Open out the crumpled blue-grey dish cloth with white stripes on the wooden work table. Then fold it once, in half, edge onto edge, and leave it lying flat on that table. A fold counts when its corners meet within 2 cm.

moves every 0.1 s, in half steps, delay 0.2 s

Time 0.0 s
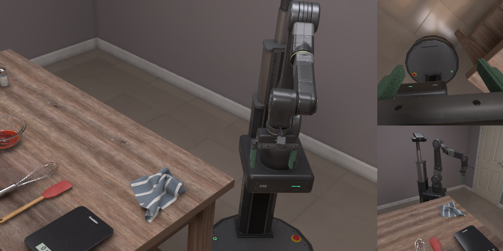C533 R571743559500600500400500497110e597650641

hold
R493500503500504500500
R479500509498510501500
R461500519498518501500
R440502528497528503500
R422502534497536505500
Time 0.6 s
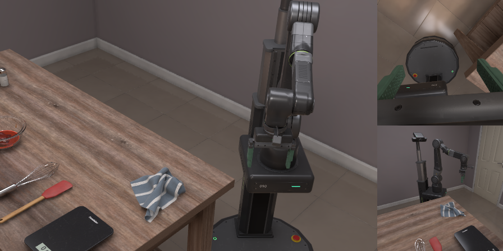C533 R568744559500600500400500500110e597650641

R413502539497540505500
R409502540495540504500
R408502538495542504500
R408502538495542504500
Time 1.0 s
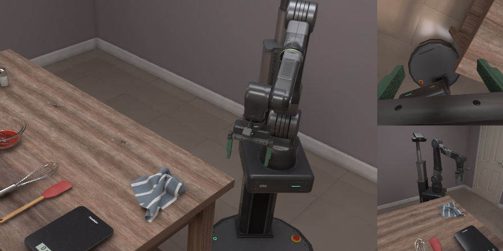C533 R550744568497600497404498529110e596650643

R409504540495542504500
R409504540494542505500
R408502538494542505500
R412502538495540504500
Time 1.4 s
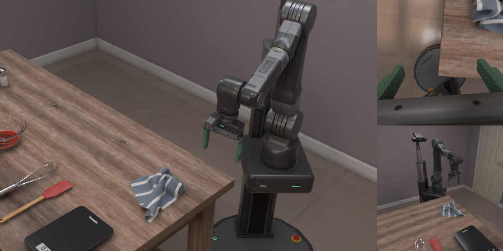C533 R532745575494600495416498555110e593651641

R420502534495536504500
R439502526495528504500
R458500518497520503500
R479500509498512501500
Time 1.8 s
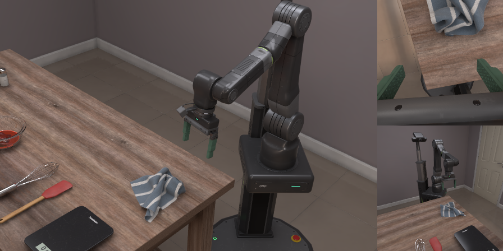C533 R513746583490599493436499577110e587651638

R493500503
R501498502
hold
hold
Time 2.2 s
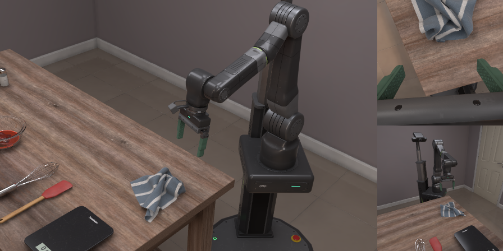C533 R507746586489599492444500583110e585652637

hold
hold
R504498499
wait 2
R500500500500502500460
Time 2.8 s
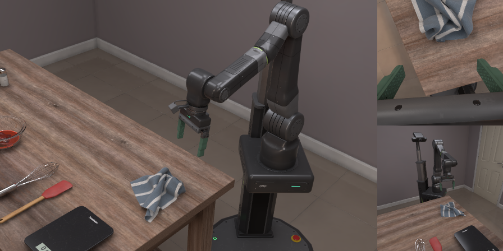C533 R507746586489599492444500583110e585652637

R495504491505514493460
R489510480511528486460
R482516471516540482500
R478518466521548481500
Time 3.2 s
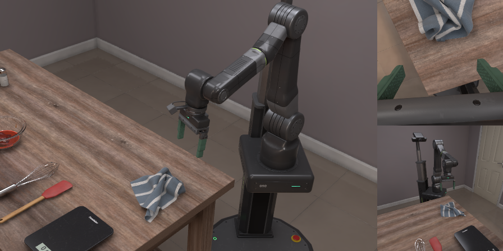C533 R506746585492600496451500587110e584652635

R480518465523550481500
R480518465527550483460
R480518465530550486460
R480518465530550489500
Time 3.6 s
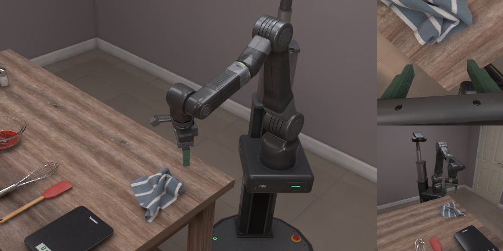C533 R502750578505599510479491597080e570658621

R478518466531548491500
R478518466532546495500
R480520465528546503500
R482518468525546508500
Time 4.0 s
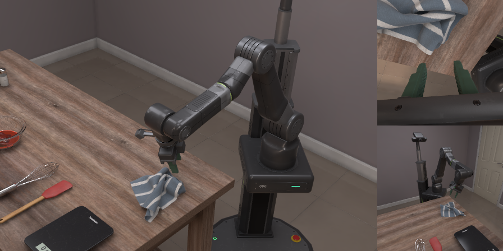C533 R497754570522594528514469594040e555669605

R486518476523546512500
R488520482521544514500
R494526489518532509500
R500534497514518502500
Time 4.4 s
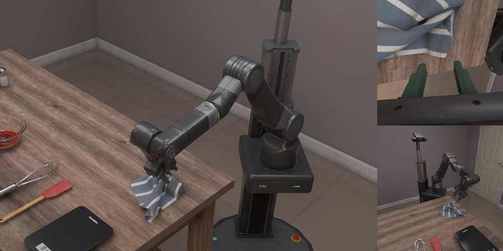C533 R492759562530588538550452572040e547681594

R510540510510508497500
R519542521509502492500
R520534522507500489500
R517526517507500489500
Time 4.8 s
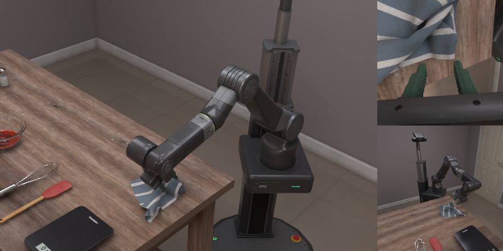C533 R492767562535583543559445559040e543687590

R509512511
R504504505
R503498503500500500500
hold
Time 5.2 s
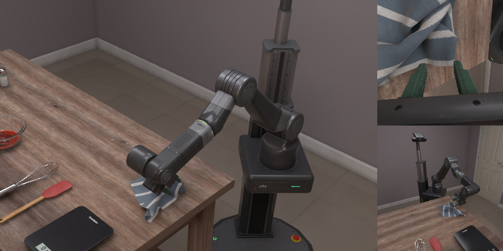C533 R495772565539579546556439557040e541689588

R500496500498500501504
R497486493496504508500
R489474483493510516500
R478464469489518524500
R466464455484522531500
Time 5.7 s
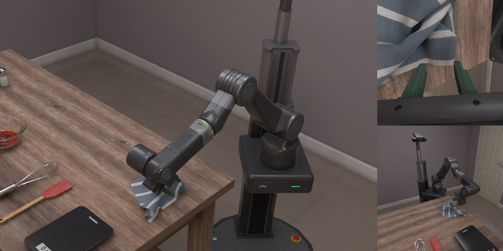C533 R494771564538581545558441557043e542688589

R460480445478528536500
R455496438473532540500
R452506434470534537500
R450512432471534534500
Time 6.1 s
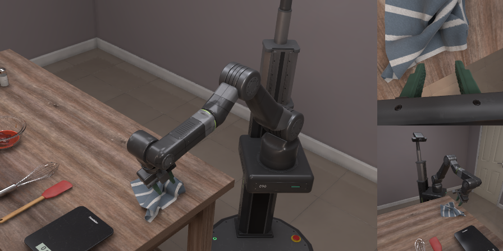C533 R487765555525592529578463551044e544685591

R458518444474530529500
R472522459478522520500
R484528477486512511500
R492532491
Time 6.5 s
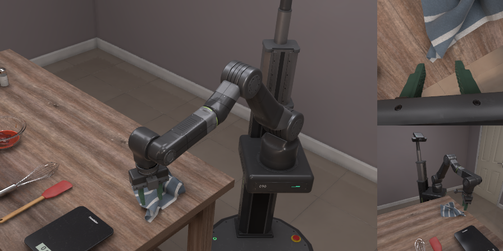C533 R477767541505600506594493534044e545684591

R499520498
hold
hold
hold
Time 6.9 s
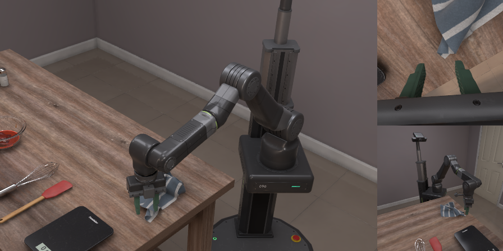C533 R474774537501600500596499529044e544685590

hold
hold
hold
R501498504
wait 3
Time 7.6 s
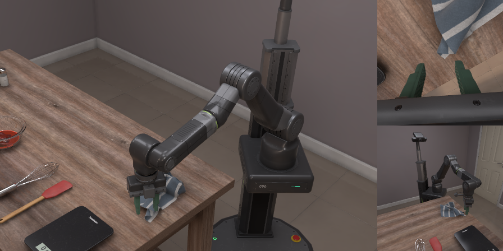C533 R474773537501600500596499529044e544685590

R504510502500506500480
R504522502500514500500
R503534500500520500500
R501540502498522501500
R501534502498516501500
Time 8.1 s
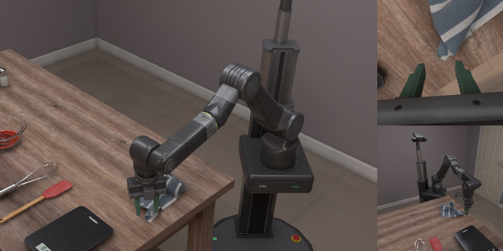C533 R475776537501600500597499524044e544685590

R503522503500510500500
R503514500
R503512500
R501506502
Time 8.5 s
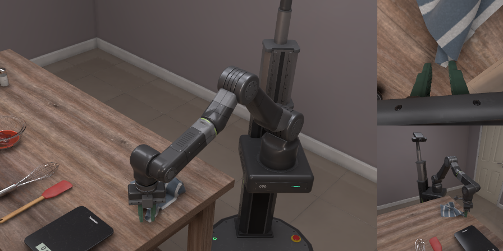C533 R474783537501600500599499512024e543688588

hold
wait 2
R503504503
R503506503
hold
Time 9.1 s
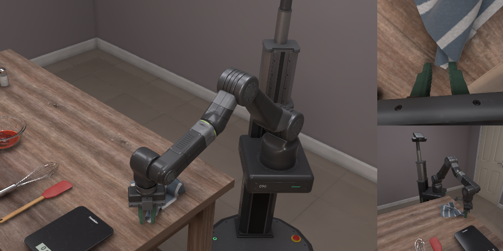C533 R475785537501600500599499512024e542688588

hold
R503508503
hold
hold
R503508503501500502476
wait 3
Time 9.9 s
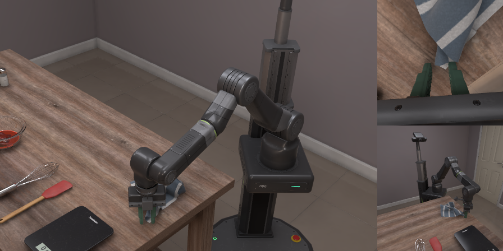C533 R475785537500600500599500512024e542688588

hold
R501508502
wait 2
R501492504
R498476507
R498452510
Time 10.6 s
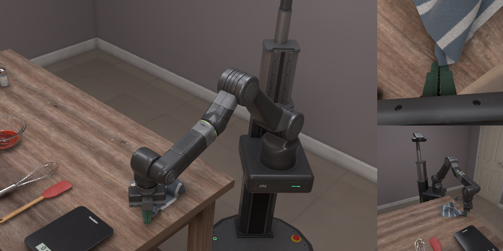C533 R475785537500600500599500512001e542689588

R497434513
R498428514
R497428513
R496416514500502500500
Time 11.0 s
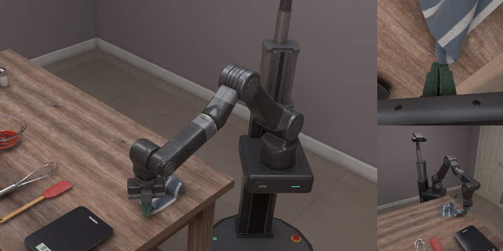C533 R474776539500600500599500512001e544685591

R494400518
R494388518
R495384517
R496380514500502500500
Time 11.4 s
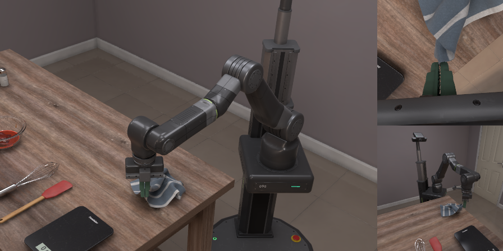C533 R472758542500600500599500511001e546680595

R498376510
R499372508497502503500
R501372507493500508500
R501370507490500513500
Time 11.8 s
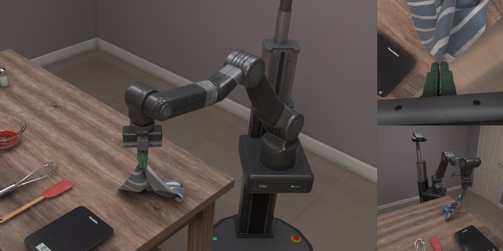C533 R471732544500600500600500510001e547678598

R501374504487502516500
R501388504485502517500
R501406504487500516500
R501430504489500514500
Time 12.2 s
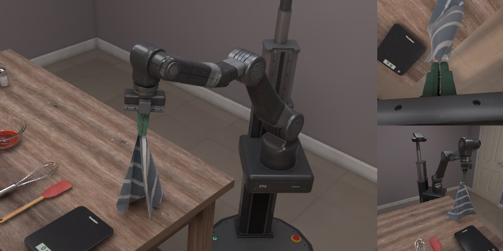C533 R471703545491599493599509509001e548676599

R501456504492502512500
R503478503
R501494502498500501500
hold
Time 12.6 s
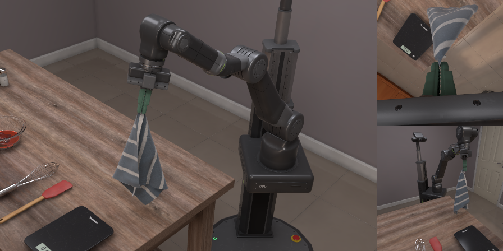C533 R470688546481597485598520507001e550674600

hold
hold
hold
hold
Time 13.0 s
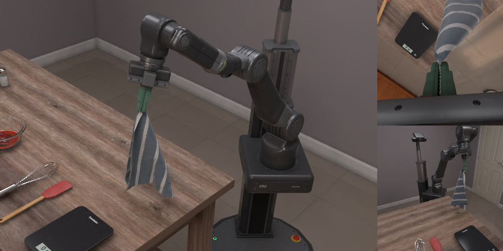C533 R470687546480597484598521507001e550675600

hold
hold
hold
hold
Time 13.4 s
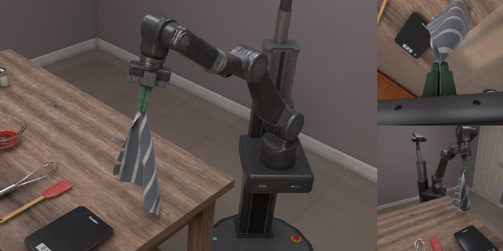C533 R470687546480597484598521507001e550675600

hold
hold
hold
hold
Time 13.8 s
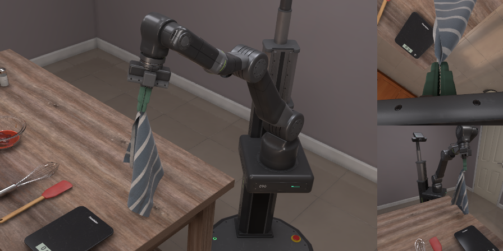C533 R470687546480597484598521507001e550675600

hold
hold
hold
hold
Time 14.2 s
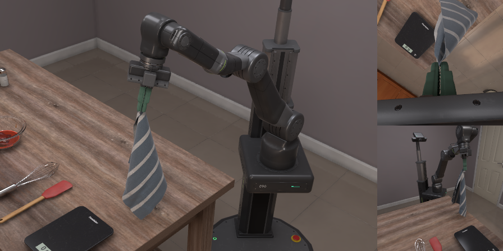C533 R470687546480597484598521507001e550675600

hold
hold
hold
hold
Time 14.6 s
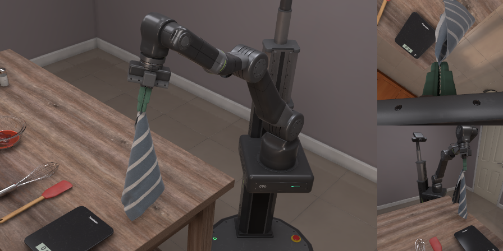C533 R470687546480597484598521507001e550675600

hold
hold
hold
hold
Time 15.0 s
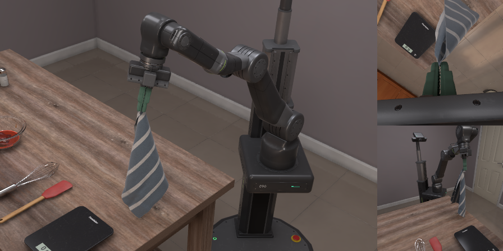C533 R470687546480597484598521507001e550675600

hold
hold
hold
hold
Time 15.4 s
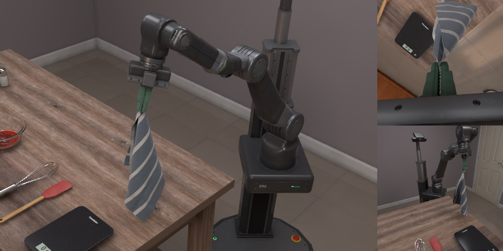C533 R470687546480597484598521507001e550675600

hold
hold
hold
hold
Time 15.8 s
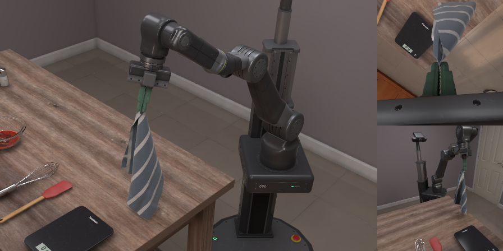C533 R470687546480597484598521507001e550675600

hold
hold
hold
hold
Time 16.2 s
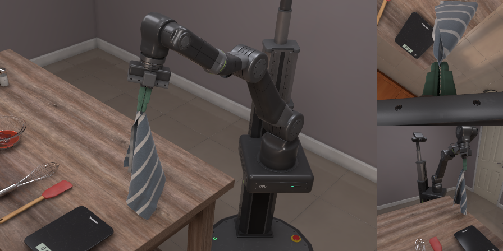C533 R470687546480597484598521507001e550675600

hold
hold
hold
hold
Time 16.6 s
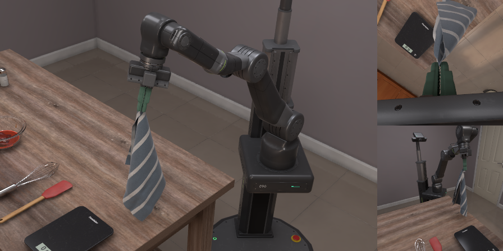C533 R470687546480597484598521507001e550675600

R489502509498500501500
R473508517497502503500
R452520526497502500500
R442532536499502496500
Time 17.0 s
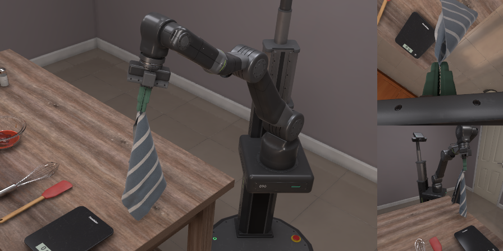C533 R469688546480597484598521507001e549675601

R448554550502504490500
R466572563506506485500
R485584571509506482500
R493592575508506481500
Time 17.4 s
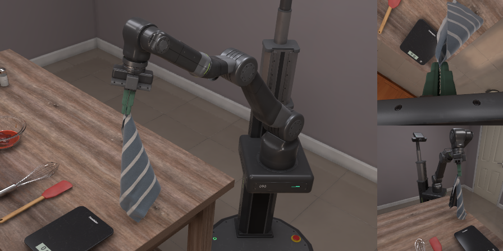C533 R458696553484597484598517504001e541678603

R499594578507504484500
R502592578503504487500
R506588580492504493500
R508582583482502499500
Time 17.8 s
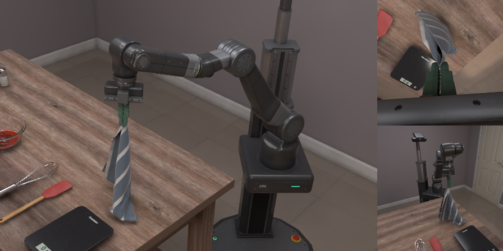C533 R455716569496599490600504501001e541674612

R511580584476502502500
R511580584477502503500
R511580584478502502500
R511578584480500501500
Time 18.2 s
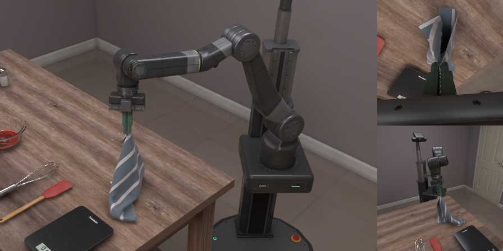C533 R456733585499598481600501499001e546666625

R510572579480500501500
R509564572480502501500
R510556569483502501500
R510552566484500500500
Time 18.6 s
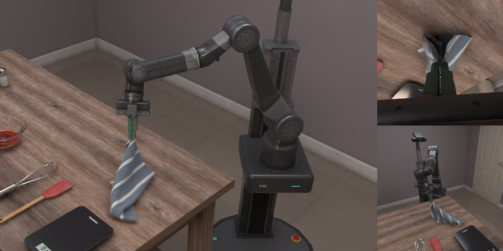C533 R458751603498593465600502498001e546664635

R509550565486500501500
R509550565486502501500
R509548565484502500500
R507548566484500500500
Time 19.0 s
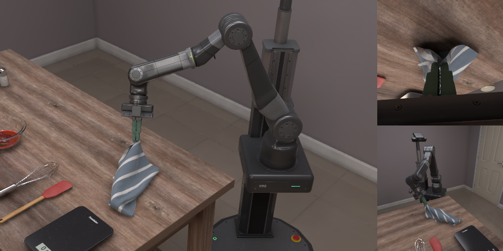C533 R459765620496587451600502497001e542666643

R509550565484500500500
R508546561486502501500
R506534546490502500500
R507522531493500501500
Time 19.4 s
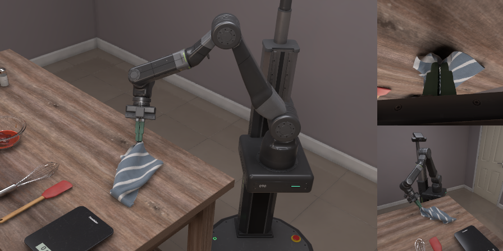C533 R461776635496580441600502496001e535670653

R504512515
hold
hold
hold
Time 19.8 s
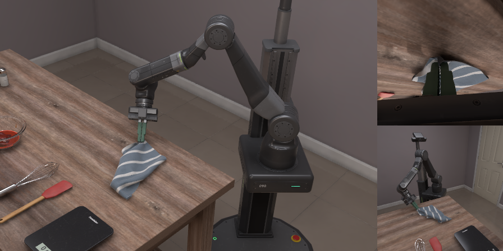C533 R462782642495576436600503495001e531674659

hold
hold
R501498494
hold
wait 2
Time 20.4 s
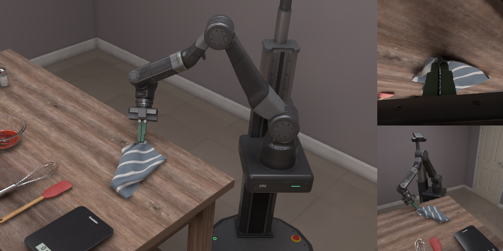C533 R462782642495577436600502495001e531674658

R502498499500500500540
R502496499500500500540
R503496500500500500540
R501494502500500500540
R502486506500500500540
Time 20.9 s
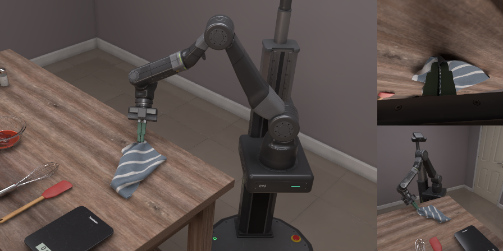C533 R461782642495577436600502495001e531673658

R505474509500500500540
R509456508500500500540
R513446503501498502540
R518448488510484512539
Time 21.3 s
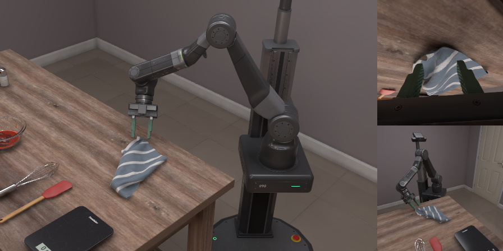C533 R462777644495576436600502495060e533672659

R521458472519468523500
R526456459523460528500
R531450449524456530500
R534444444524454530500
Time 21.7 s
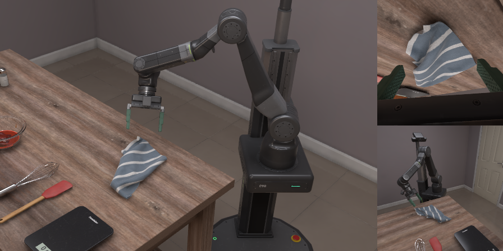C533 R466767640496582442598514512110e542666655

R536444443524452527500
R536444446524452524500
R534444447523450522500
R536444446524450520500
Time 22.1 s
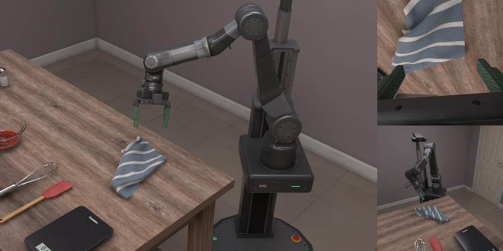C533 R473755628495590457583528549110e556658647

R534446444525450518500
R534444444525448516500
R534444447524448514500
R534446447524448511500
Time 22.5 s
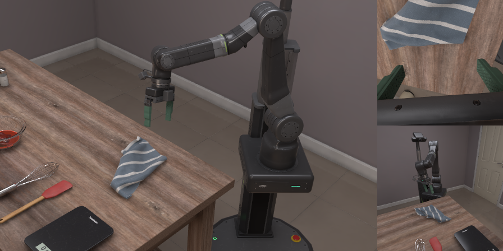C533 R480743616495596473553526581110e569654642

R536446446525446508500
R534446447522448505500
R532450451521452504500
R524462463517462502500
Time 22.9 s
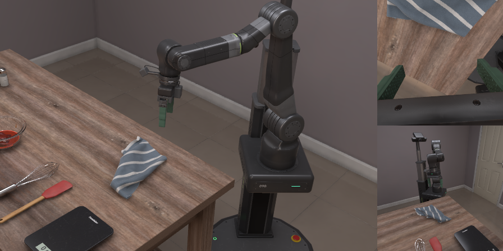C533 R487731605495599489514511598110e576653638

R518474475511474501500
R510486490
hold
R503500500500500500500
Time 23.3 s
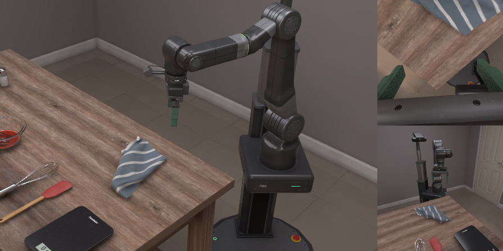C533 R492723597495600499488500599110e578653636

R503500500
R502502499500502500460
R493510495499510498460
R484522487499518498460
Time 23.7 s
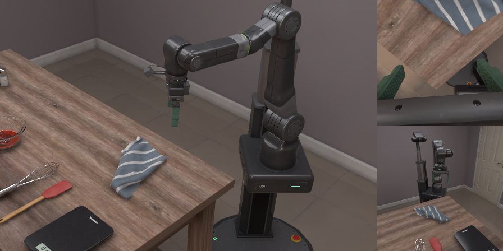C533 R492723597495600500488500599110e578653636

R469540474499532498500
R457554463497546500460
R450564458499554498460
R446570456499556498500
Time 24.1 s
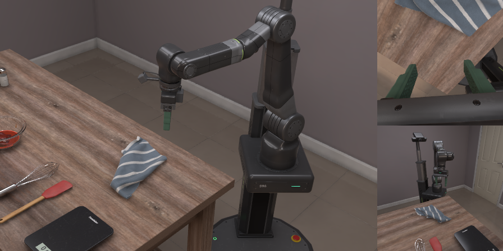C533 R486730593496600500507501600069e573654632

R445572454497558500500
R445570454497560500500
R445570454499560498500
R444572456499558498500
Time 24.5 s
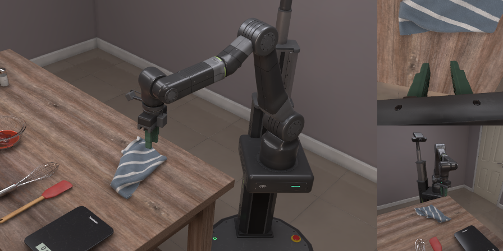C533 R474746583497600500549501587030e559661622

R445570457499558498500
R448568457499558498500
R456560464497556500500
R466550471498550501500
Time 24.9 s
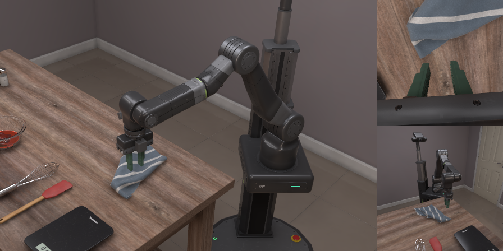C533 R461761573500600501582500557030e544673611

R476546480500530500500
R483552485500510500500
R491554495
R499550498
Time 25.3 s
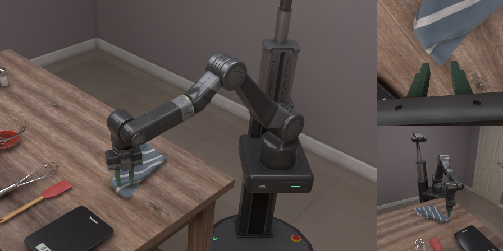C533 R454774567501600501595499531030e534683604

R501538502
R501526502
R503518503
R504514502
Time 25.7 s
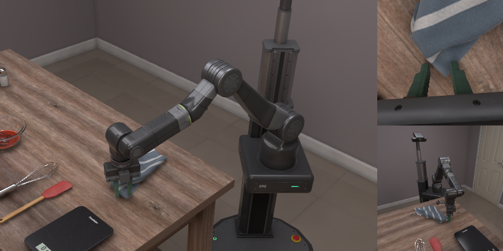C533 R453784566500600500595500531030e531688601

R504512502
hold
hold
R503512503500500500490
R504512502500500500490
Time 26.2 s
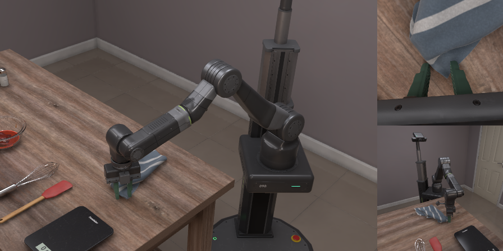C533 R453785566500600500595500531030e530689601

R504512502500500500490
hold
hold
R500512500498500501490
R500512500500500500490
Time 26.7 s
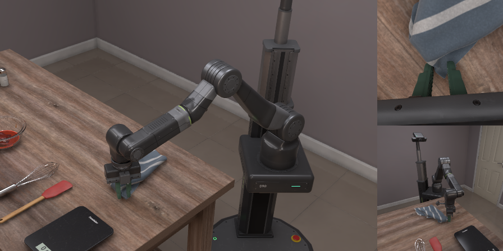C533 R453785566500600500595500531020e530689601

R500512500500500500490
R501512502500500503491
R501512502500500503494
R501512502500500500494
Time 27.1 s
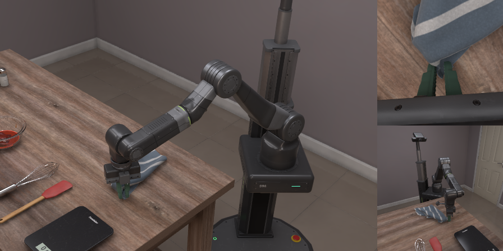C533 R453785566501600500595499531011e530689601

R501512502500500500494
hold
hold
hold
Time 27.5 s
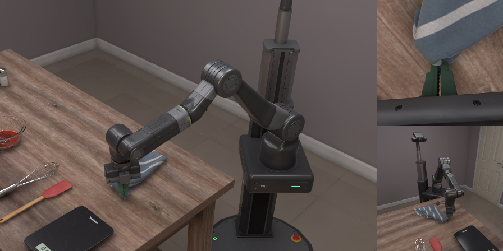C533 R453785566500600500595500531003e530689601

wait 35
R503504500
R503488500500502500500
R505458496500504500500
R506422495500504500500
R509396492500504500500
R509384492498506501500
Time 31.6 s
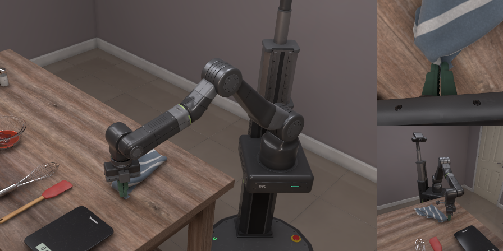C533 R453781566500600500596500529002e531687602

R510378490500508500500
R511374488500508500500
R513374484500508500500
R515372480500508500500
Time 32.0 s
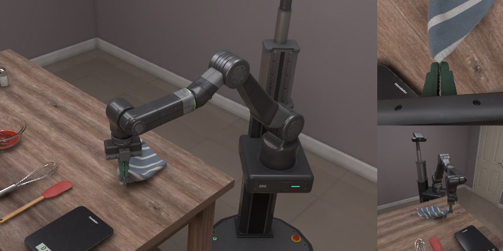C533 R455757564500600500597500525002e537681604

R516372479498508504500
R516370479495508509500
R516368482490508513500
R516370482487508516500
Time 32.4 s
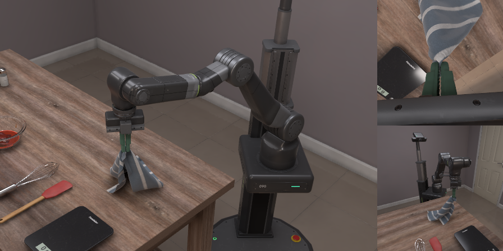C533 R457732560500600500598501520002e540679603

R515378483485506517500
R513390484485506517500
R511414488487506516500
R508442491490504513500
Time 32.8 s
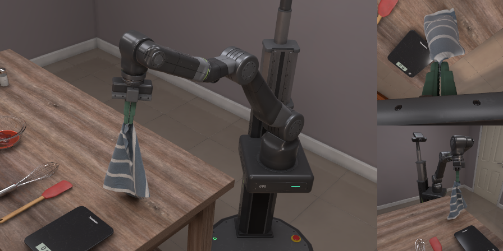C533 R460701555487599491598514513002e543678602

R506466498493502508500
R503486500
R501498502498500501500
hold
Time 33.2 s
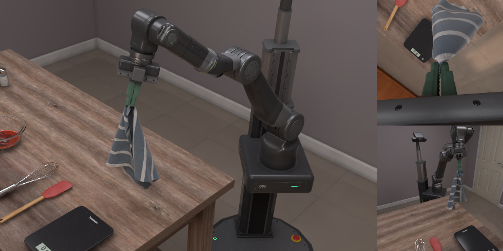C533 R462687553478596484597524508002e545677602

hold
hold
hold
hold
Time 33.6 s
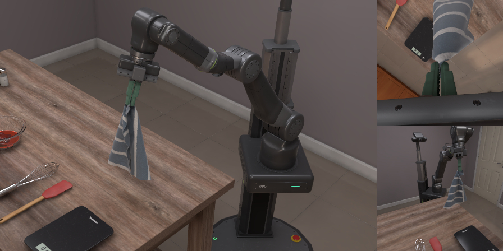C533 R462687552477596483597524508002e545676602

R504498505
R505498506
R504498505
hold
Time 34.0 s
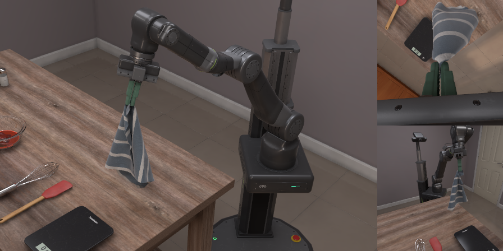C533 R462687553477596483597524508002e545676603

hold
hold
hold
hold
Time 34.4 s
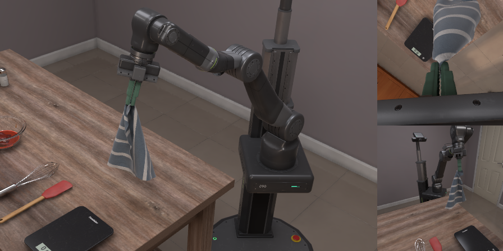C533 R462687553477596483597524508002e546676603

hold
hold
hold
hold
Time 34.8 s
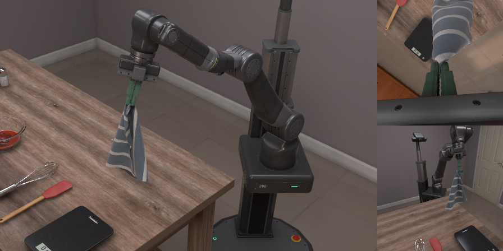C533 R462687553477596483597524508002e546676603

hold
hold
hold
hold
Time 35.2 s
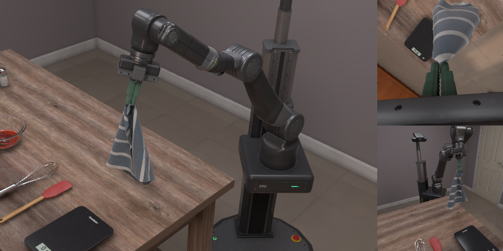C533 R462687553477596483597524508002e546676603

hold
hold
hold
hold
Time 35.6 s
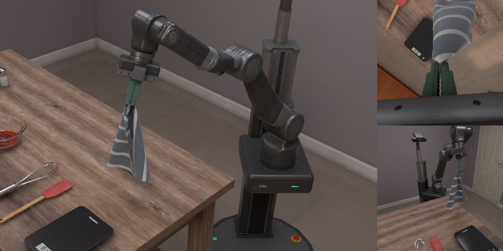C533 R462687553477596483597524508002e546676603

hold
hold
hold
hold
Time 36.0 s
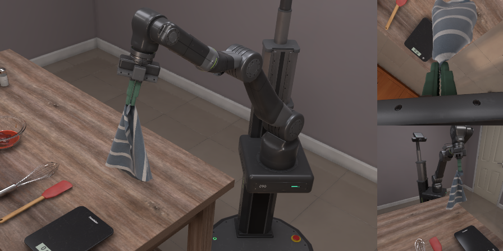C533 R462687553477596483597524508002e546676603

hold
hold
hold
hold
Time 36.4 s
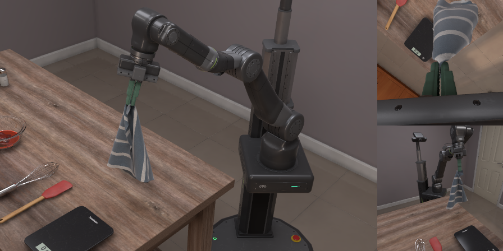C533 R462687553477596483597524508002e546676603

hold
hold
hold
hold
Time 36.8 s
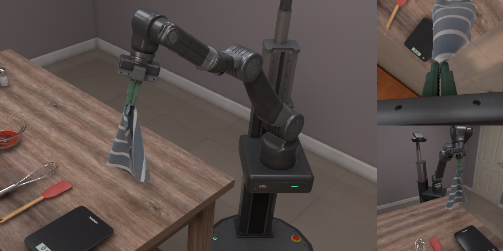C533 R462687553477596483597524508002e546676603

hold
hold
hold
hold
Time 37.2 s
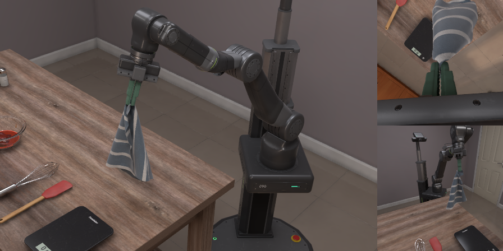C533 R462687553477596483597524508002e546676603

hold
hold
hold
hold
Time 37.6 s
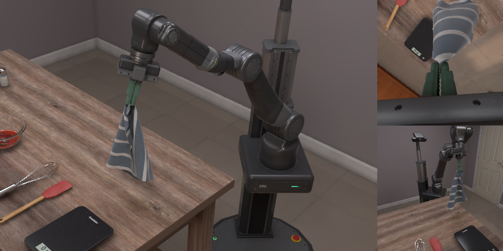C533 R462687553477596483597524508002e546676603

hold
hold
hold
R503514507501494502500
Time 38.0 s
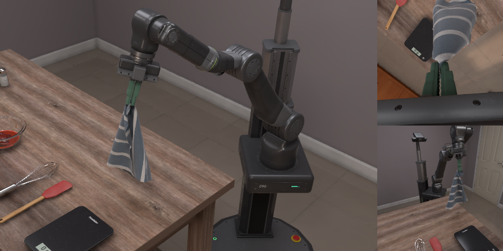C533 R462687553477596483597524508002e546676603

R503530513503488503500
R501534527505484503500
R499536540505480503500
R497536554505476503500
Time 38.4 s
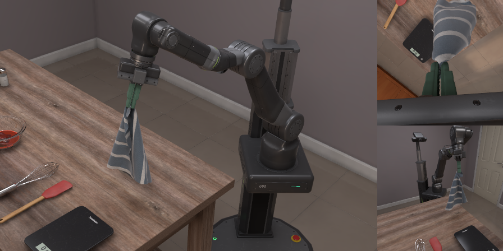C533 R462690554477596483596525512002e549672606

R496532565507474505500
R496534568505476503500
R496542565507480499500
R497562557512488490500
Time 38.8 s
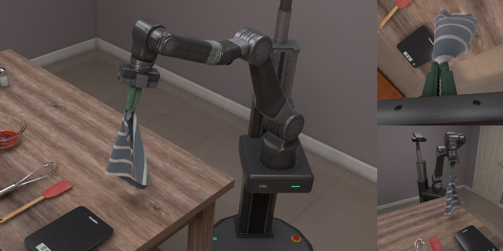C533 R461698565477596484592527530002e554665615

R496580547516496479500
R495590545518500475500
R496590547517500476500
R498586555508502481500
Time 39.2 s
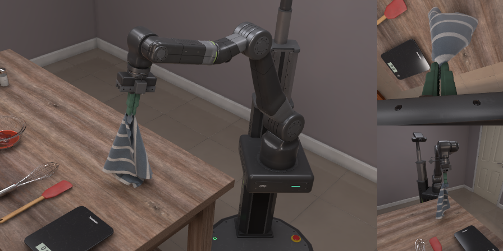C533 R460712577486598490590517541002e552665619

R497586564497504487500
R495582573489506493500
R493578577485506497500
R493578577483506498500
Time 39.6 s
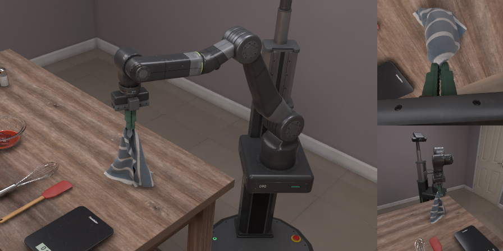C533 R458732589501600496591501540002e546668621

R493578577483508495500
R493570575483508495500
R494562572481508495500
R494554569478508495500
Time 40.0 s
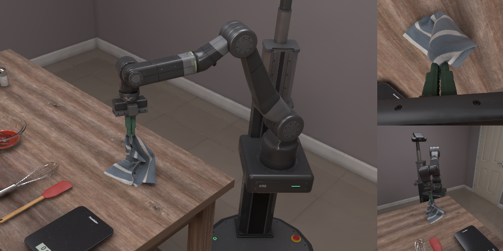C533 R456750606503599483594503535002e543667630

R493550567477508493500
R494548566475508492500
R494548566475510492500
R494548566475510492500
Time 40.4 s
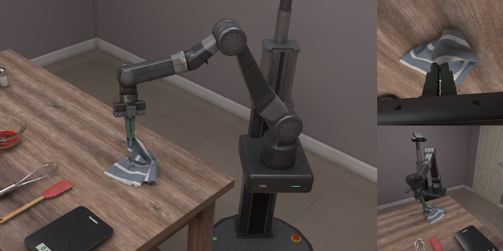C533 R454763621506594467596504529002e537670639

R494546566475508492500
R494546566475508492500
R495544561478506492500
R498534548482504494500
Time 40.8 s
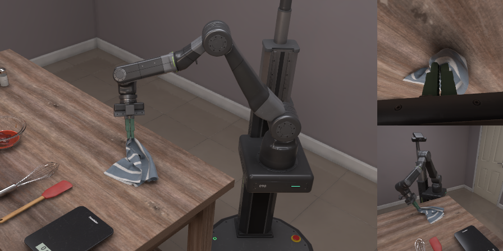C533 R453774636509585449598502522002e527676651

R500522531489504496500
R501510514495502497500
hold
hold
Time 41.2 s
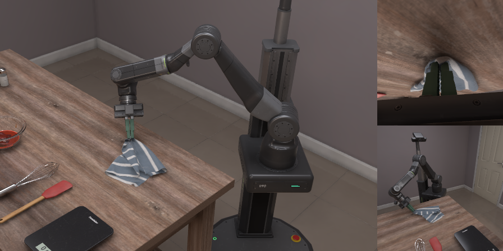C533 R452781647511577437598500517002e520684660

R502500499
R502500499501500502540
R502498499501500502540
R502496499500500500540
R502496499500502500540
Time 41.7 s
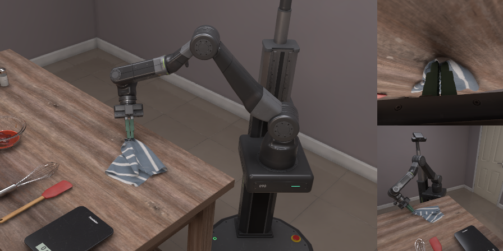C533 R451782648511576437598500517002e520684661

R501492502500502500540
R501478507500500500540
R502466512501498502540
R508452504503496503540
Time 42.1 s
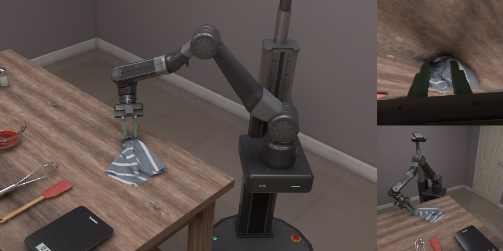C533 R451781648511577437599500517040e520684661

R515444490505490509540
R528444467511480517540
R538446449517472525528
R547442434520466528500
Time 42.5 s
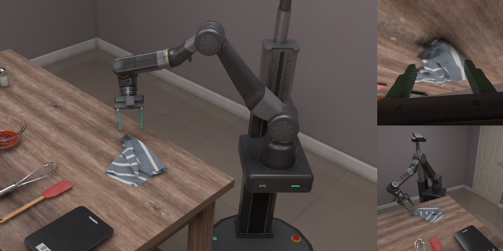C533 R453772649511578438598503521082e525679660

R552438430520464528500
R553436429521462526500
R552436427523460525500
R552438427522460524500
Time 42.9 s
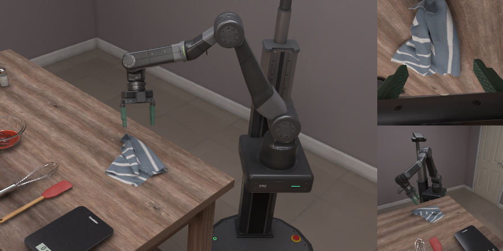C533 R462759636507587452588517545109e541666649

R550438429522460521500
R550436429522458518500
R552436427524458517500
R553436429524458514500
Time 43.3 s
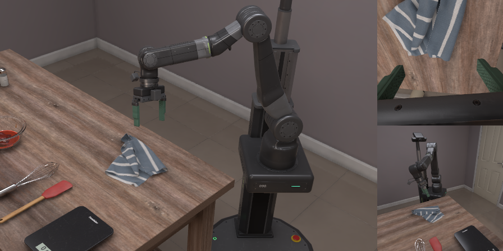C533 R473745620503595469566521572110e559658641

R553438429524458514500
R548440433523458510500
R545446438522462508500
R532460454517472505500
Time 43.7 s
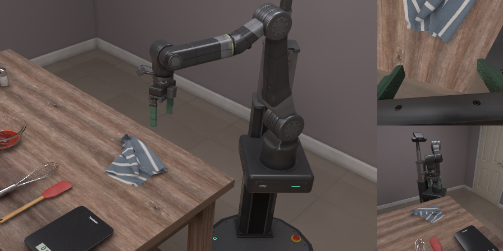C533 R484731604498599488537512592110e573654637

R523474471510482502500
R513486487
R507494497500498500500
hold
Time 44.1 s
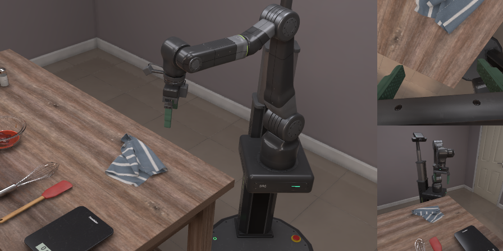C533 R491723594495600500517501599110e577653634

R501500502500500500500
R500502500500500500460
R493514498500500500460
R485530494500498500460
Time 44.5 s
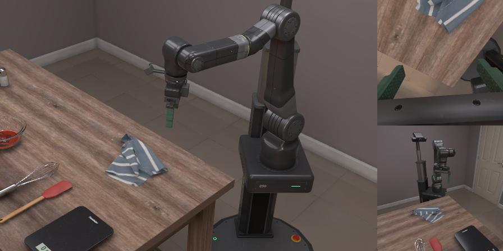C533 R492722593495600501514500599110e577653634

R471554490500496497460
R460574486500496497460
R452586482499496498460
R449590482499496498471
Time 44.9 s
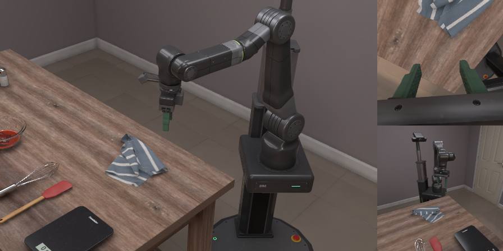C533 R486731592496600501512500599047e572655631

R448592483500496497500
R448592483500496497500
R449590482499494498500
R452588482499494498500
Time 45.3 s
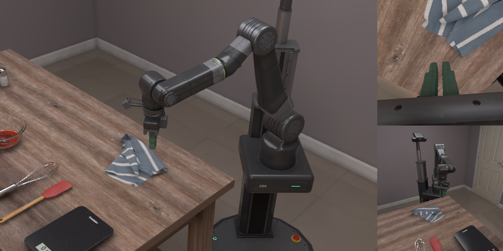C533 R476749588498600501510500600006e558661623

R463580486
R475570492
R487562497498498501500
R497560500
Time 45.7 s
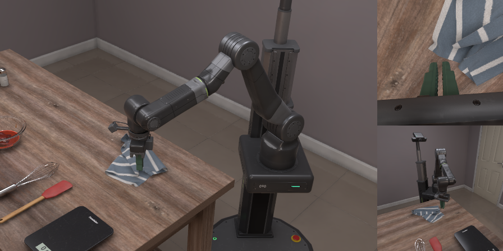C533 R465770584500600500506500600006e544671615

R500550500
R503536500
R501524502
R503518500
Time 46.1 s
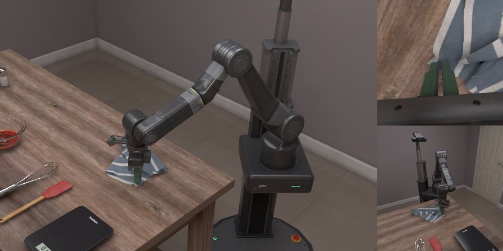C533 R463783584500600500505500600006e539676612

hold
R503506500
hold
hold
R507506484
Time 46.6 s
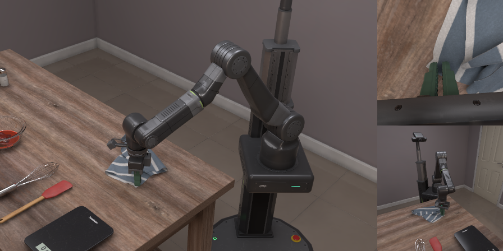C533 R463785584500600500505500600006e537677611

R514506466
R520506448500498500497
R521506437500496500500
R522506431
R523506433500496500500
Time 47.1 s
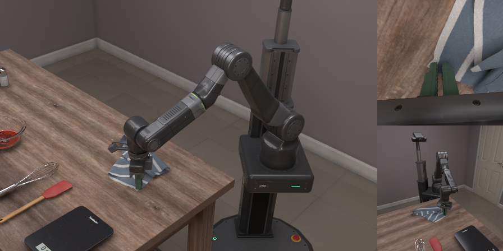C533 R465785577500600500505500600006e538678608

R523506433
R524506431499498498508
R524506431499496498500
R522500438
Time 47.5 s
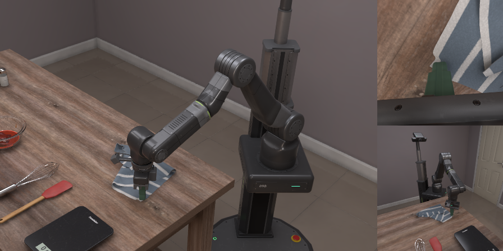C533 R469785563499600500502500600000e541680601

R515474462
R508440488
R510420515500498500500
R517422530500496500500
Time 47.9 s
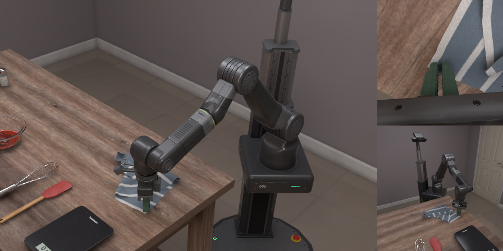C533 R473783551500600500500500600006e543682596

R525426547498492501500
R531426560500490503500
R534426568500490503500
R536428566500490503500
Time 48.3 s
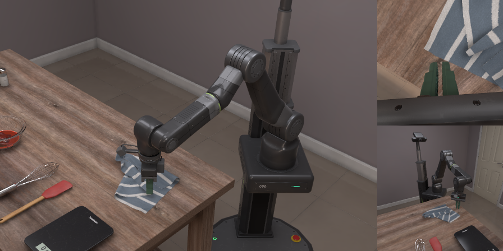C533 R476767556499600500497500600006e549673603

R534428565501490502500
R533428566501492502500
R533430566500492503500
R534430565500490503500
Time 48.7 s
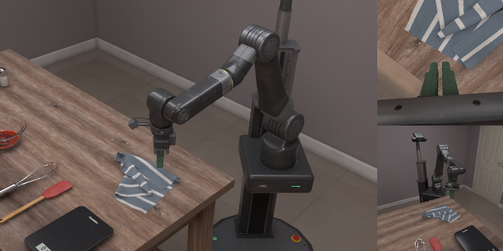C533 R484751570497600499489500599006e561662616

R531434560501490502500
R527442553501492502500
R520458538500494500500
R514472524
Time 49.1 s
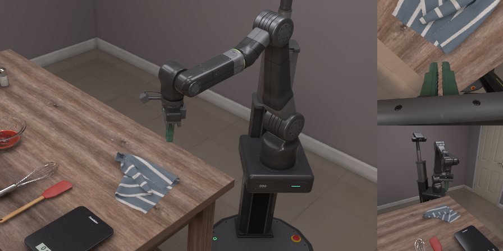C533 R490736584495600499482500598006e572655628

R507486512
R505496503501500502500
R503500500
hold
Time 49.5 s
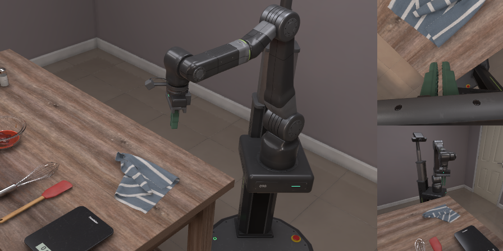C533 R493729590495600498480501598006e577653633

hold
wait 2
R502500499
hold
hold
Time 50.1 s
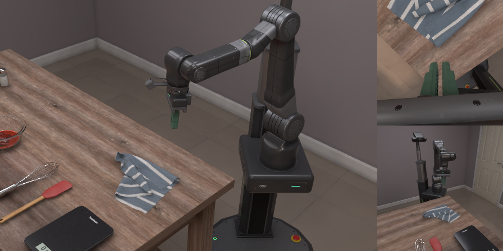C533 R493729590495600499480500598006e577653633

R503498500
hold
R502506499504492499530
R499520493515480496500
R494536487525468496500
R492546483531458493500
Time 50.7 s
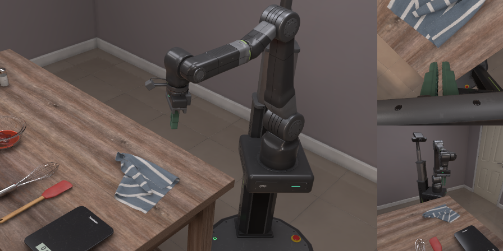C533 R493730590495600500478499597006e576654632

R492550483534452488500
R491552482536452484500
R492552483535452482500
R492552483535454480500
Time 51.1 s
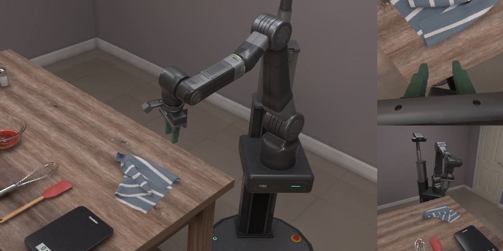C533 R491739587498598521449481584036e568658622

R490552485534456475500
R489552483533456474500
R490552485533458471500
R493552485532460466500
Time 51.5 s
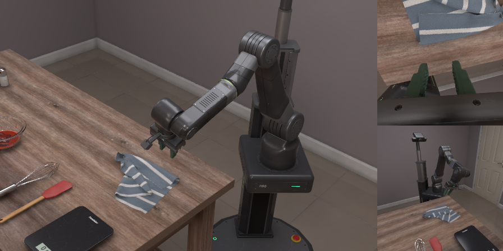C533 R489751583502589546420474554036e557667607

R493546488531462465500
R495536491531464462500
R496538495525474470500
R496548498513486484500
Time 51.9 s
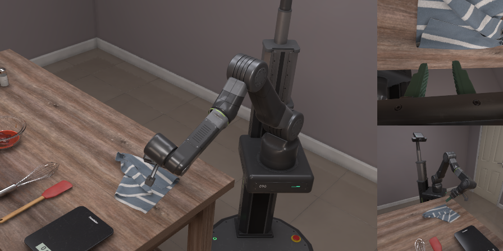C533 R486763579505574567403487521036e549681592

R497550503
R499542506
R502528506500500500500
hold
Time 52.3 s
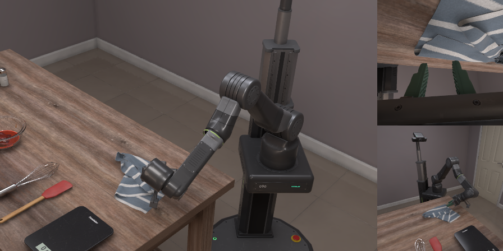C533 R485773578506564576400500507036e544690585

hold
hold
hold
hold
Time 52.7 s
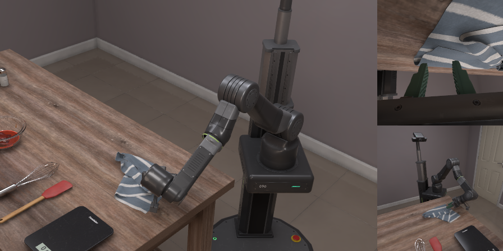C533 R485777579506564577400500507036e543692584

R501498504
hold
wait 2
R502504506500500500504
R503512507
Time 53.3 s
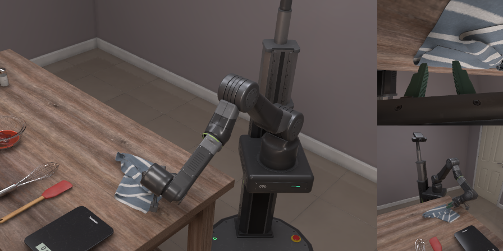C533 R485776579506564576400500507036e543692584

R503518510
R504518512
R503516510
R502514509
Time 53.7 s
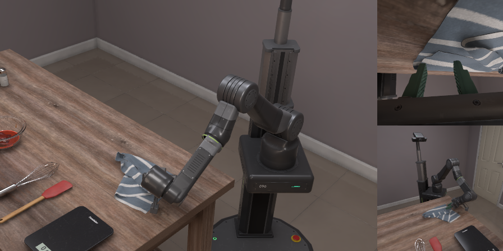C533 R485780580506564577400500507040e542692584

R502508506
hold
hold
R501498502500500500460
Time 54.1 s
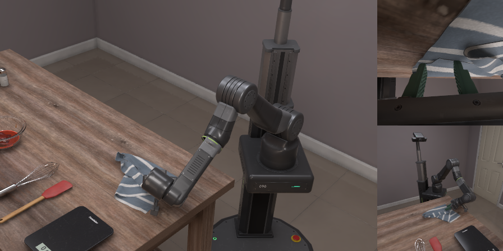C533 R485782582506564577400500507040e542693584

hold
hold
hold
hold
hold
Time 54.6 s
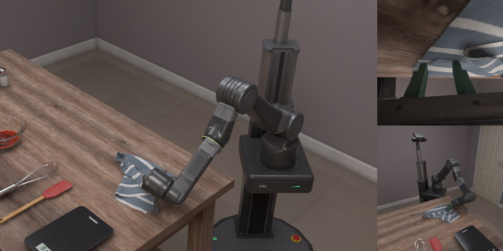C533 R485782582506564577400500507025e542693584

hold
hold
R508488507494504512500
R513474510489510524500
R520460515483516537500
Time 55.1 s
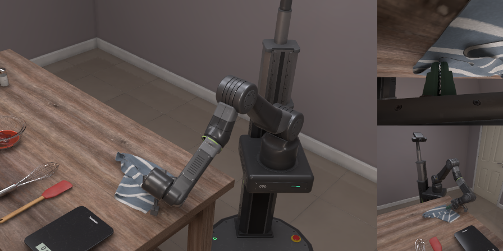C533 R485782582506564577400500507001e542693584

R522454518478520543500
R526452520475522546500
R528454521474522547500
R530458522472524545500
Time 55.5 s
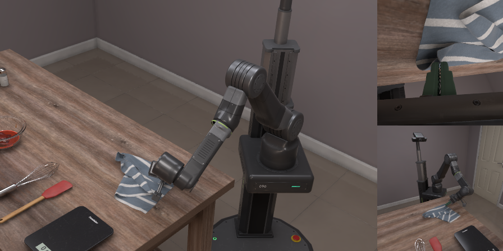C533 R488776584498571570403480517001e550680592

R533460525471526541500
R534468526470526539500
R535480528469526541500
R538502528467526539500
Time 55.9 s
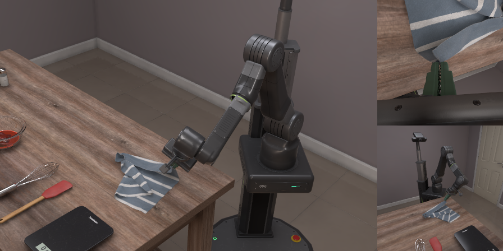C533 R495766589481582554423453543001e563665606

R537520527466526538500
R533532525464528535500
R530536525462528533500
R528540521460526533500
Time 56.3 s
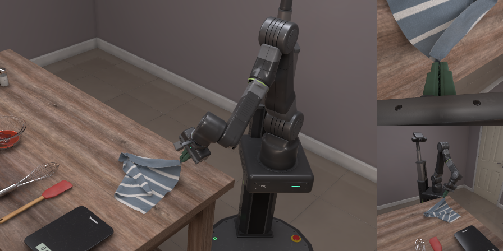C533 R503766595464585539449448568001e575657619

R525540518460526533500
R522540518461524529500
R521538516462522523500
R518534513468518518500
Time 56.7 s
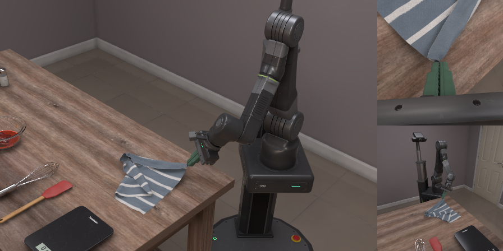C533 R508774599449583523477462589001e579655625

R515526509474514513500
R508514504485508507500
R504504502
hold
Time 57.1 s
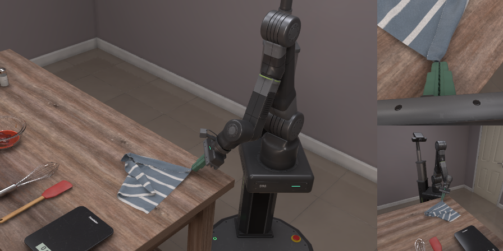C533 R512782602440579511494482598001e576655625

hold
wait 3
R499500498
hold
hold
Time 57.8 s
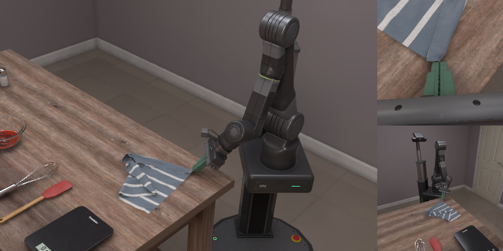C533 R513783602439579510495484599001e575655625

R503498500
hold
R503498500500500500540
R503498500500500500540
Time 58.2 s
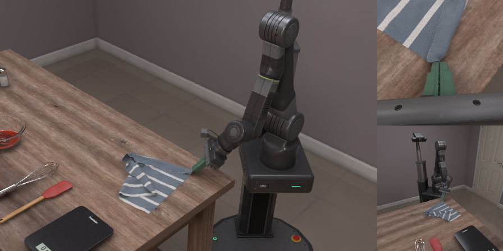C533 R512783602439579510495484599001e575655625

R503496500498500501540
R503496500498500501540
R506490501500500500540
R510478500500500500540
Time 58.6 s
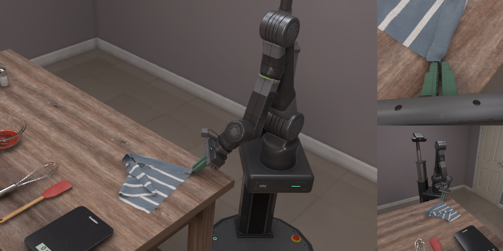C533 R513782602439579510495484599015e576655625

R512460498499500498540
R510440497502498496540
R502428499503496487540
R490428500501492479540
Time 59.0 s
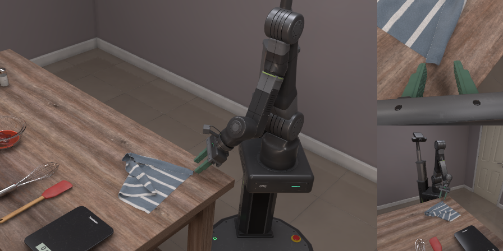C533 R514777602440579509495485599040e581653630

R482430499501490473530
R476422499502488468500
R473412499501486463500
R470406498500484462500
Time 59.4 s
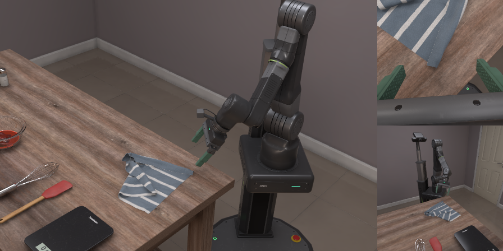C533 R512762602451587507488485598110e592650642

R470406498498482463500
R470410498498484466500
R472418500498486468500
R479438499497488477500
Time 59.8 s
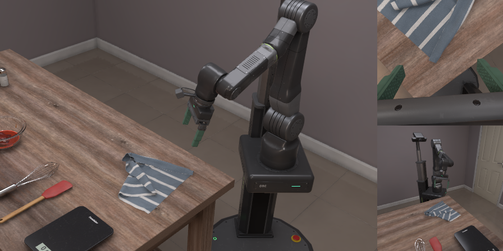C533 R506741601476597502472492596110e593650645

R487460500499492486500
R496480501499496493500
R501494502
hold
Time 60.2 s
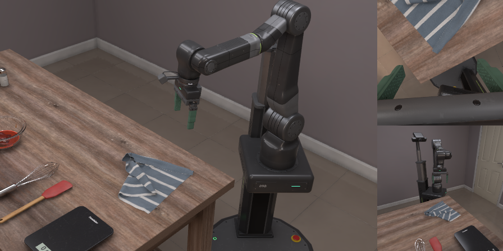C533 R501727601494600498463500593110e587651641

R503498500
R502500499500500500460
R497508493500494500460
R489520483503486500460
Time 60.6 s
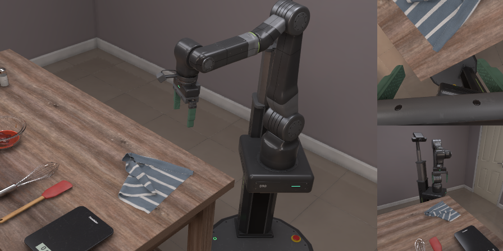C533 R501727601495600498463500593110e586651641

R481536469503474500460
R470552457502464499460
R464562449502456499466
R460568445502452499500
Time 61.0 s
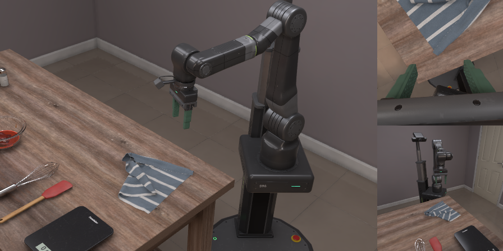C533 R498731598496600498452499588070e582652638

R461570442502450499500
R462572443502450499500
R462570443502450499500
R463568445502450499500
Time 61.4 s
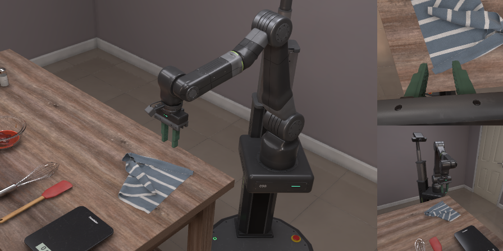C533 R489746586498600499425499566036e568657626

R467560452502454499500
R474550462500458500500
R483546473500472500500
R489548483500488500500
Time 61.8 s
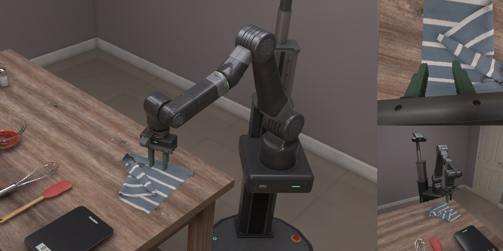C533 R481761574500600500406500534036e555665614

R492542491
R499532498
R501516502
R501504502
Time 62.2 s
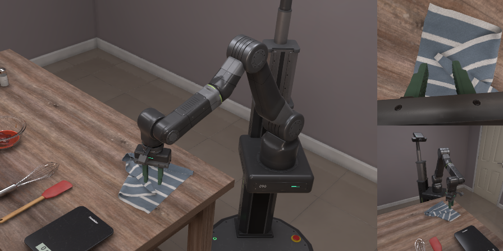C533 R477772569500600501402500521036e550670608

hold
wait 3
R504498502
hold
hold
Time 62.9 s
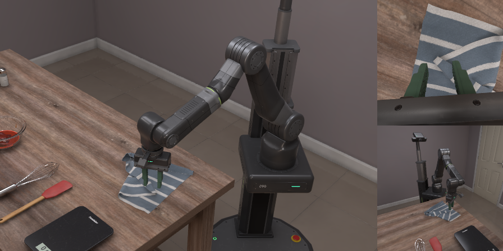C533 R477774569500600500402500521036e549671608

hold
R503508503500498500507
R504520505500496500500
R505528506500496500500
R507530505500496500500
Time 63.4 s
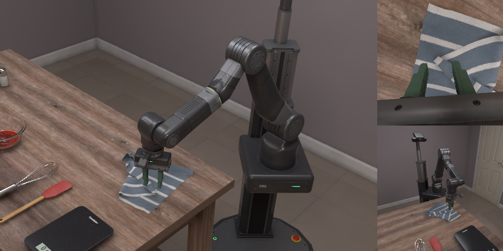C533 R477775569500600500402500520036e549671608

R505526503498496501500
R505522503498496501500
R504512505
hold
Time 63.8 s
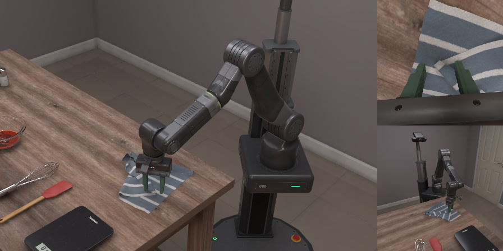C533 R478781570500600500401500517043e547673607

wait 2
R501498502500500500460
R501500502500500500460
R503500500500500500460
R503498500
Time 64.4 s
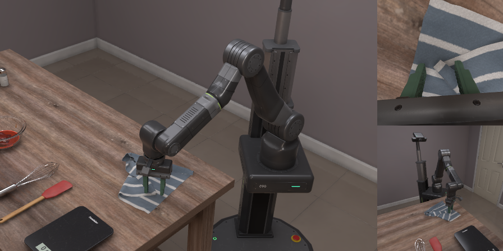C533 R478783570500600500401500516043e547673606

hold
R501498502500500500476
hold
hold
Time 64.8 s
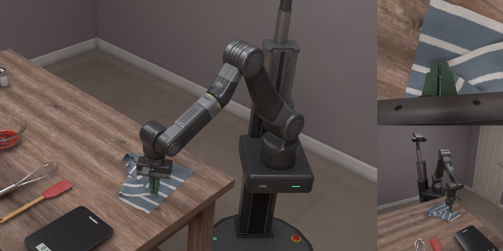C533 R479783570500600500401500516002e547673606

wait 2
R495484504500504500500
R487468506500512503500
R476450509498522504500
R466434512498528504500
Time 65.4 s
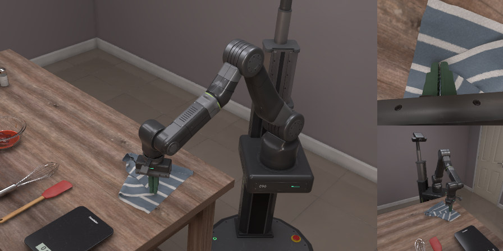C533 R478782570500600500402500517002e547673607

R454426516498534504500
R444428520498538504500
R431434522497538505500
R422444524498540507500
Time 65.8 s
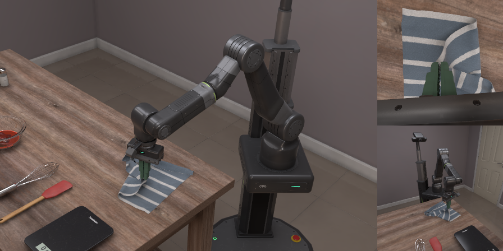C533 R469767573497600499409497541002e547671610

R415468528495544507500
R409494530495544507500
R409522530495542507500
R415542525495542507500
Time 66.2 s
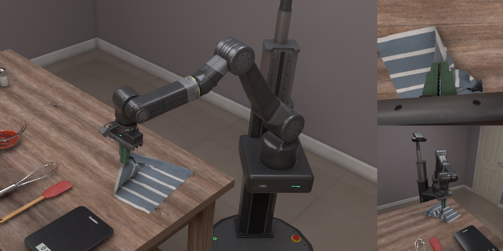C533 R450758579492600498426496567002e540674612

R425550522494538505500
R435550522494534505500
R444548520494530505500
R451548516497528505500
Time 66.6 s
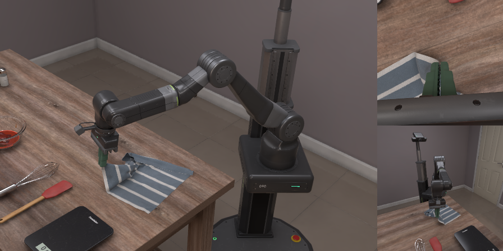C533 R432767584488599497450497586002e527685612

R457550514495526504500
R462550513495524504500
R468538511495520504500
R479526506497514503500
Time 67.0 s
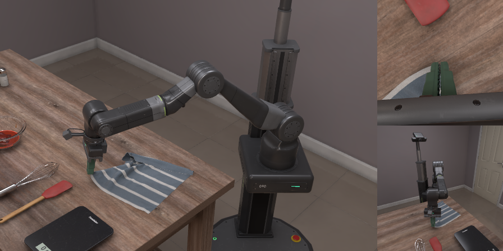C533 R421778587485599496469499595002e518695612

R491512505498508501500
hold
hold
hold
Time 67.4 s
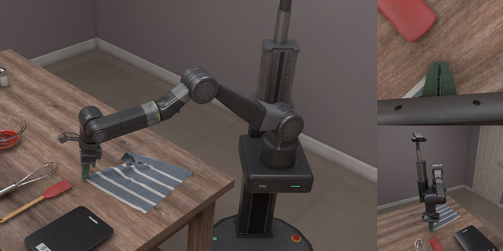C533 R417783588483599496478500598002e514701612

R503496500500500500540
R503496500500500500540
R501494502500500500540
R501492502500500500540
R504484502500500500540
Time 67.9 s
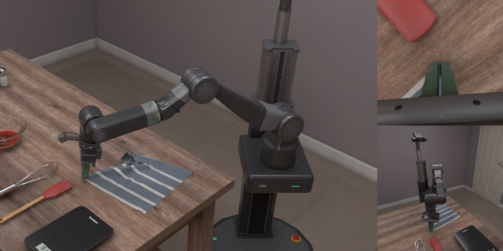C533 R417783588483599496478500598014e514701612

R508470501500500500540
R518452503500500500540
R533438506500500500540
R557434510500502500525
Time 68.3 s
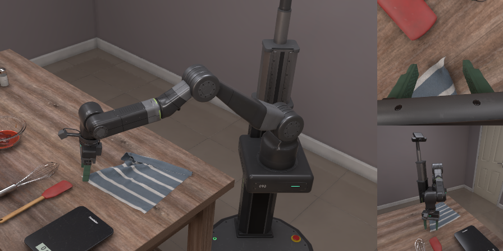C533 R418778589484599496478500598078e515699612

R578438511500504497500
R587440512501504494500
R590442512
R590442512502502496500
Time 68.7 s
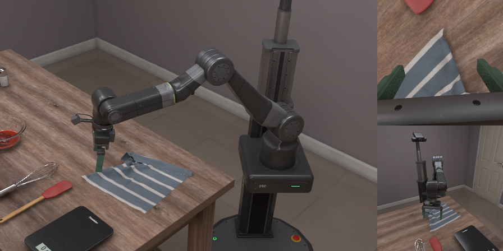C533 R431765591484599497480500598110e525685615

R591440514501504494500
R591442514501504494500
R588442514
R588442514502502496500
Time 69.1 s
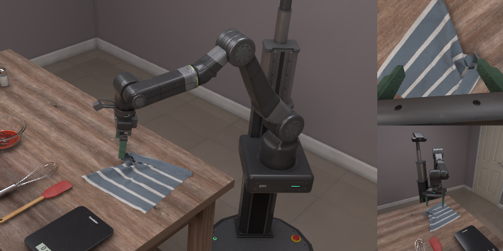C533 R451752593487599497482500598110e542670620

R590440512501504494500
R590442512501504494500
R590442512501504494500
R590442512501504494500
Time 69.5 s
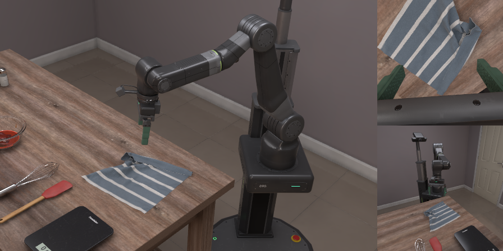C533 R467741596489599498484500599110e559660627

R588442514
R584444512502502496500
R574450509502502496500
R555464507500502497500
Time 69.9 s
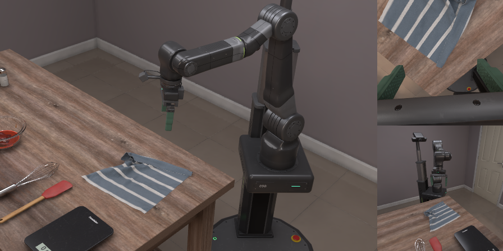C533 R489727599492600499487500599110e576653635

R535478505500502497500
R517490502
R507496499
hold
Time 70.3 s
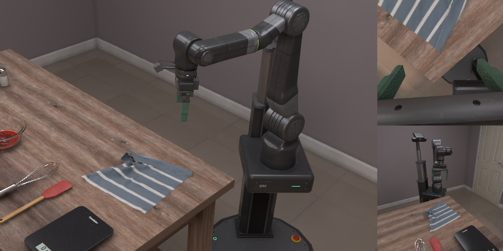C533 R499720600494600499488500599110e585651640

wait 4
R502500499
hold
hold
R503500500
hold
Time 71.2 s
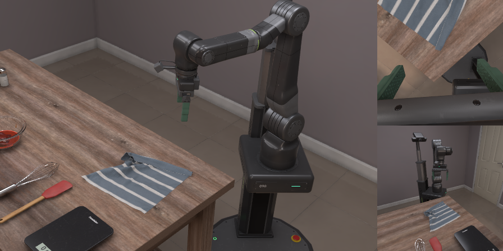C533 R500720600495600499488500599110e586651640

R497504503500498500460
R487512506500496500460
R471526508502492499460
R453540515502486499500
R438552519502482499460
R431560522502482499460
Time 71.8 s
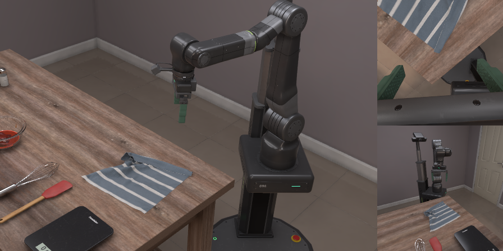C533 R496723601495600500485500599102e582652639

R428562522500480500474
R428562522500480500500
R428562522502480499500
R428562522502478499500
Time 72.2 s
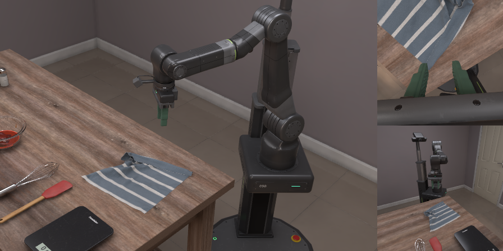C533 R481736606497600500471499596036e569655634

R428562522502478499500
R428562522500480500500
R431560522499480498500
R435556522500478497500
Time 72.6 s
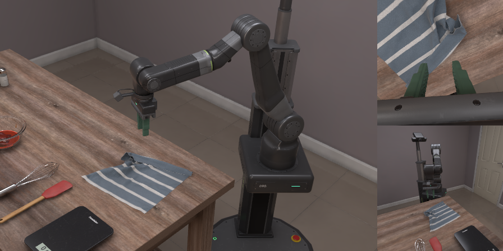C533 R464750611499600500455499590036e552662629

R447556517502482499500
R465554510
R481546505500498503500
R493536503
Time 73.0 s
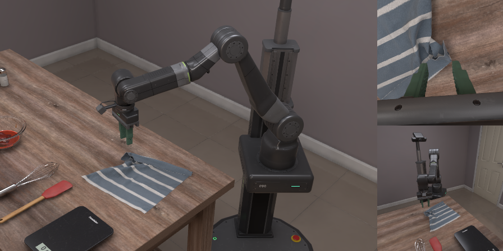C533 R450763615501600500442500582036e536672628

R500524503
R503510500500500500500
R503500500
hold
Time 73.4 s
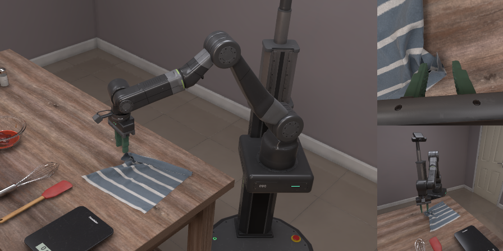C533 R447772616500600500442500581036e532676627

hold
R503508500500498500489
R504518499500496500500
R503524497500494500500
R503524497500494500500
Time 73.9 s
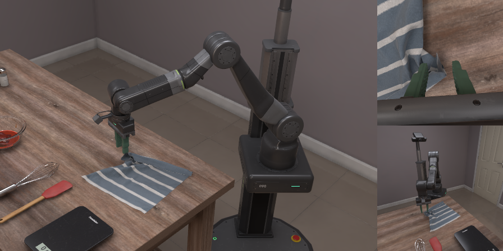C533 R447773616500600500441500581036e531676627

R504526499500494500500
R504526499500494500500
R504522499498494501500
R504518499498494501500
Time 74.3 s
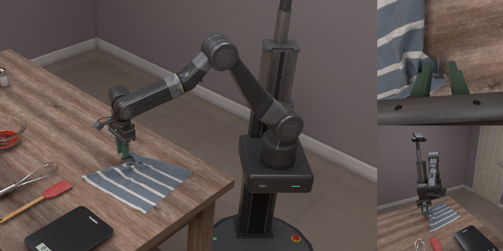C533 R447778616501600500438500579025e529678626

R503510500
hold
hold
R502498499501500502475
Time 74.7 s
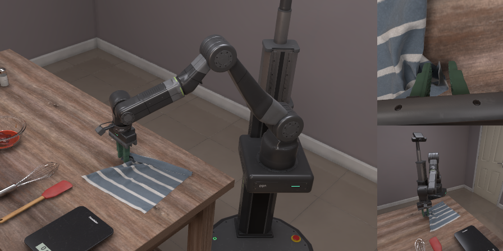C533 R448783615500600499435501576025e528679626

hold
R503498500500500500500
hold
hold
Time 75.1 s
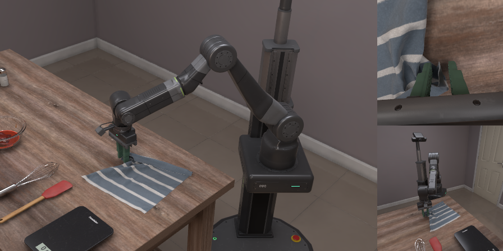C533 R448783615500600500435500576015e529678625

hold
R501484504500514500500
R502468509500530500500
R504454517500544500500
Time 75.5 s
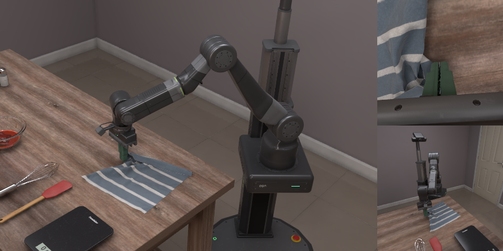C533 R448783615500600500436500576002e529678626

R504446525500556500500
R506456526500564503500
R507470525498566504500
R509484524497566505500
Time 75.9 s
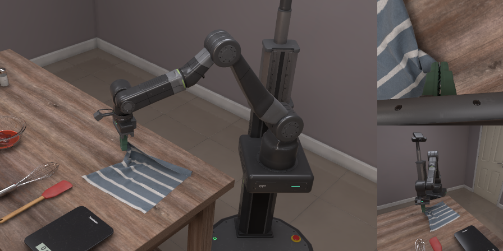C533 R448773620499600500467500595002e532675628

R509488524496566508500
R509494524495566509500
R510494525493566508500
R511498527493566508500
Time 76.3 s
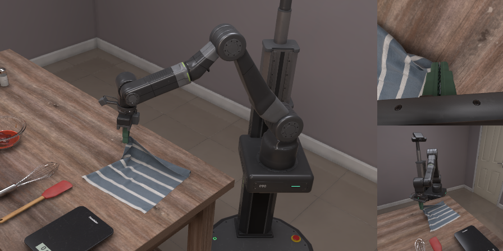C533 R450769625494600499517502598002e536671632

R513502528492566509500
R514510530489566512500
R514518533487562513500
R515526534487556516500
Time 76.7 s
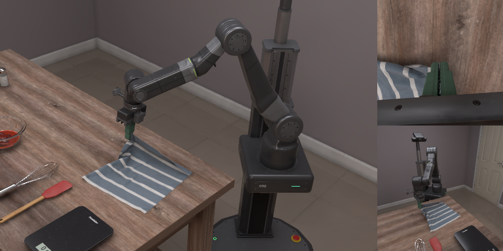C533 R452770631486599497562510578002e541667635

R515532534485552517500
R515534534484548518500
R515534534484546515500
R514528527484540513500
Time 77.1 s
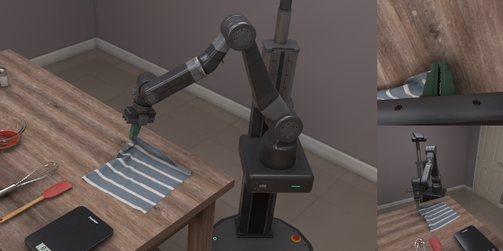C533 R454775638475597495584524548002e545665639

R511522520488530510500
R506512511494516505500
R503502503
hold
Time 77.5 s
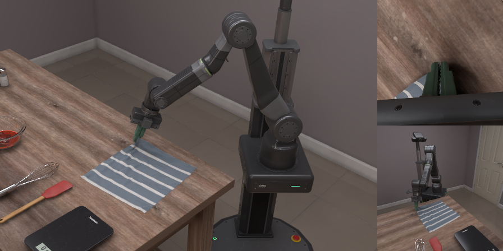C533 R457782644463593494591537516002e546664641

hold
R504498499500500500540
R504496499500500500540
R502494499500500500540
R502492499500500500540
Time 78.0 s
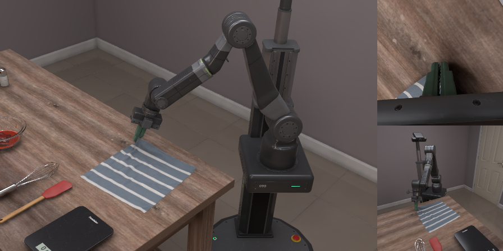C533 R457782644464593494592537516002e546664641

R506484501500500500540
R510470500501500502540
R519452492501498502538
R527440483502494499500
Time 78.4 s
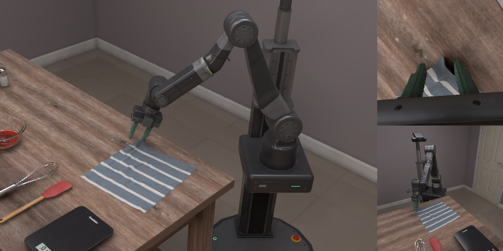C533 R458779645464593494592537516042e547663642

R536440468507482497500
R542444456515466493500
R550442444518458491500
R558436438517458489500
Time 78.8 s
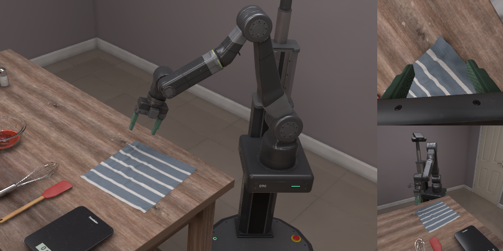C533 R464767640465594494590535526080e558658642

R561434435515458490500
R558434435512456490500
R558434435512456490500
R558434435513456487500
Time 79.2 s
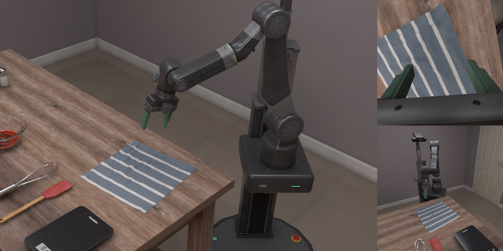C533 R476753626474596497578523558080e571654640

R560434434511454488500
R560434434510454490500
R561434435508456488500
R558434435508456488500
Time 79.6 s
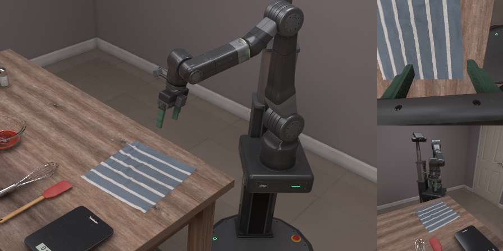C533 R489739612483598498555511583080e581652640

R553440439507458487500
R550446444506462488500
R539458459504472492500
R526472474501482494500
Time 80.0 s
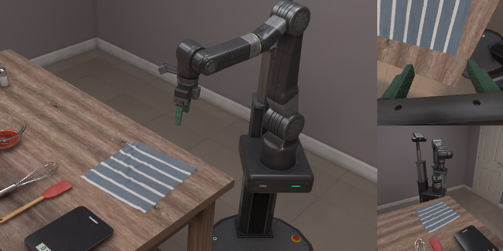C533 R501725598492600500526502597080e586651641

R511486488500490497500
hold
R502500499
hold
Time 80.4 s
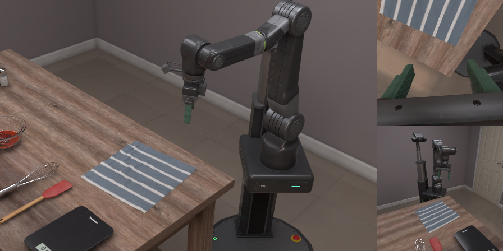C533 R505720593495600501514500599080e587651640

R500502500500502500460
R489510496499504498460
R475522492499506498460
R455540482500510500500
R438554478500514500460
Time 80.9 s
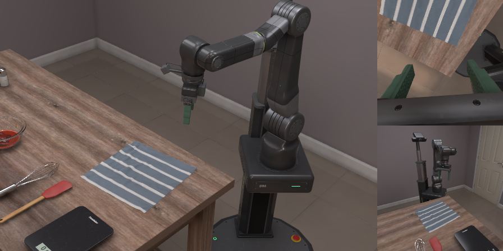C533 R504721593495600501515500599080e586651639

R427562474499518498473
R423566472499520498500
R421568472497518500500
R422568473497518500500
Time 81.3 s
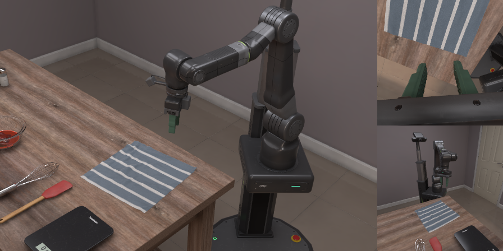C533 R491732588497600501525500597040e573655630

R422568473499520498500
R422568470500518500500
R423568472500518500500
R423566475499518498500
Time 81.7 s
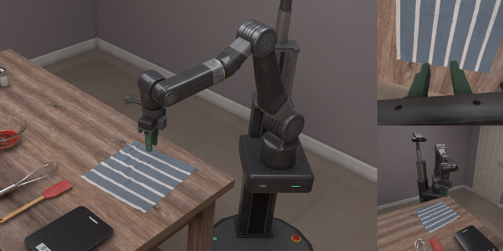C533 R473747582498600500539500592030e555663619

R423566475497518500500
R427566474498518501500
R441560478500516500500
R457556485500512500500
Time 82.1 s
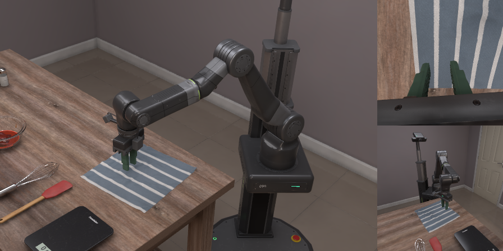C533 R455763576500600500552500586030e538677610

R477556493
R490558498
R499546498
R503532500
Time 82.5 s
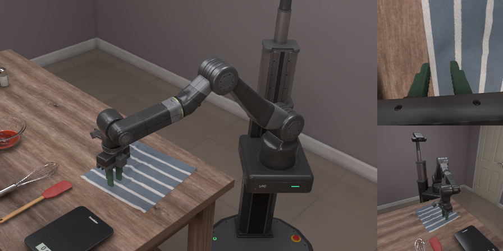C533 R445776572500600500559499581030e528689605

R503522500
R501518502
hold
hold
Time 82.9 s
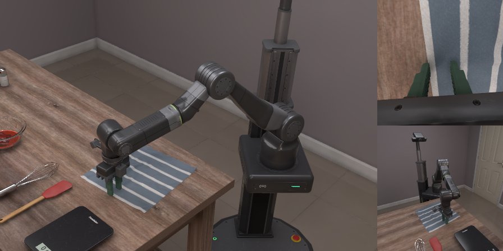C533 R445785572500600500559500581030e525692603

hold
R503508503500500500490
R503508503500500500490
R501508502502500499490
R501508502502500499490
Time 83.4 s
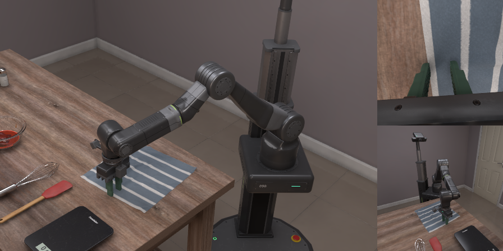C533 R445785572499600500559501581029e525692603

R504508502500500500490
R504508502500500500490
R504508502500500500490
R504508502502500499495
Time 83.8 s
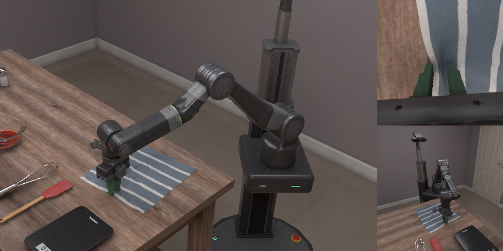C533 R445785572499600500559501581019e525692603

R504508502502500499495
R504508502502500499495
hold
hold
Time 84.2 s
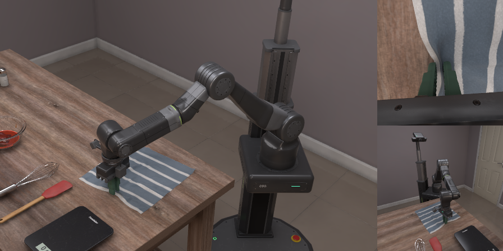C533 R445785572500600500559500581010e525692603

hold
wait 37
R505500503
R509486511
R519470523
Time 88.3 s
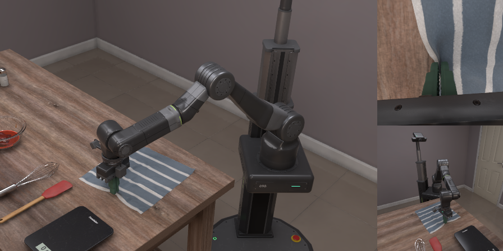C533 R445785572500600500559500581002e525692603

R530460537
R540462553
R547470565
R551478569
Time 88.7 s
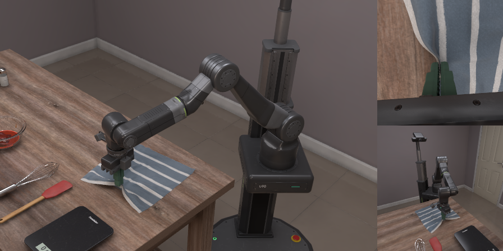C533 R449779578500600500559500581002e529686607

R552482571
R552486571
R552488571
R554492570
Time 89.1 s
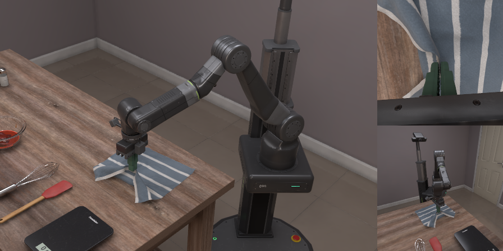C533 R460775593500600500559500581002e538674616

R553498573
R550506568
R545516559
R539526548
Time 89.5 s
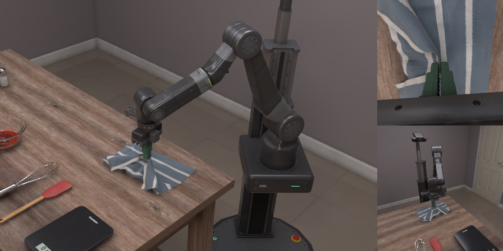C533 R471774609500600500559500581002e547666625

R532532543
R526534536
R521528526
R515518516
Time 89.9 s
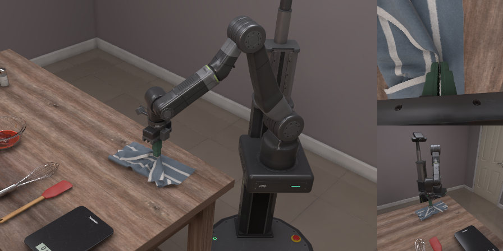C533 R479780619500600500559500581002e550663630

R508508507
hold
hold
hold
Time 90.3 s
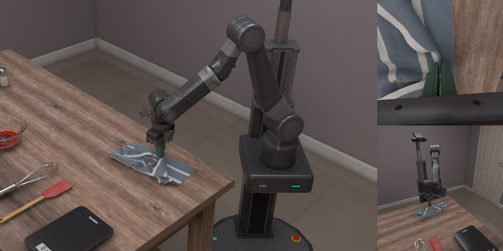C533 R481784622500600500559500581002e550663631

R503498500500500500540
R501496502500500500540
R501494502500500500540
R502492499500500500540
R502482499498500501540
R503468500498500501540
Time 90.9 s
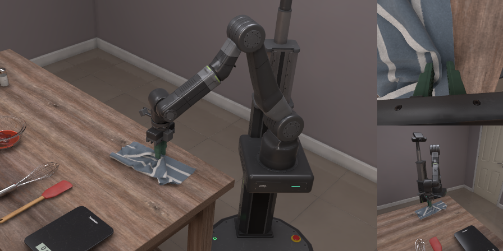C533 R481783622500600500559500581030e550663631

R508448501500498500540
R514436502500492500534
R522430502498468501500
R531430503500446503500
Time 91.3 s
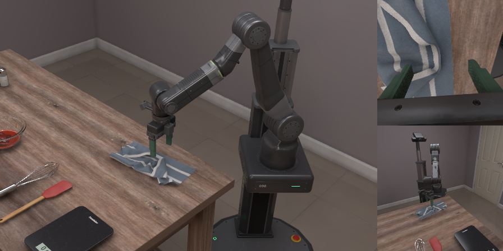C533 R482774622500600500558500582093e555660633

R538422503500434503500
R544414503500430503500
R545412505500430503500
R545414505501432504500
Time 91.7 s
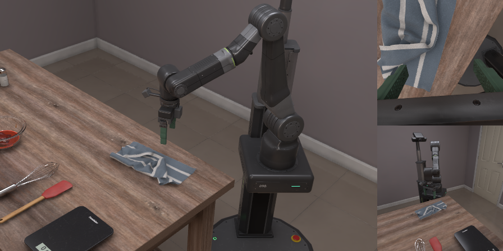C533 R489758623498600499520502598099e568655637

R542416505503434503500
R539422504501438502500
R531440503501452502500
R522460502501468502500
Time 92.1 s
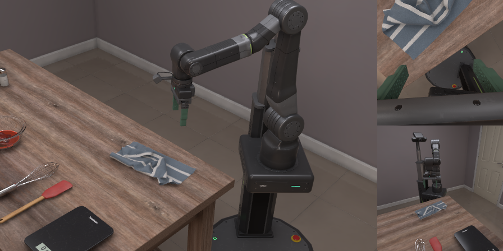C533 R498739624496600498469501595099e585651644

R513482500
R504496499500496500500
hold
R500500500
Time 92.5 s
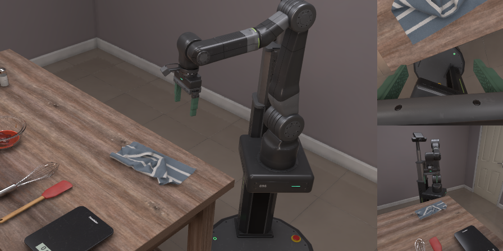C533 R502732624495600498450500587099e592650647

R499500498500502500460
R490510498500504500460
R477524493502506499460
R457542488502508499460
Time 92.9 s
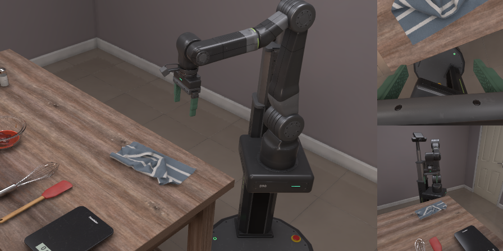C533 R502732624496600497451500587099e592650647

R439558485502512499460
R429570482504516499460
R425574481504516499460
R424574479503516500460
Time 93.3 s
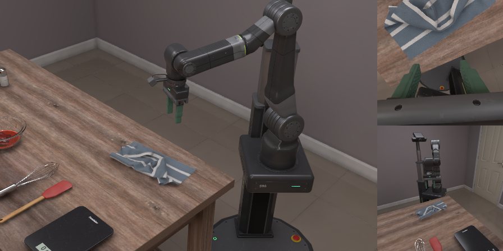C533 R491743622497600499458499591059e580652642

R424572482503516500466
R425572483504516499500
R428572484504516499500
R442566485503514500500
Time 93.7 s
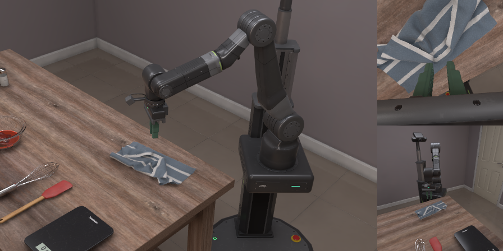C533 R474759618498600503469497595019e559659633

R458560490501510502500
R475558494
R490558498
R499548498
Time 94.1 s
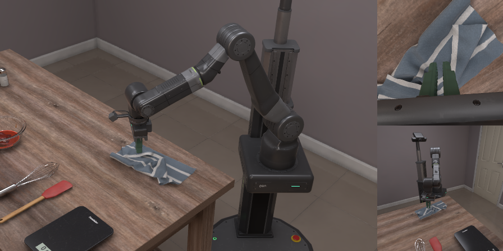C533 R461774615499600505478495597008e542668627

R503536500
R503524500
R501518502
hold
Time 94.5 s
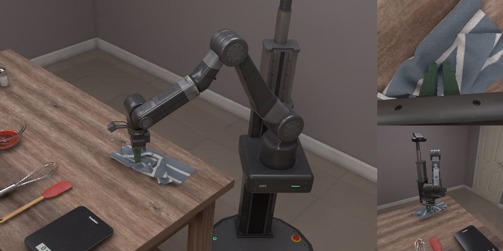C533 R461784615499600505478495597008e537672625

hold
R500506513502500499540
R496506524503500500540
R494506531501500502540
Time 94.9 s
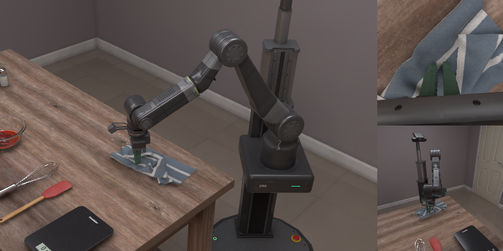C533 R461785615499600504478496597008e536673624

R497506531500500500540
R497506531502500499540
R497506528502500499540
R497506528503500500540
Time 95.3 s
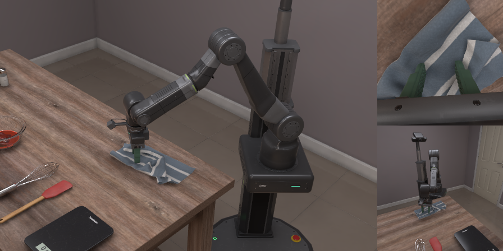C533 R459785621499600504478496597049e535673627

R497506525500500500530
R500500516493500498500
R502492512487500497500
R498488522490500498500
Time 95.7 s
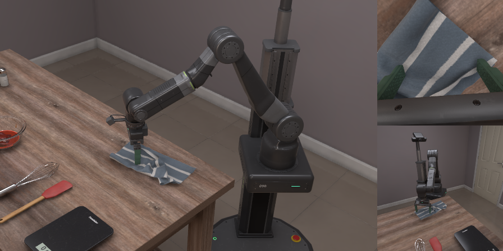C533 R458785627500600502478498597109e534673630

R495490535
R496484527
R500470513
R503458503
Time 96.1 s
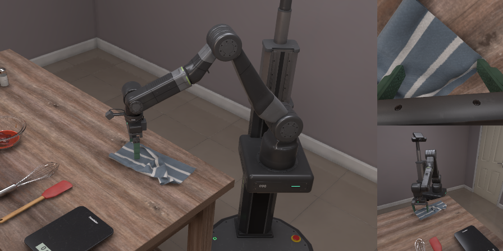C533 R457783632501600496478504597109e533673634

R501456502
R500472500
hold
hold
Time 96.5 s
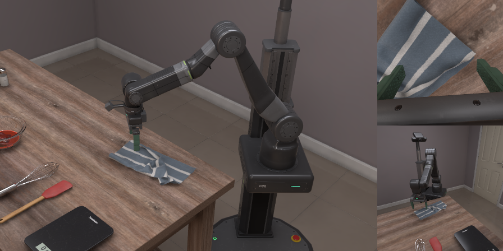C533 R457774633501600496478504597109e537670636

hold
R508496488502498496460
R516494472505498491460
R524492450509496482460
R533488435511492473500
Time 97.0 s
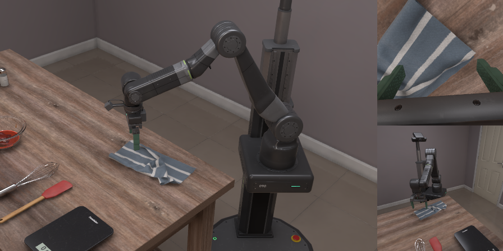C533 R457774632503600497478503597109e537670635

R537486421514490466500
R541484413514490463500
R544484411514490463500
R543484414512490464460
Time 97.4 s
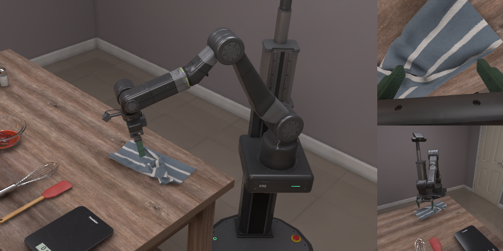C533 R462772621518598504474500596109e534674627

R540488422511492466460
R536494433508492468500
R531510449505494478500
R526524466503498487500
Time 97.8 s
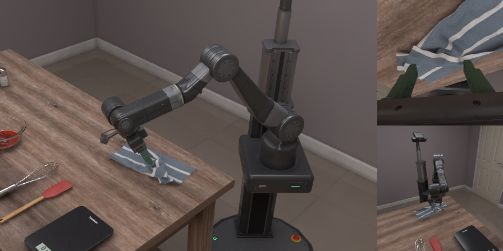C533 R472769600545587518466499594069e528683614

R520528484502500490500
R512526496502500493500
R506518501
hold
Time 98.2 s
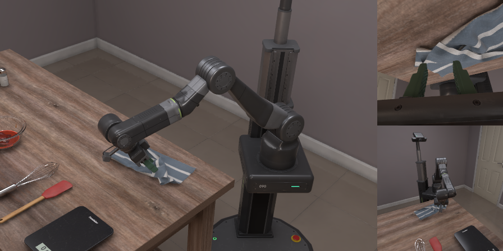C533 R477773591555580522463500593038e526690607

hold
hold
hold
hold
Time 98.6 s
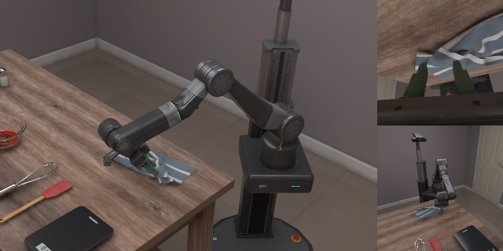C533 R478775591556579523463500593038e525691606

R501498502
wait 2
R505506503500500500504
R507512505
R509516505
R509520505
R509518505
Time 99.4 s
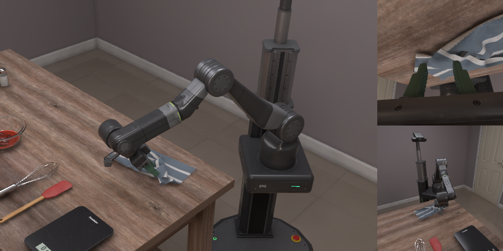C533 R478777592556579523463500593038e525691606

R508514504
R505508503
hold
hold
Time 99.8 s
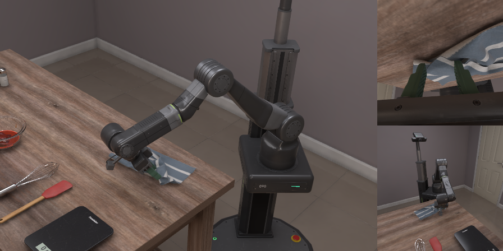C533 R479780593556579523463500593042e525691606

hold
R503498500500500500460
R503498500500500500460
R501498502500500500460
hold
R501500502500500500464
hold
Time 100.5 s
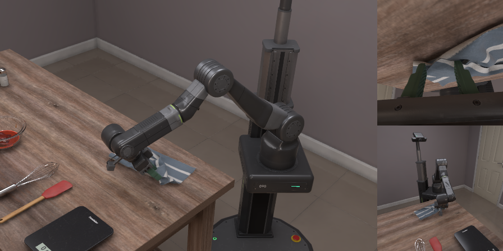C533 R480781593556579523463500593036e525691606

hold
hold
hold
hold
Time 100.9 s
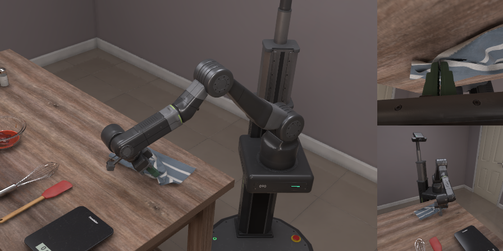C533 R480781593557579523463500593002e525691606

R511488504499500511500
R519474508497502525500
R533458512497504544500
R541452516497504554500
R550452521495504561500
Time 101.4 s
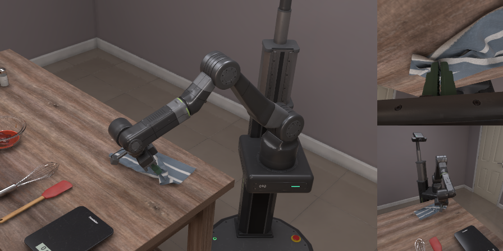C533 R482778594546586521464496593002e530685608

R554462523493506562500
R557482523492506560500
R557506523492506560500
R550526521492506558500
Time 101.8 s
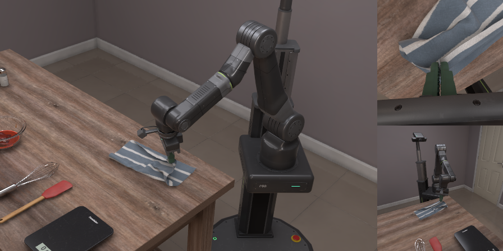C533 R493769598504599516472485595002e558662620

R543536519491504553500
R536536512492504545500
R528528509492502535500
R519524508493502529500
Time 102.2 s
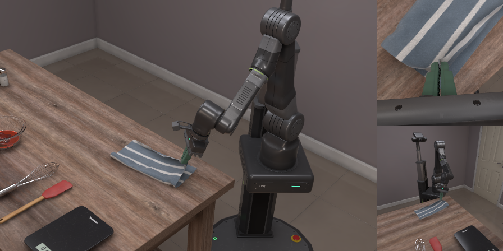C533 R503775602464592512483481597002e577654629

R518522506494502525500
R518522506493502523500
R517520505494502521500
R513512503494500512500
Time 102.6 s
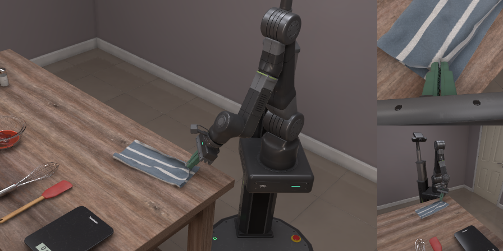C533 R508780604447584509488482598002e577654629

R504504499
hold
hold
hold
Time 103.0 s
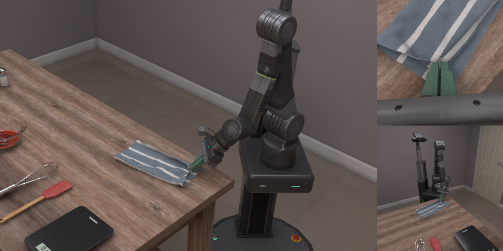C533 R510783604439579506490484598002e574655628

hold
hold
R502498499
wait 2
R499498498
R498496494
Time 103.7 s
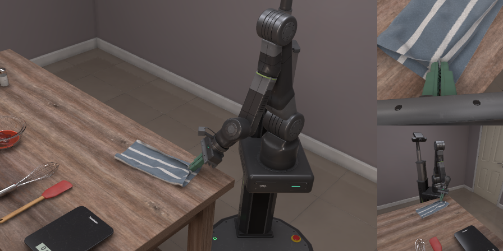C533 R510783604439579506490484598002e574655628

R495494491
R494498489
R494502489
R497502493
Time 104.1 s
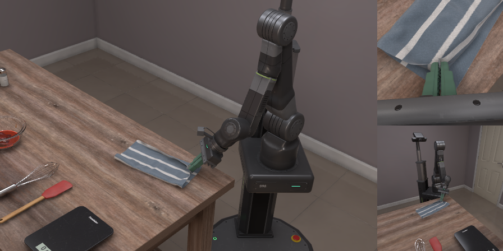C533 R509782603439579506490484598002e574655628

hold
hold
hold
hold
R503498500500500500540
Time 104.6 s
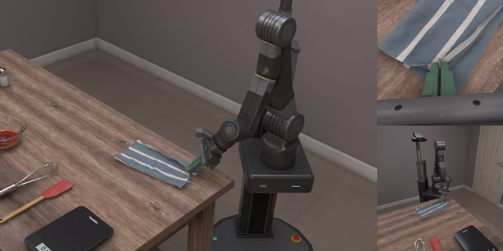C533 R508782601439579506490484598002e573655626

R503496500500500500540
R503496500500500500540
R504494499500500500540
R509484498500500500540
R513470500500500500540
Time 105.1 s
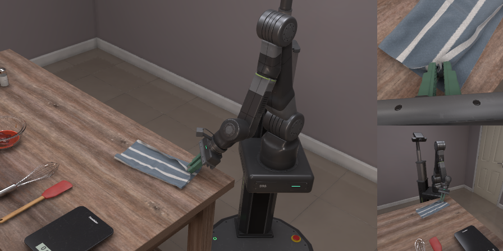C533 R508782601439579506490484598010e574655627

R515450509503498497540
R512438518505494493540
R504440527506490485540
R495448535507484477538
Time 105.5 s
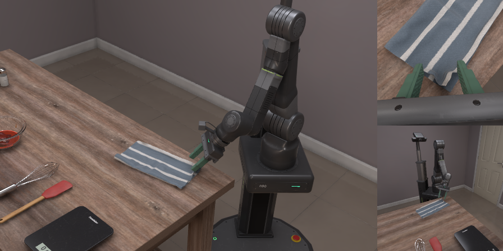C533 R511773602440580506488483598061e581653632

R490450539509480472500
R490444544509478472500
R489440547507476471500
R489434553506474469500
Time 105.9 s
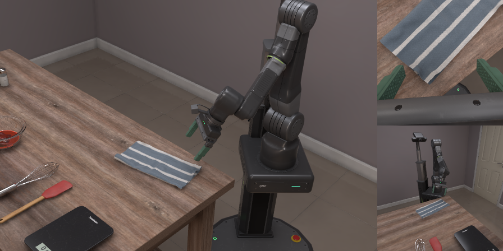C533 R509761610454589504473482595110e593650645

R485426558506470467500
R483424562505468465500
R484426559502468465500
R486438550502474470500
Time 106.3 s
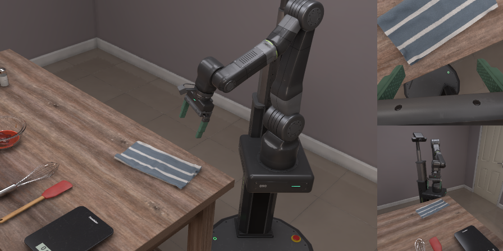C533 R507749620473596500452487587110e599650650

R490458536501482479500
R495476522501490489500
R499490511
hold
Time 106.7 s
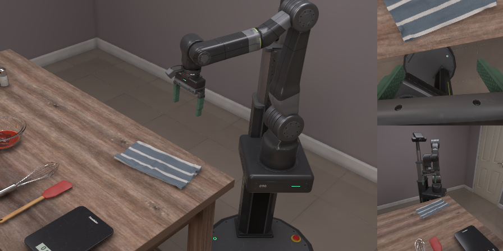C533 R504735631495600496434500575110e595650648

hold
hold
hold
hold
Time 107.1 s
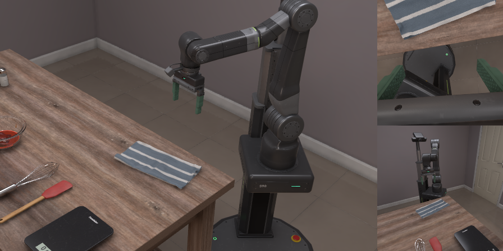C533 R504734632496600496433500574110e594650648

hold
hold
hold
hold
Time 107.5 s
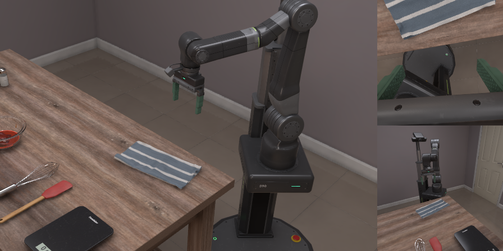C533 R504734632496600497433500574110e594650648

hold
hold
hold
hold
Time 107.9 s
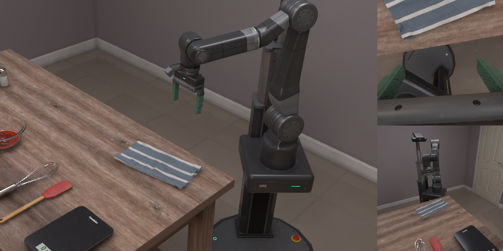C533 R504734632496600497433500574110e594650648

done
